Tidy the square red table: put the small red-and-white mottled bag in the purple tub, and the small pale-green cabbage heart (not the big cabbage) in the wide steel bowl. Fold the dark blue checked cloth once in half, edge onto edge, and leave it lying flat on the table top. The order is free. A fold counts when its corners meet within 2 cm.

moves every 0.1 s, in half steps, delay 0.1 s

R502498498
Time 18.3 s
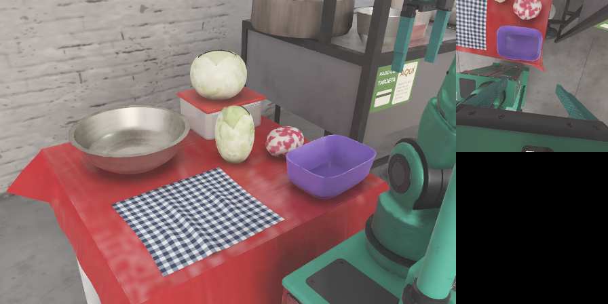C529 R607569476500600500581500559128e598483372

R490502503
R471510512500498500500
R448520521
R427528529500496500500
R412532537
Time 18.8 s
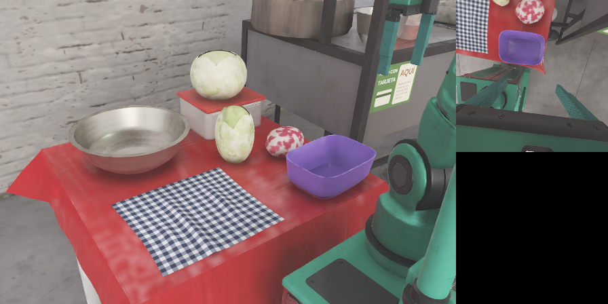C529 R599572479500600500580500560128e599482375

R397538545500496502500
R391540546502494502500
R387542549502494502500
R387540549502496502500
R389542548500496502500
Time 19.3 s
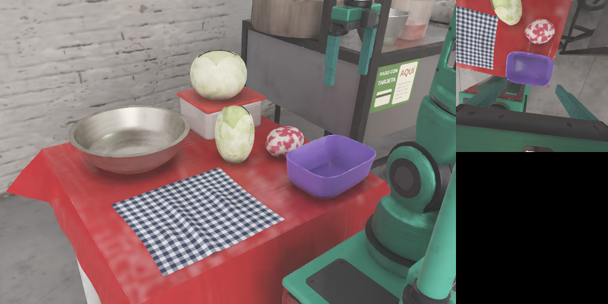C529 R570583491501600500577499564128e597480391

R389540546500494502500
R389542548500494502500
R387542549502494504500
R387542549502496504500
R387540549502496502500
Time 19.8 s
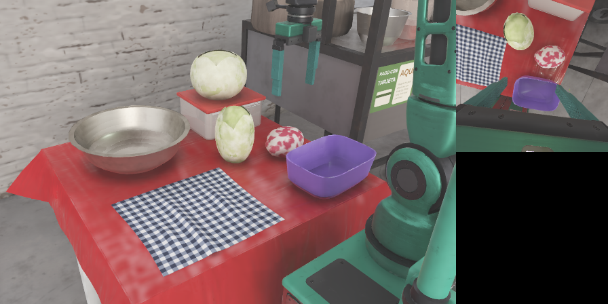C529 R539595504501600499574500567128e585481414

R393540548502494502500
R397540545
R412532537500496502500
R429524529
R448518523502498502500
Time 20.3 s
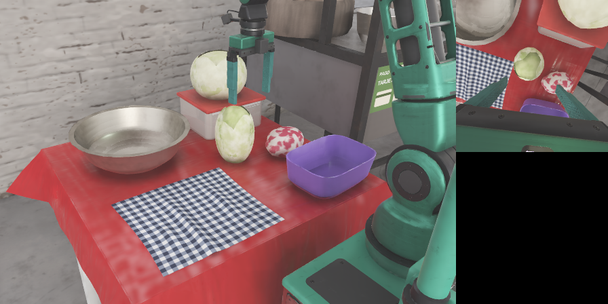C529 R512605515501600499571500570128e569489434

R473508513502498502500
R490502503
hold
hold
hold
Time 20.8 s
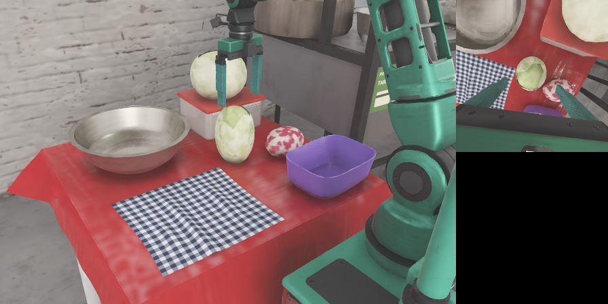C529 R507607517500600500571500571128e564492439

hold
hold
R504496498
hold
hold
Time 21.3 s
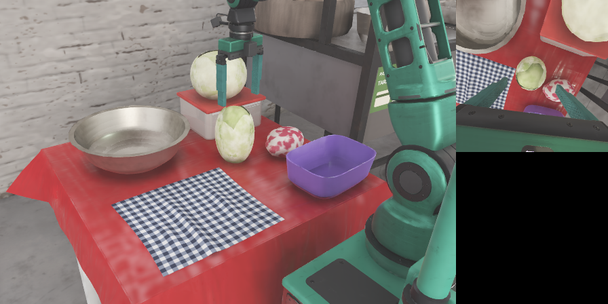C529 R507607517500600500571500571128e564491439

hold
R496516499
R490540501
R488560502
R490568501
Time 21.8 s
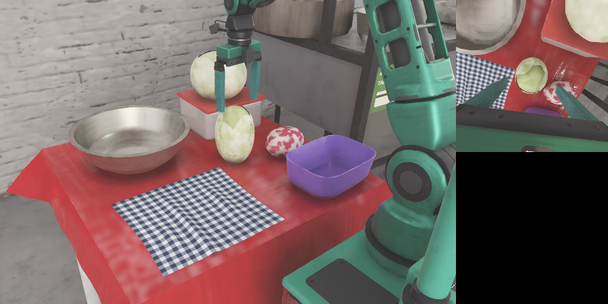C529 R506613517500600500571500571128e563493441

R492574501
R498572500
R502572498
R502568498
R502558498
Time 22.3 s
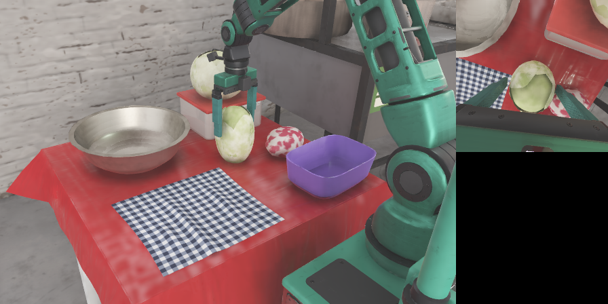C529 R504633518500600499571500571128e557499449

R502542500
R502520498
hold
hold
hold
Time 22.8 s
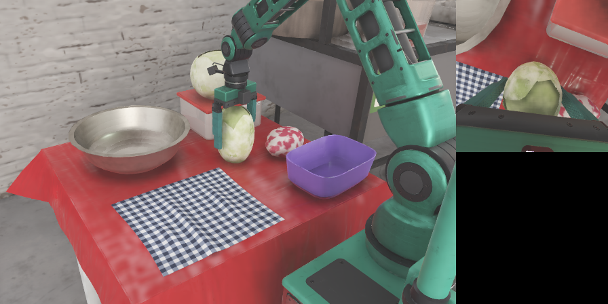C529 R504641518500600500571500571128e554502453

R502498500500500500460
R502498500500500500460
R502498498500500500460
hold
R500498498502500500460
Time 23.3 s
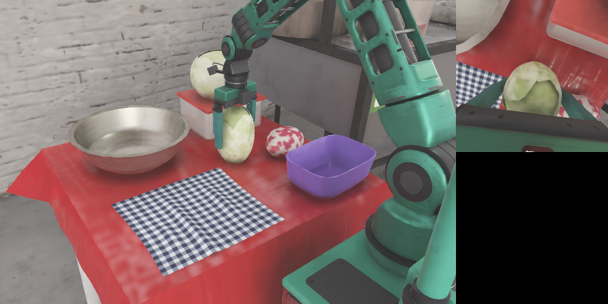C529 R505641518500600500571500571110e554502453

R500498498502500500490
R500498498500500500490
R502498500500500500490
R502498498500500500490
hold
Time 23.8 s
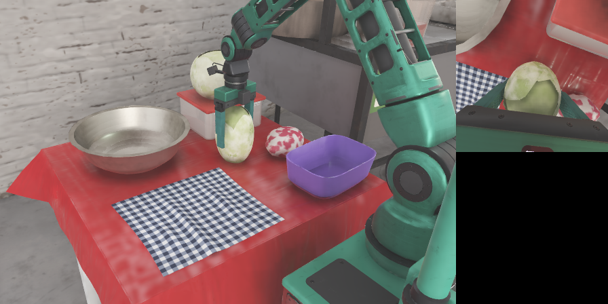C529 R504641518500600500571500571105e554502453

hold
hold
hold
R500476498
R500454498
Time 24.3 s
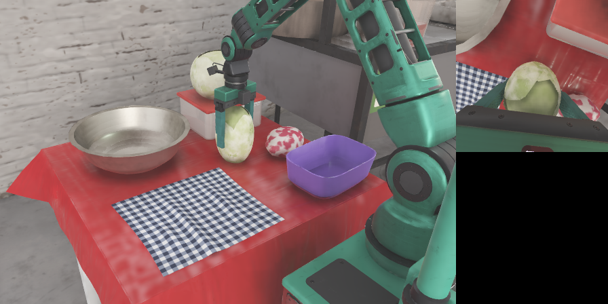C529 R505641518500600500571500571105e554502453

R498426500
R492406499
R471390498
R451392496
R425412493500496500500
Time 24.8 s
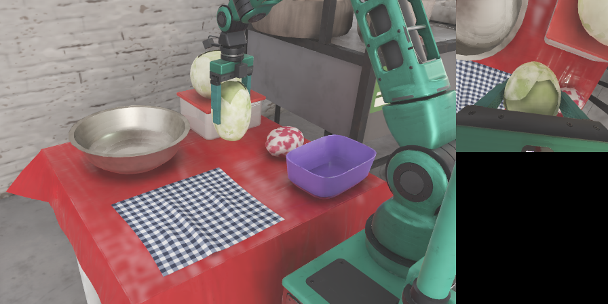C529 R500619518500600500571500571105e558496446

R402434492500492500500
R386460492500490500500
R382480493500490502500
R378492493500492502500
R380498493502492500500
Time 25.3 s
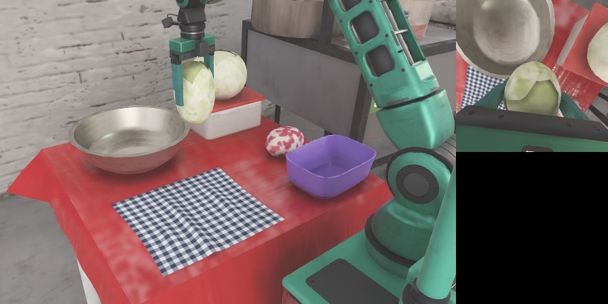C529 R472607516500600499565500576105e547501446

R382506491502492502500
R384516490500492502500
R404530494500492502500
R427544493502492502500
R447550495502496502500
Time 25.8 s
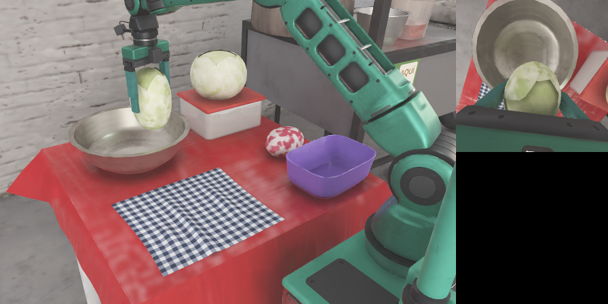C529 R442613514501600500560500580105e525518450

R459558497
R476562499
R483566496
R492566497
R500562498
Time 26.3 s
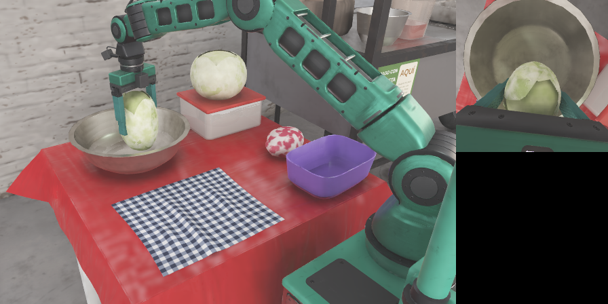C529 R433631513500600500559500581105e516530453

R504546498
R502526498
R502508498
hold
hold
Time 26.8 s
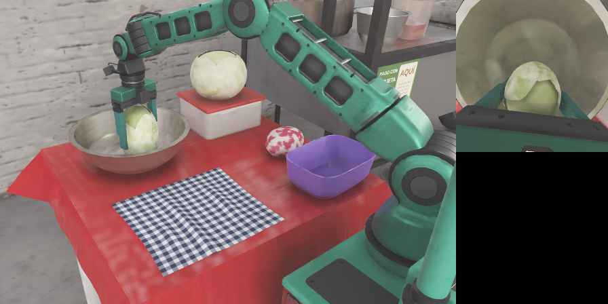C529 R433640513500600500559500581105e514534455

R504496498
hold
hold
hold
hold
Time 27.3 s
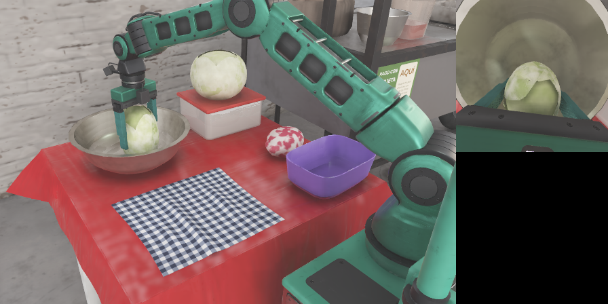C529 R433640513500600500559500581105e514534455

hold
hold
hold
hold
R504498498500500500523
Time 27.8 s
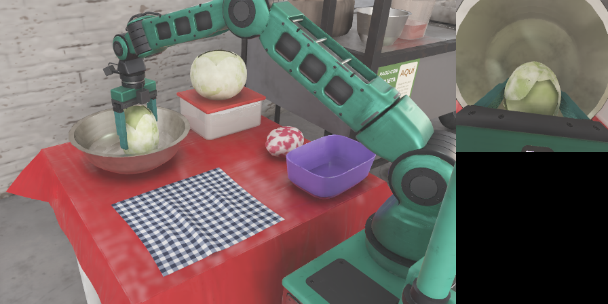C529 R433640513500600500559500581105e514534455

hold
hold
hold
hold
hold
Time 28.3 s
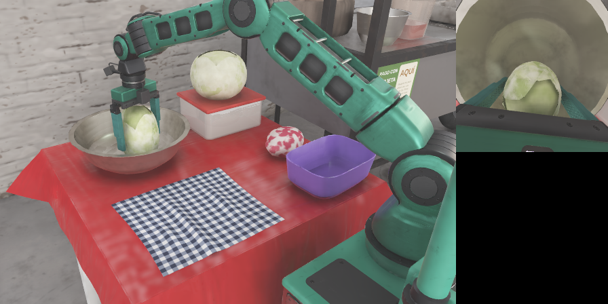C529 R433640513500600500559500581128e514534455

hold
hold
R500480498
R500456498
R504428498
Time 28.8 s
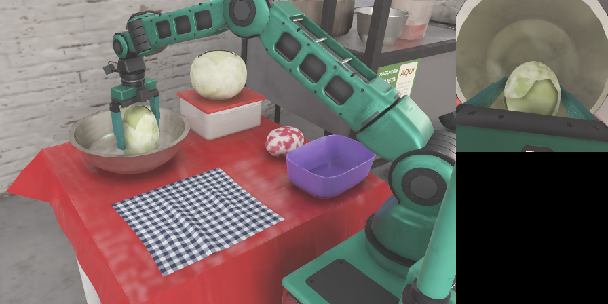C529 R433638513500600500559500581128e514533455

R512412498
R532398502
R555398505500506500500
R580414508500530500500
R600436512500552500500
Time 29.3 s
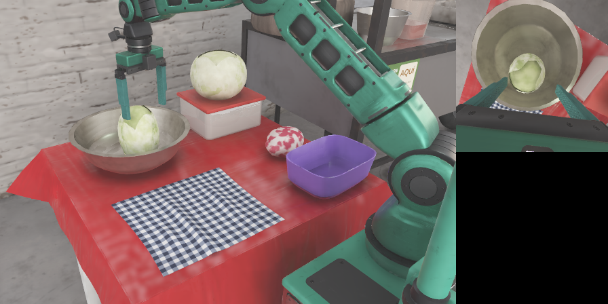C529 R441614514500600501562500578128e522522451

R615462514498558500500
R621482513498556498500
R627494514500552498500
R627496514500550500500
R623498515500550500500
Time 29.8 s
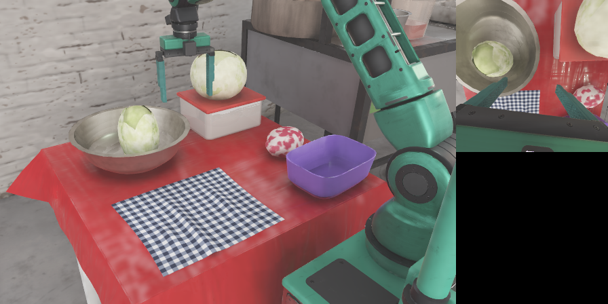C529 R473607519500600501593500537128e544505450

R623498515498550498500
R625496514498550498500
R627496516500550500500
R625496514500548500500
R627498514500550500500
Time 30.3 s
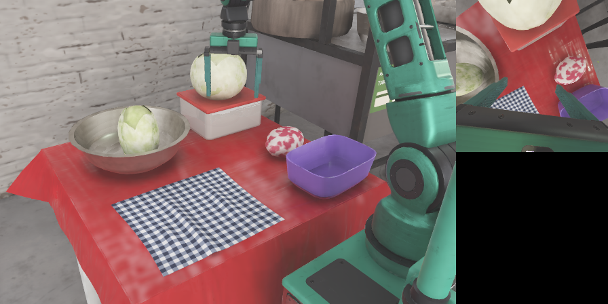C529 R506607524500600500600500490128e566495449

R621502515500550500500
R623506515500550500500
R615530514498550498500
R594552510498544498500
R569572507500528500500
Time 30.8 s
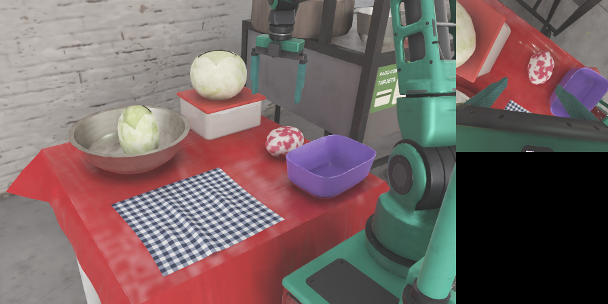C529 R537612529500600500584500446128e581491446

R536572501
R516560500
R506542499
R502518498
R502506498
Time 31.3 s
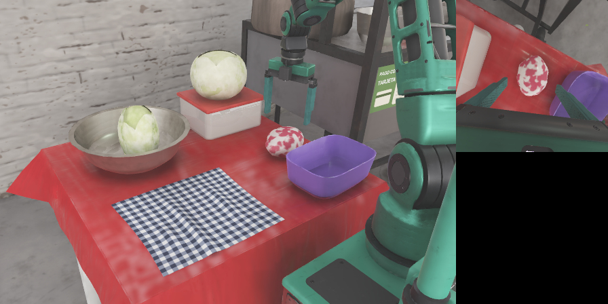C529 R545628530500600500580500440128e583494453

hold
hold
R502518498500502500500
R504540498500504500500
R506558499500504500500
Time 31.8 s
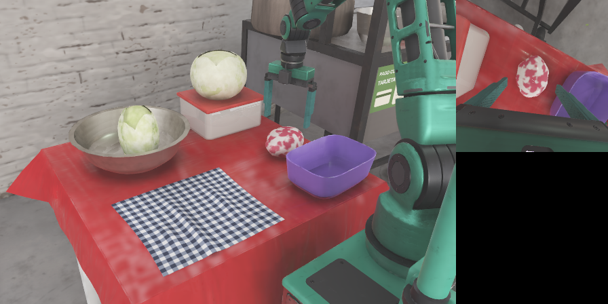C529 R545632530500600500579500439128e583495454

R504564498500504500500
R502570498
R502568498
R502556500502500500500
R502538498
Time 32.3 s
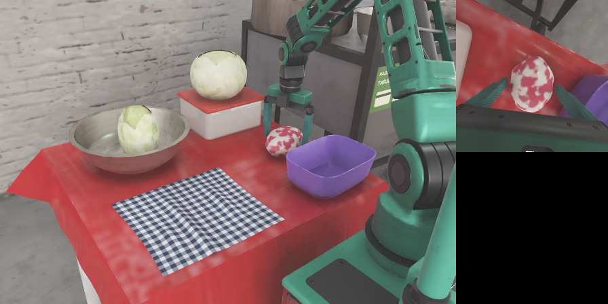C529 R545650530500600499578499437128e581502465

R502520498
hold
hold
hold
R500498498500500500492
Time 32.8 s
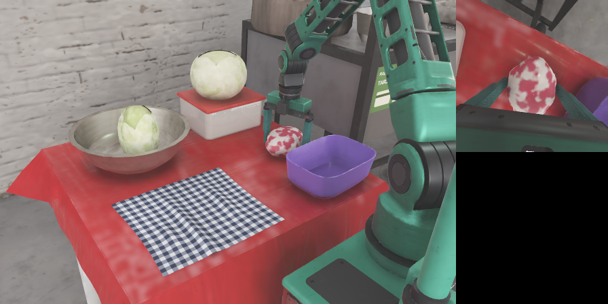C529 R546654530500600500578500437128e580505468

hold
hold
hold
R502496498500500500492
R502496498500500500492
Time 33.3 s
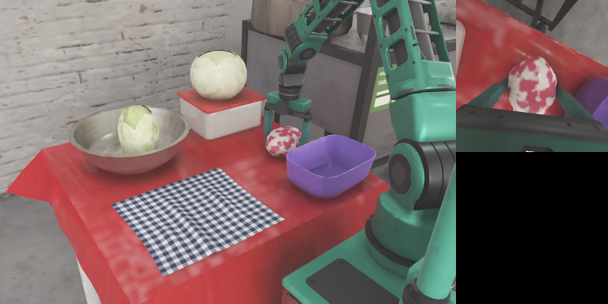C529 R545654530500600500578500437116e580505468

R502498500500500500492
R502498500500500500492
hold
R502498498500500500492
hold
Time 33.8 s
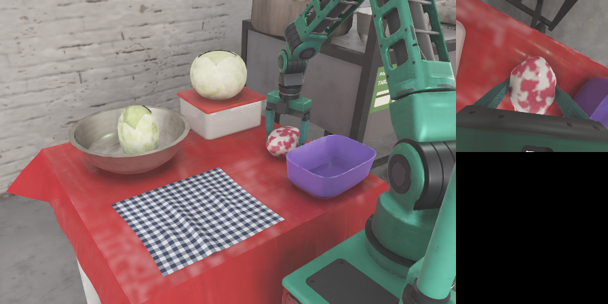C529 R546654530500600500578500437106e580505468

R500498498500500500492
hold
hold
R502498498500500502492
hold
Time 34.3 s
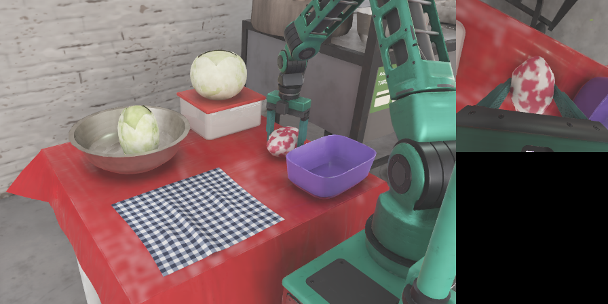C529 R545654530501600500578499437099e580505468

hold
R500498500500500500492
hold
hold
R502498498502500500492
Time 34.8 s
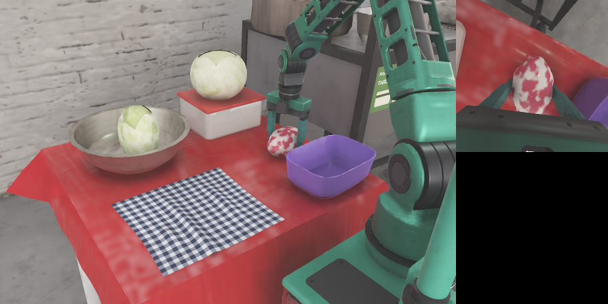C529 R545654530500600500578500437093e580505468

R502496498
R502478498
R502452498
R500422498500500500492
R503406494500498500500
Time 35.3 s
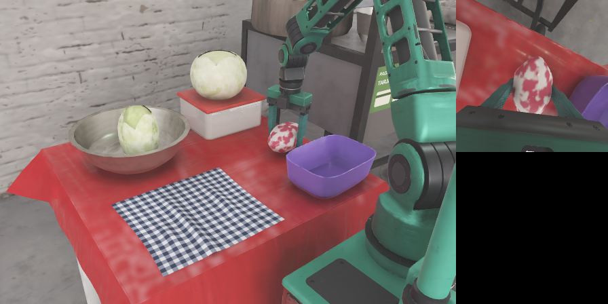C529 R545647530500600500578500437092e580502465

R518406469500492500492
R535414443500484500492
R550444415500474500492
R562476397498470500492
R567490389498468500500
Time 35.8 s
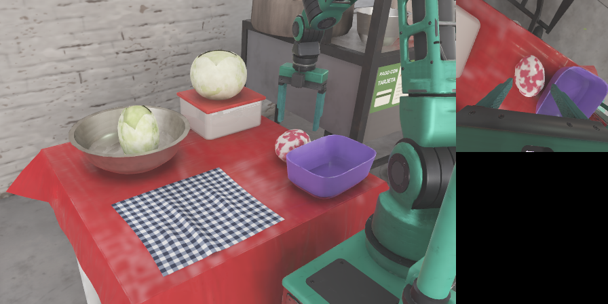C529 R554628516500600501586500450101e585490444

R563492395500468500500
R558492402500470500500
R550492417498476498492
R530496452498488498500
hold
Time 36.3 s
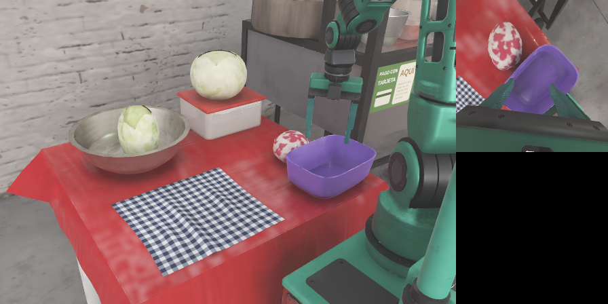C529 R569626491500600501596500473093e590482419

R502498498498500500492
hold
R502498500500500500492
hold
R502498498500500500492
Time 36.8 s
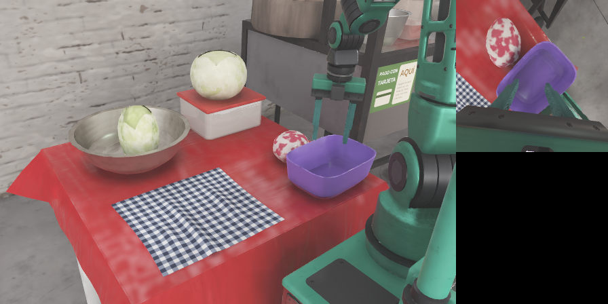C529 R569626491500600501597500474069e590482417

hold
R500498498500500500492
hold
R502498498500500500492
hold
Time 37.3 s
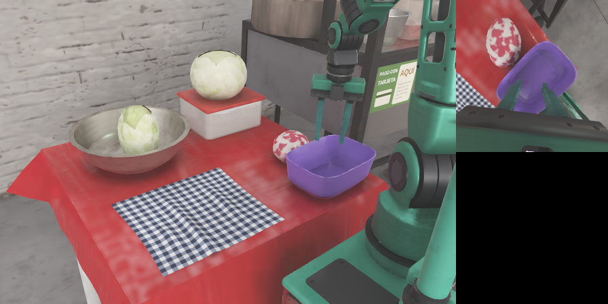C529 R569626491500600500596500474045e590482417

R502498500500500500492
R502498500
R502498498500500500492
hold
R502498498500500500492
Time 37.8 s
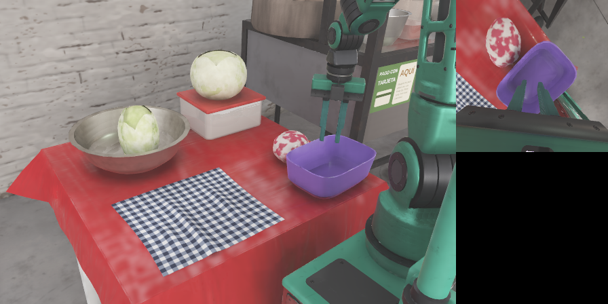C529 R569626491500600500596500474029e590482417

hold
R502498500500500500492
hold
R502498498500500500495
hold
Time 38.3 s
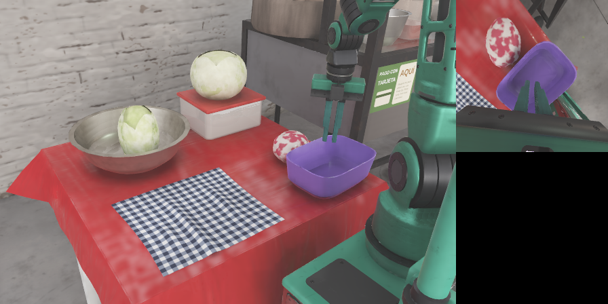C529 R569626491500600500596500474007e590482418

R502496498502500502497
hold
R502498500500500500540
R495500509500498500540
R485500522500496500540
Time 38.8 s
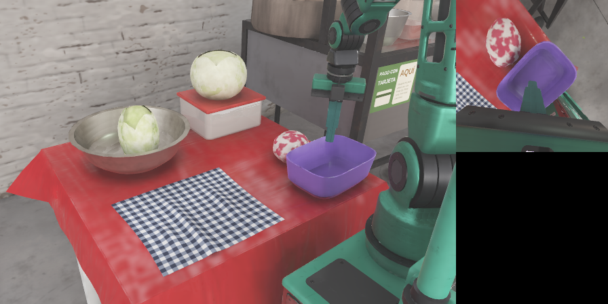C529 R569626491500600501597500474000e590482417

R475500541500494500540
R465502559500490500540
R456502570500488500540
R451502577500488500540
R451502577500488500540
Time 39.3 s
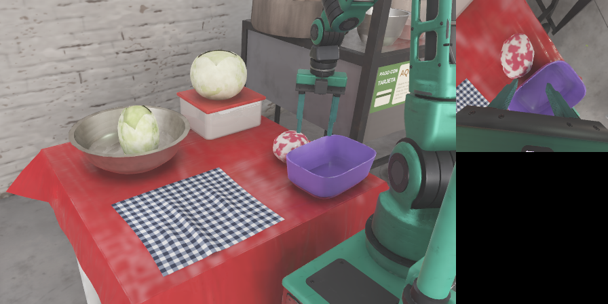C529 R559627506500600500598500482085e588485430

R458502566500490500540
R466502553502492502515
R477500539502494502500
R485498524
hold
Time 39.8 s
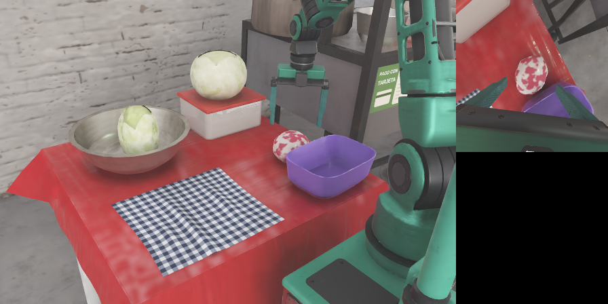C529 R549628521500600500599500490128e584490444

hold
R502500498
R502518500500500500500
R502540500
R504560498500502500500
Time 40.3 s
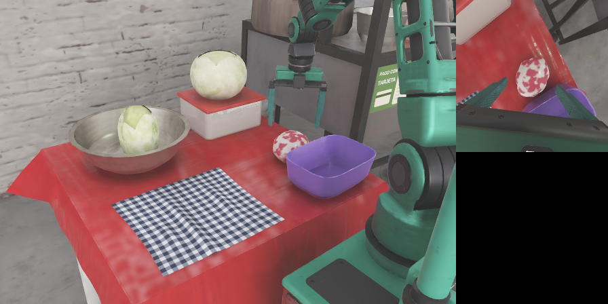C529 R549631521500600500599500490128e583491447

R504570498
R502572500
R502570500500502500500
R502560498
R502542498
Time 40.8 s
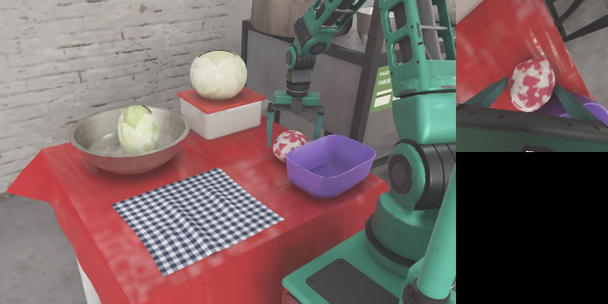C529 R549650521500600499599500488128e580498459

R502520498502500500500
hold
R500498500
hold
R502498498500500500460
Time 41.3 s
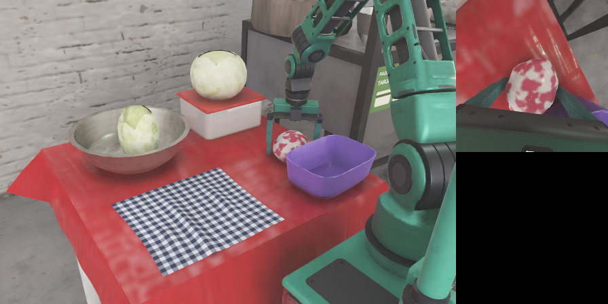C529 R549655521500600500599500488128e579501463

R502496498500500500460
R502496500500500500460
R502498500500500500460
R500498498500500502490
R500498498502500502490
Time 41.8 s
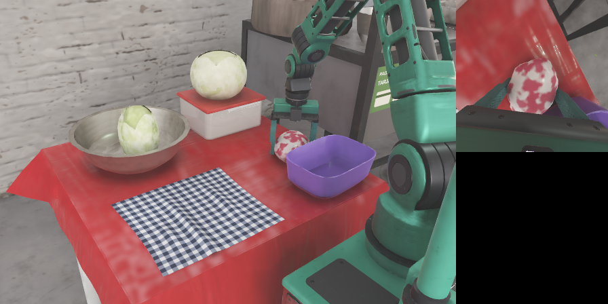C529 R550655521500600500599500488104e579501463

R502498498502500500490
R502498498500500500490
R502498498500500500490
R502498498500500500490
R500498498500500500490
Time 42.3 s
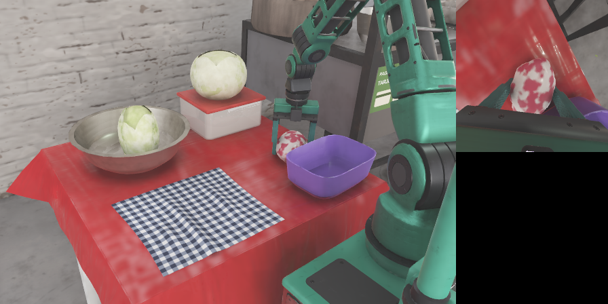C529 R550655521500600500599500488094e579501462

R502498500500500500490
R502498500500500500490
R502496498500500500490
R500496498500500500490
R500496498500500500490e497520527
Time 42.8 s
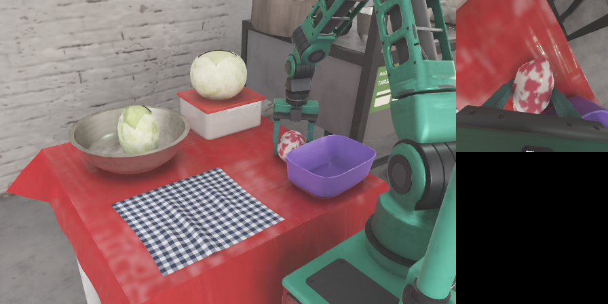C529 R550655521500600500599500488086e579501462

R502498500500500500490
R502496500500500500490
R502494498500500500490
R502478498500500502490
R502458500500500502490
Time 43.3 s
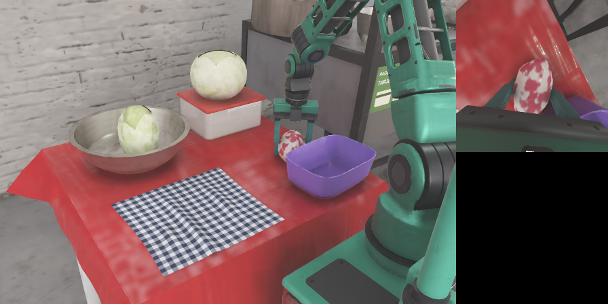C529 R550654521500600500599500488081e580501463

R500436500500500500490
R501418496500500500490
R510406485
R520404469500498500500
R537430441500496500500
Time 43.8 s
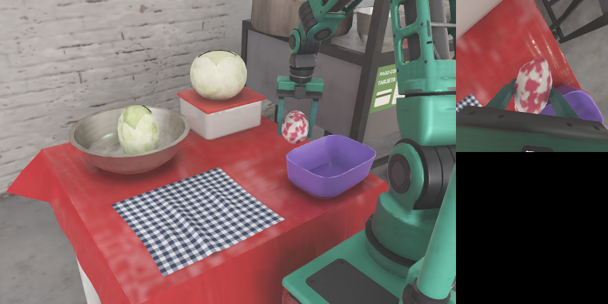C529 R551634519500600500599500488079e583493450

R552464417500492500500
R561484406500492500500
R559490406498492500500
R554494419498494500490
R544494432498494500500
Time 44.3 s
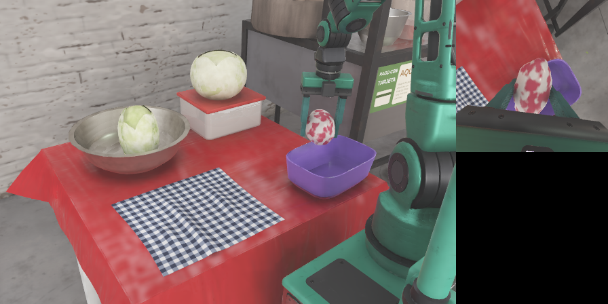C529 R565627497499600501600501495078e588483426

R534494447
R526494463500498498500
R514496480
hold
hold
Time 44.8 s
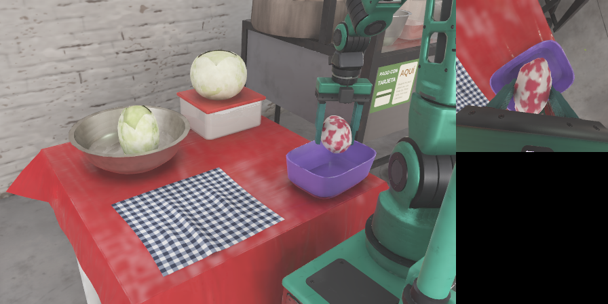C529 R571627487500600501600500497078e590481414

hold
hold
hold
hold
R502514500
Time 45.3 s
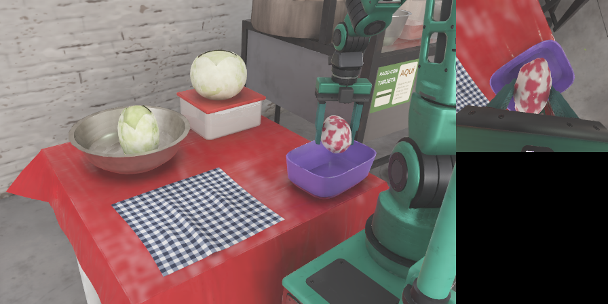C529 R571627487500600500600500497077e590481414

R502534500
R502550498
R502556498
R502558498
R502560498500500500500
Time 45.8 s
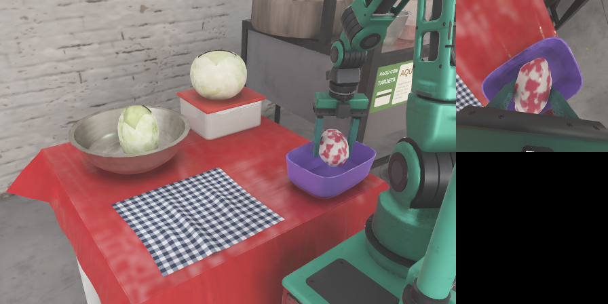C529 R571639488500600500600500497077e589483425

R502556498
R502554498
R502540498
R502526498
R502512498
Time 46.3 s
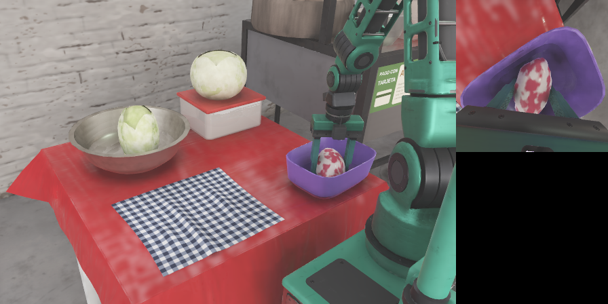C529 R571653488500600500600500497077e588488441

hold
hold
R502498498
hold
hold
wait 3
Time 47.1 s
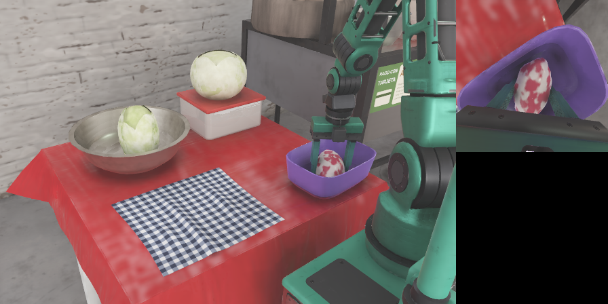C529 R571654487500600500600500497077e588489443

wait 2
R500498498500500500540
R500498498500500500540
R502498498500500500540
R502498500500500500540
R502498500500500500512
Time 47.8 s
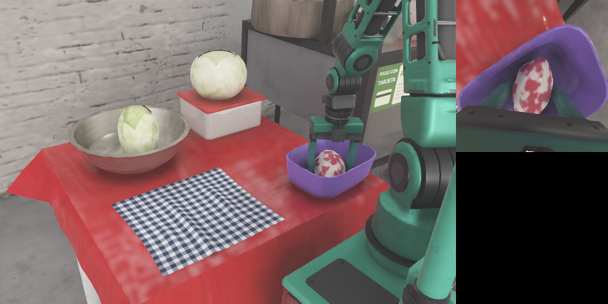C529 R571654487500600500600500497110e588489443

hold
hold
hold
R502480500
R500458500500500502500
R492434501
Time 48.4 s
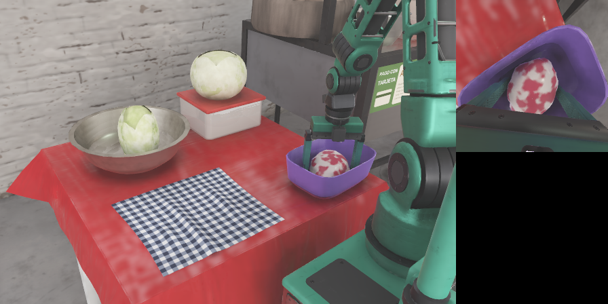C529 R571652488500600500600500497122e588489441

R480418503500498500492
R456414506500492500500
R431420509500484500460
R405438512500476500460
R391464512498470500460
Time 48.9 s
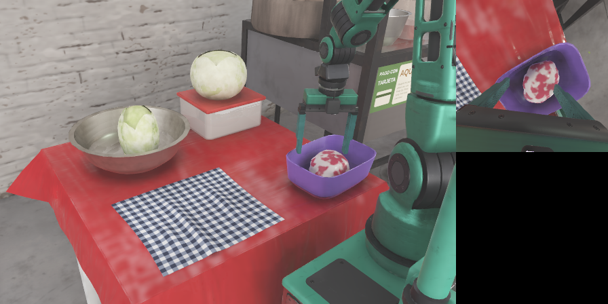C529 R562632489500600500600500503102e587483423

R387484514498470500467
R383494515500472502500
R381498515500474502500
R381498515500472502500
R381498515500472502500
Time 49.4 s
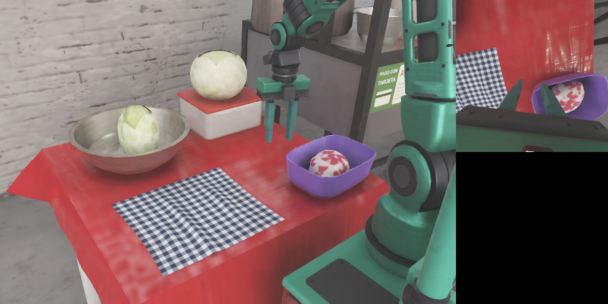C529 R531627493500600500596500529049e579485431

R383498515502474502500
R383502513502472502500
R393510514500474502500
R415530511500480502500
R444548505502488502500
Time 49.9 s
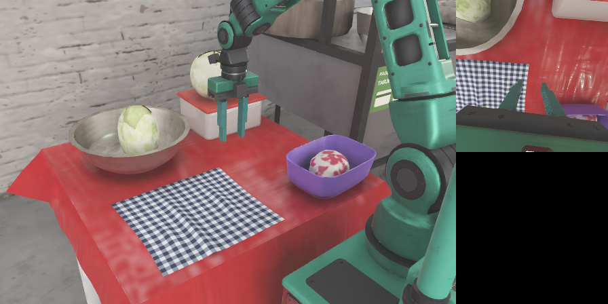C529 R499629496500600499585501553049e564493443

R472550502502494502500
R492540501
R500518500
R500504498
R502498498500500500500
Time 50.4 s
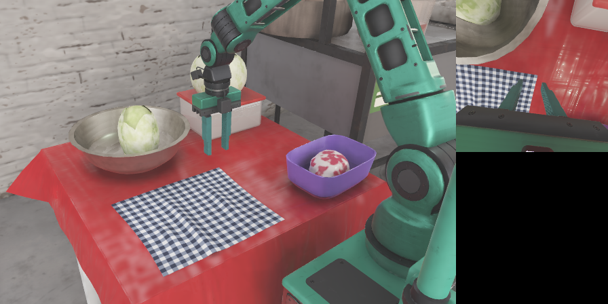C529 R491640497499600500582501558049e557499451

hold
hold
R502518498e482528536
R500540498
R500558500
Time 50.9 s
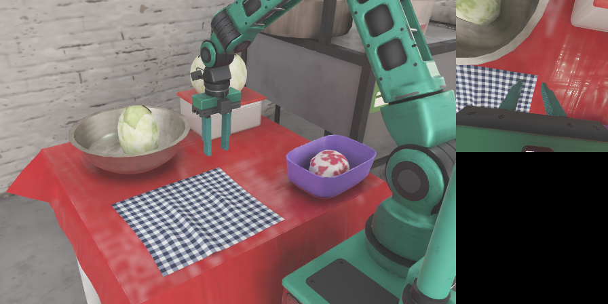C529 R491641497499600500582501558049e556500452

R500560498
R502554498
R502536498502500500500
R502518500
R500504498
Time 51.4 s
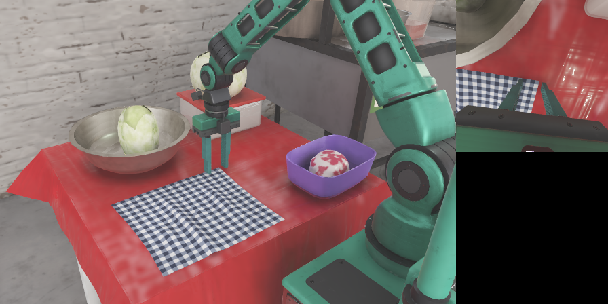C529 R491655497500600500582500558049e551507459

hold
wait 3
R502502500
hold
R502502498500502500492
R498502496
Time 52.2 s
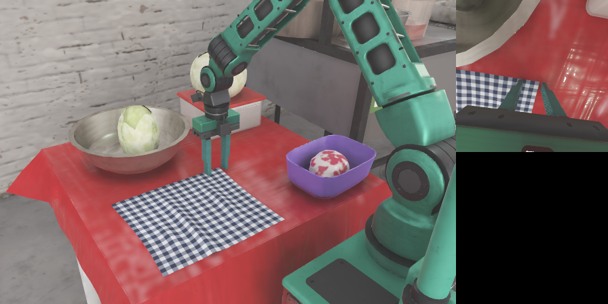C529 R491656497500600500582500558049e551507459

R495502495500500500484
R493502493
R493502493502500500476
R495502493
R495502493500500498490
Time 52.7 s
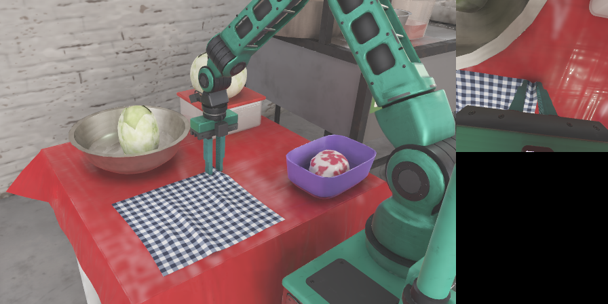C529 R489656496499600500582501557024e550507459

R493502493500500498490
R493502493500500500493
R491502491
R493502493500500500495
R491502491
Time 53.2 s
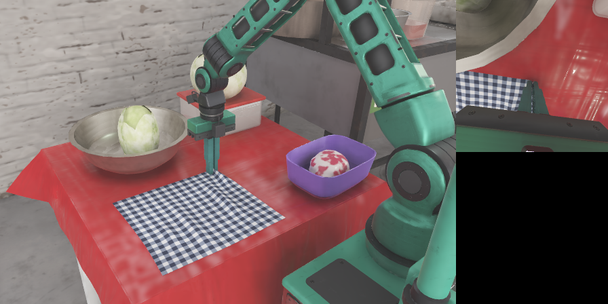C529 R488656495500600500582500557004e549508459

R493502491
hold
hold
hold
R500496498
R495486495
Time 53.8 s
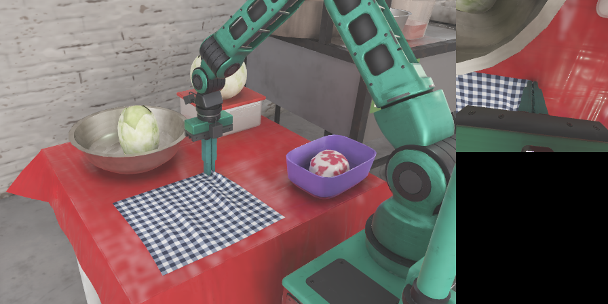C529 R486656494500600500582500557003e548508458

R487474490502500500500
R478460483
R471450477
R463442474502500498500
R456438469
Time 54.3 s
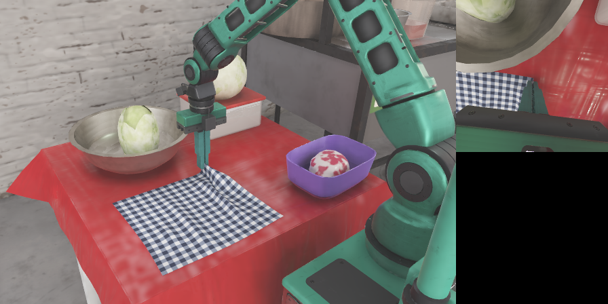C529 R481647490500600501582499557003e548505454

R449438464501500496500
R445442463501500496500
R438452459503500496500
R436464458503500496500
R432480454503500496500
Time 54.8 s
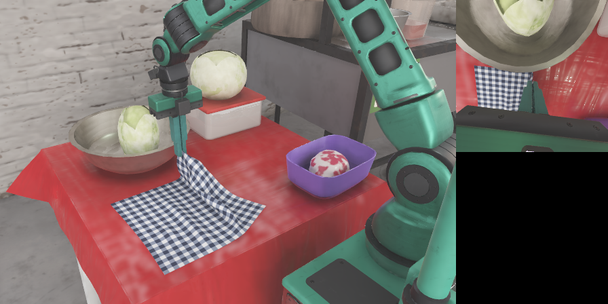C529 R466633481504600503582495557003e543502445

R429496452505500493500
R434516454505498493500
R434532454505498495500
R441542461503500496500
R440548459503500496500
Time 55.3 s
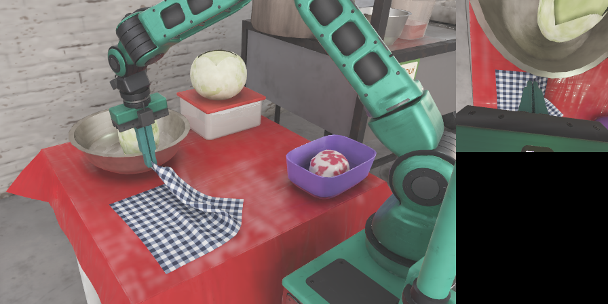C529 R447636469509599507581489557003e526510438

R445552465503500496500
R449552464504500498500
R458548469504500498500
R469538476
R476530483502500500500
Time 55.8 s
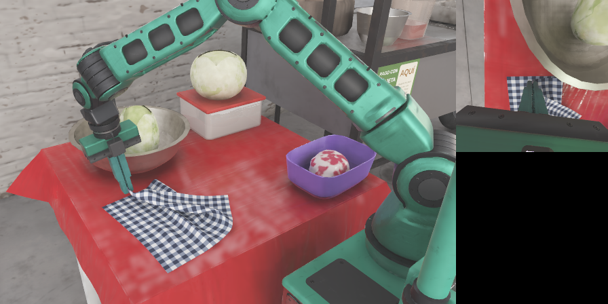C529 R434650460514599509581484557003e509524433

R482522488502500500500
hold
R500500498
hold
hold
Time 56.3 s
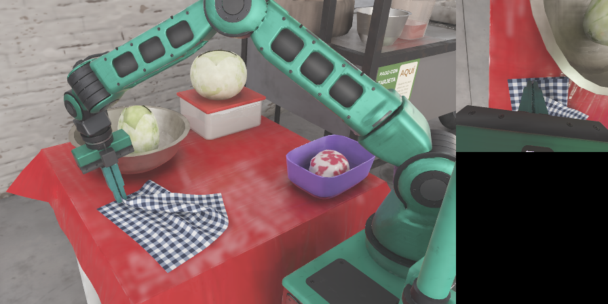C529 R431654458514599510581483556003e504529431

hold
R502488498
R502476498
R498466496
R493464493
R482478486
R473498479
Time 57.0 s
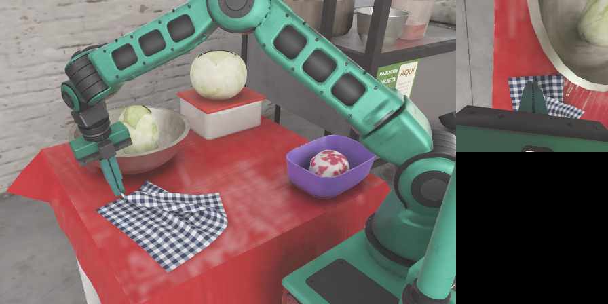C529 R430648457514599510581483557003e506527429

R475518481
R484528488
R493530495
R500522498
R502510498
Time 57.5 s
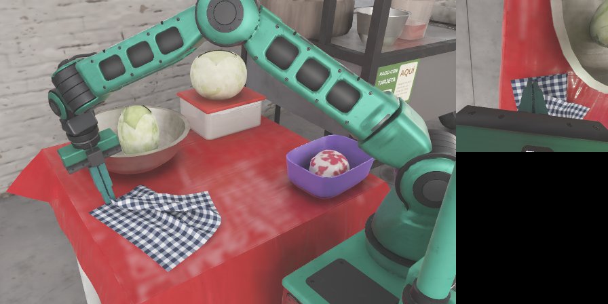C529 R425652454514598510581483556003e501532426

hold
hold
hold
R502498500500500500537
hold
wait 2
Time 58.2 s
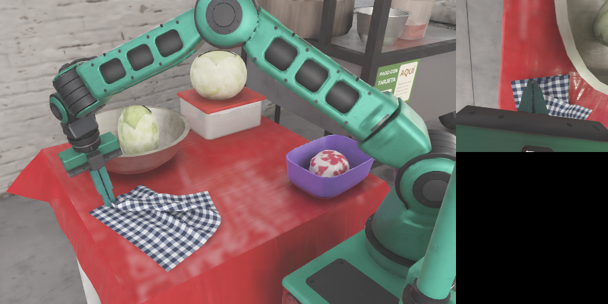C529 R425654454514599510581483557003e500533427

hold
hold
R495498493497500504500
R484500482492500513500
R472500473488500518500
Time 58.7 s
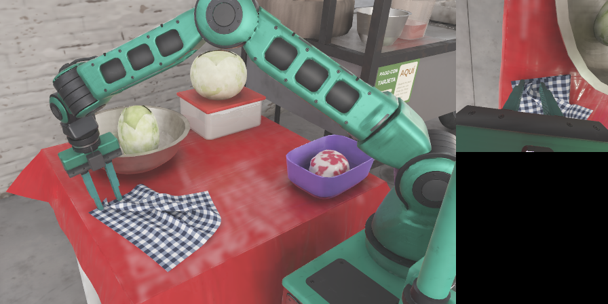C529 R424654453513599509581484557040e501533428

R465498466486500518500
R463498466490500513500
R468500470495500507500
R477504477
R491506489
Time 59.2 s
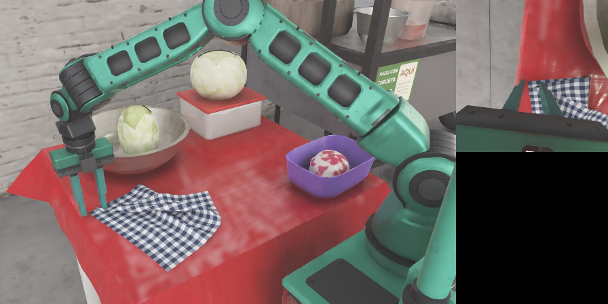C529 R415654446501600500582499557040e503533433

hold
R502500498
R502488498
R502470498
R510450501500498502508
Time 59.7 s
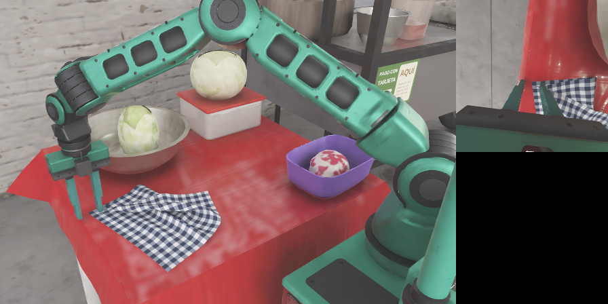C529 R414655445501600500582499557040e502534433

R523436505500492500500
R546438510500480500500
R573462519500462500500e546460530
R594478526500450500500
R600486526498448498500
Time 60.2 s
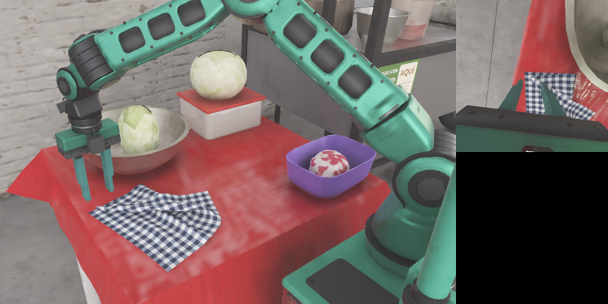C529 R423642447500600501571500570048e513521434

R604486525498448498500
R604488527500448500500
R602488525500448500500
R604488527500448498500
R602488527500448498500
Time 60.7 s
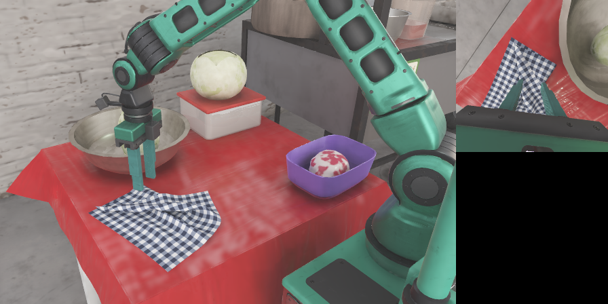C529 R450639455499600500530500595048e532505436

R600488526500448498500
R598490526500452498500
R586490523500456500500
R573490519500464500500
R554492513500474498500
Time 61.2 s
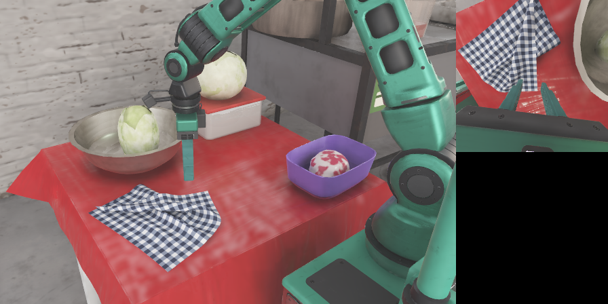C529 R476637463500600500483500599048e548495433

R531496508500484498500
R514498500
hold
hold
hold
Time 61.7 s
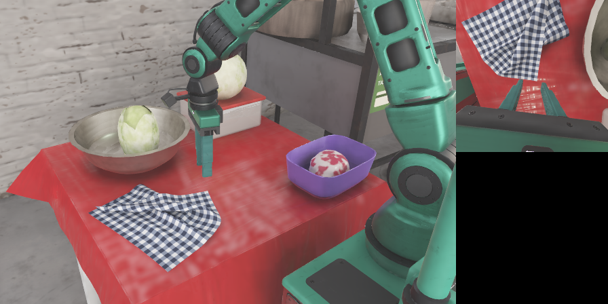C529 R484636465500600500470500596048e553492431

hold
R500514500
R500532500
R500550498500498500500
R499560496
R500562498500498502500
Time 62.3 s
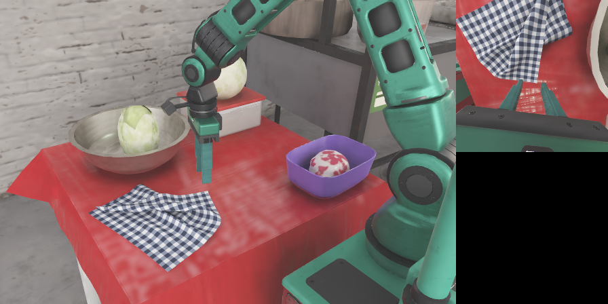C529 R484642466500600500470500595048e549495434

R500554498
R500540498
R500526498
R502512500
hold
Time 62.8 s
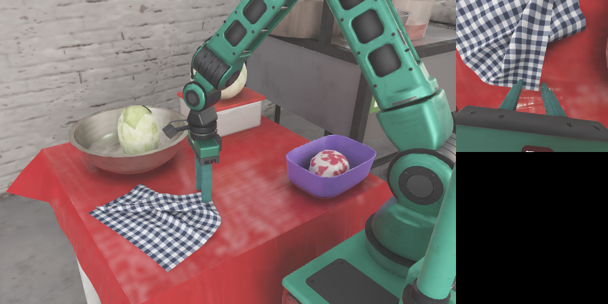C529 R483656465500600500469500595048e542501440

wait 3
R502502498
hold
hold
R502502498502500500492
R501502496
R503502492500500500484
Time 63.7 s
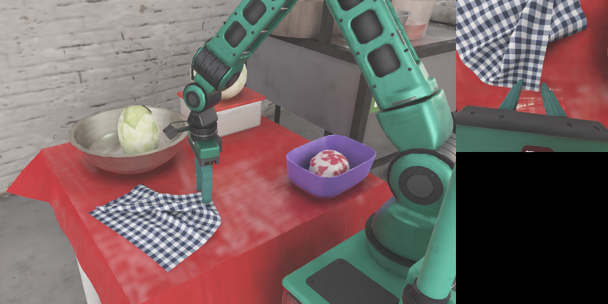C529 R484656465500600500469500595048e542501440

R504502487
R505502489502500500490
R504502487
R505502489500500500490
R504502487500500500490
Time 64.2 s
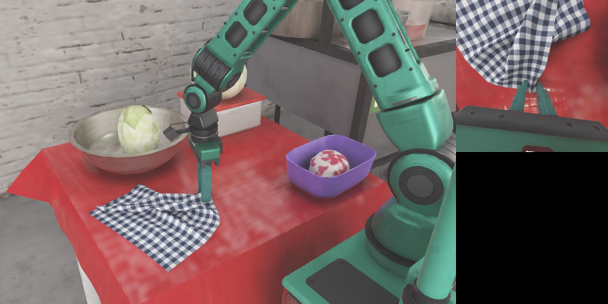C529 R484656463500600500469500595024e542500439

R505502489500500500494
R504502487
R505502489500500500495
R504502487
R504502487
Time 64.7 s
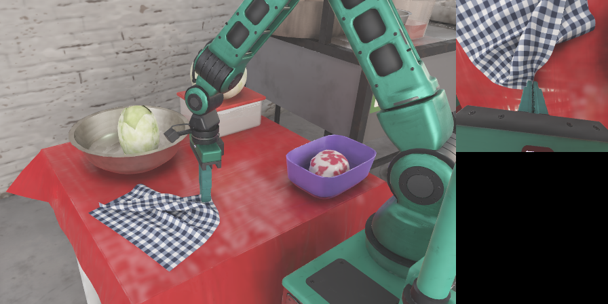C529 R485656461500600500469500595003e542500438

hold
hold
hold
hold
R501488492502504500500
R500474482502508500500
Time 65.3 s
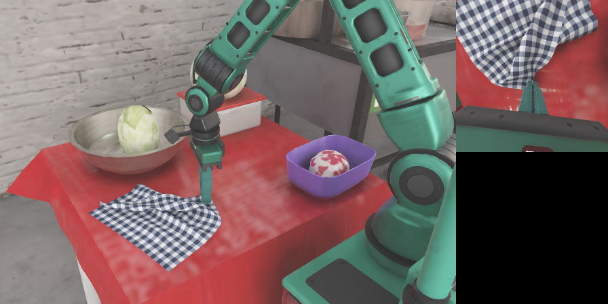C529 R485656460500600500470500595003e542500438

R497460474502512500500
R494452470502516500500
R489442461502522500500
R488436451502526500500
R487438447504530499500
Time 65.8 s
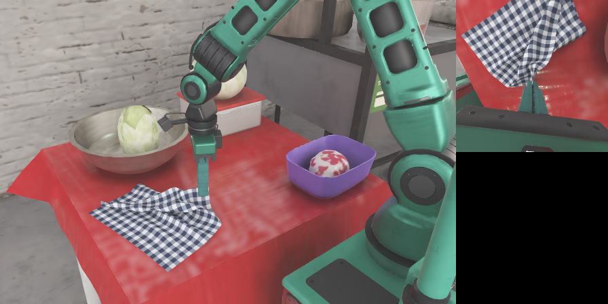C529 R483644452500600502485498599003e548494430

R487442443504532499500
R484452439504534499500
R484464438506536499500
R486480437506536499500
R486494435506536499500
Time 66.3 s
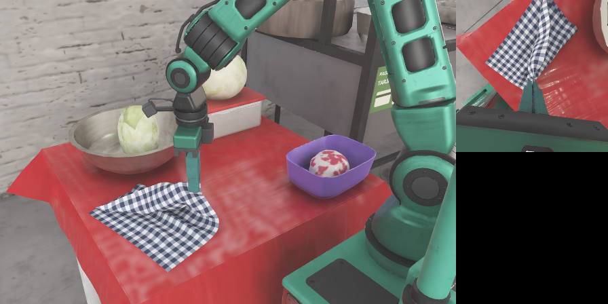C529 R479632436501600507516493598003e553489419

R486512437506534497500
R486526437506534497500
R484540439506534497500
R484550439506534499500
R485556443506530497500
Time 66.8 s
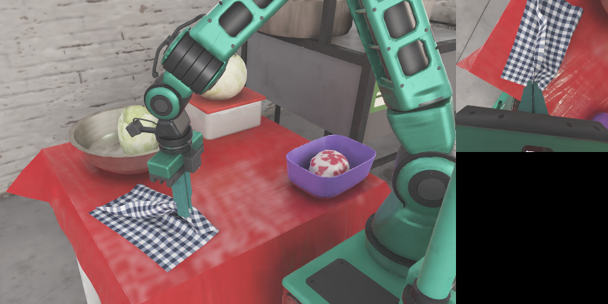C529 R475638420506599511547487587003e544492416

R488556449504526498500
R489552457504522498500
R492542467504516499500
R493532475502512500500
R496522480500510500500
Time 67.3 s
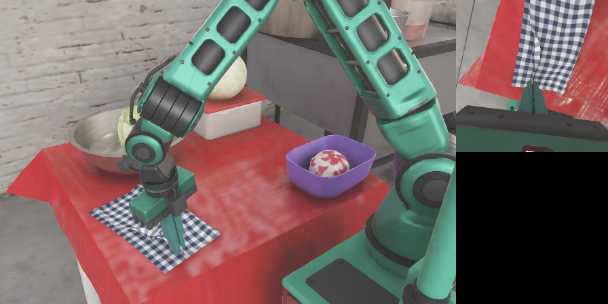C529 R472652408511598513564483575003e527502415

R499510490
hold
hold
hold
R502498498502500500537
hold
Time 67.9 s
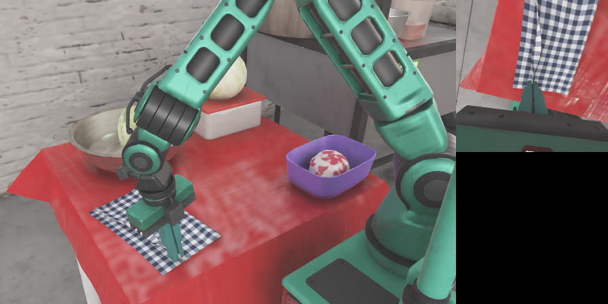C529 R472654407512599513566483573003e524504415

hold
hold
hold
R493498491495500505500
R481498478487500512500
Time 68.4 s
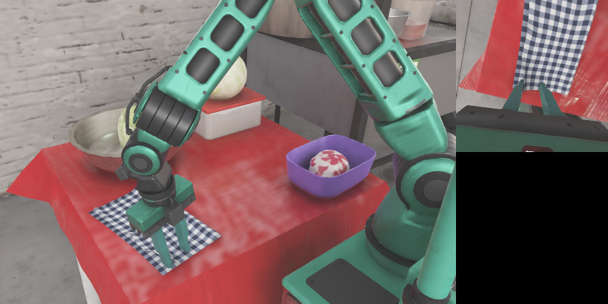C529 R472654407512598513566482573040e524504414

R474498469484500516500
R469498464484500516500
R469500464487500510500
R472502469495500505500
R483504478
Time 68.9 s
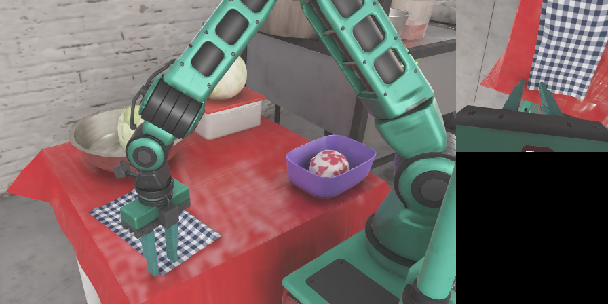C529 R465654399501600501567499574040e526504418

R492504487
R500504498
hold
R502488498
R500468498500500500540
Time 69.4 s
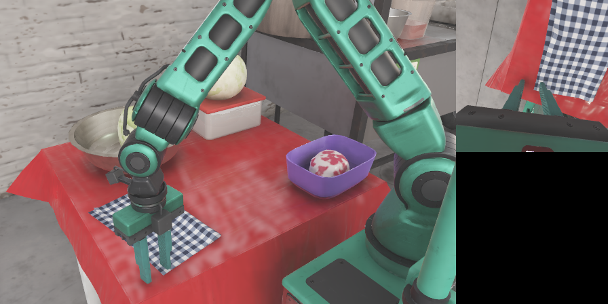C529 R463656397500600501567499574040e524505418

R496442502500500500540
R493424511500500500540
R487416528500500500540
R476418545500500500540
R469420556500500500540
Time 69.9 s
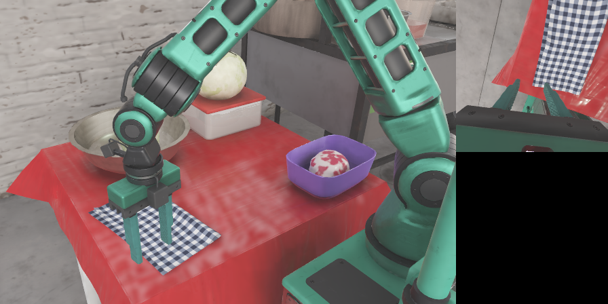C529 R461640400500600501567500574078e533498416

R465420561500500500540
R466424565500500500540
R466426563500500500516
R467428559
R470436552
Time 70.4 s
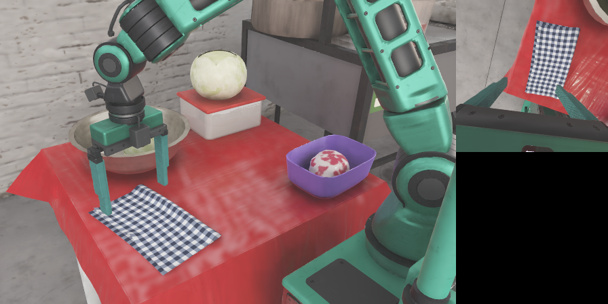C529 R451619416500600500567500574128e540495418

R475448543
R484464530
R490478517
R497490504
hold
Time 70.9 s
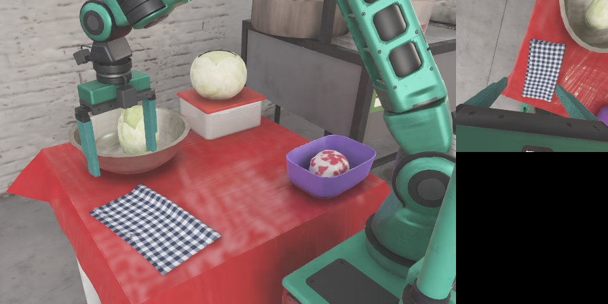C529 R445607427500600500567500574128e540495419

R502498498
R502500498500500500460
R497508504500500500460
R490522513500500500460
R479540525
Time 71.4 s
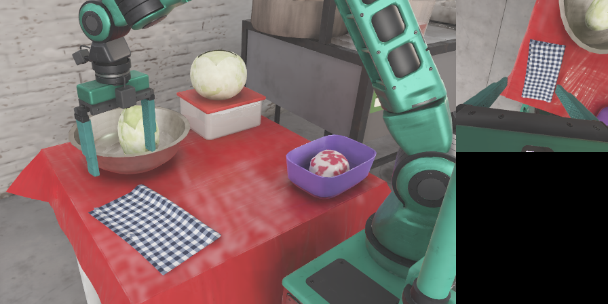C529 R444608428500600500567500574127e539495419

R468556536500500500460
R461568545500498500460
R462574547500498500460
R460578549502500500460
R460576549
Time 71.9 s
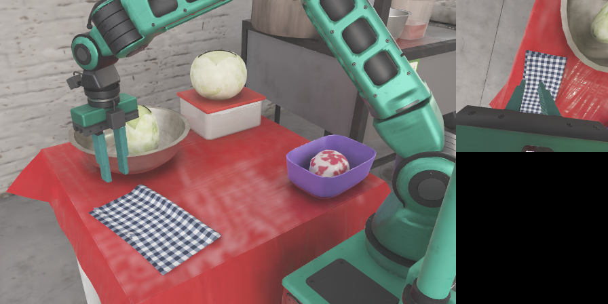C529 R435626439501600500566500575020e526505425

R459574545500498502500
R463570541
R469566526
R477562507
R483552492
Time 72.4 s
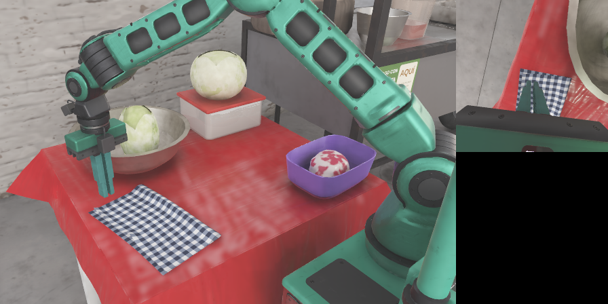C529 R424646449501600500566500575006e512520431

R486542486
R488532485
R490524485
R495514489
hold
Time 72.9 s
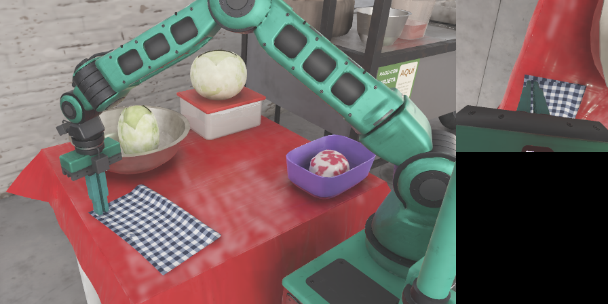C529 R421656446501600500566500575006e506527431

hold
hold
hold
hold
R502482498
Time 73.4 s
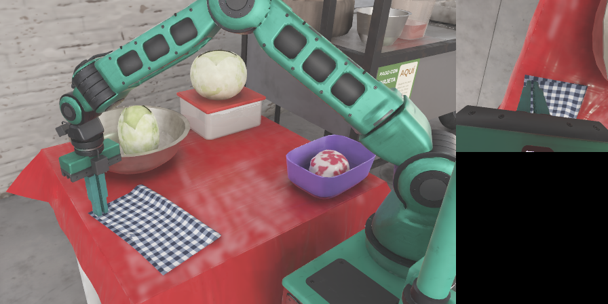C529 R421656446500600500566500575006e506527431

R502460498500500500540
R504436498500500500540
R507422495500500500540
R517408488500500500540
R528404482500500500540
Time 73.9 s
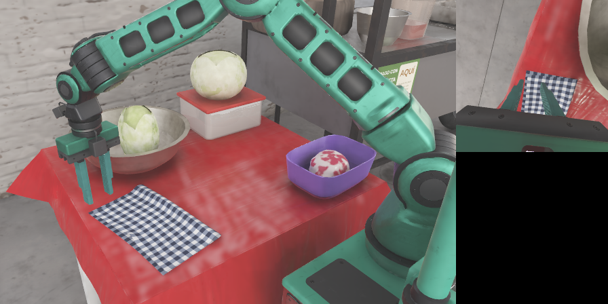C529 R422642445500600500566500575046e510521429

R539406477500500500540
R545414476500500500540
R543424474500500498540
R539430477500500498534
R528450482
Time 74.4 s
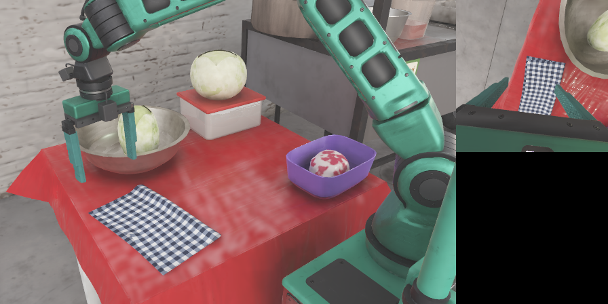C529 R432619440500600500566500575128e524506424

R523464487
R511482493
R503492496
hold
hold
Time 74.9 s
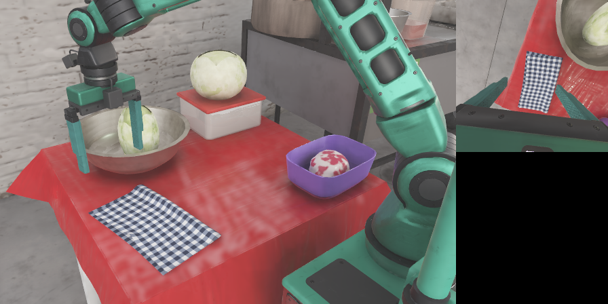C529 R436612438500600500566500575128e530502422

hold
hold
hold
hold
hold
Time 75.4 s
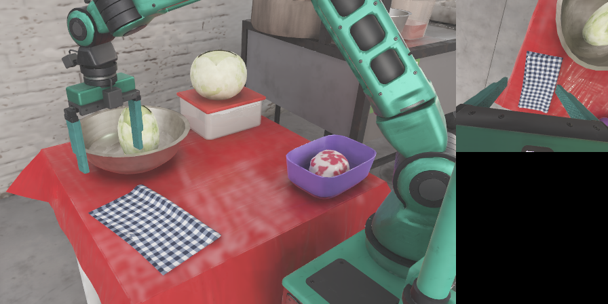C529 R435612438500600500566499575128e530502422

hold
hold
hold
hold
hold
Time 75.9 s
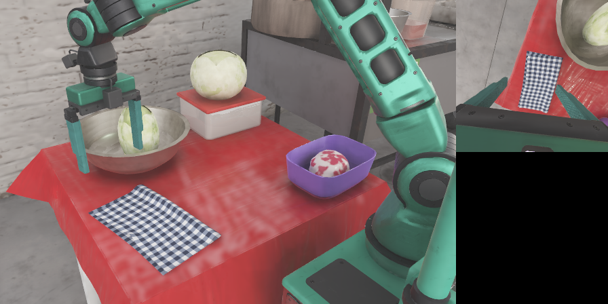C529 R435612438500600500566499575128e530502422

done
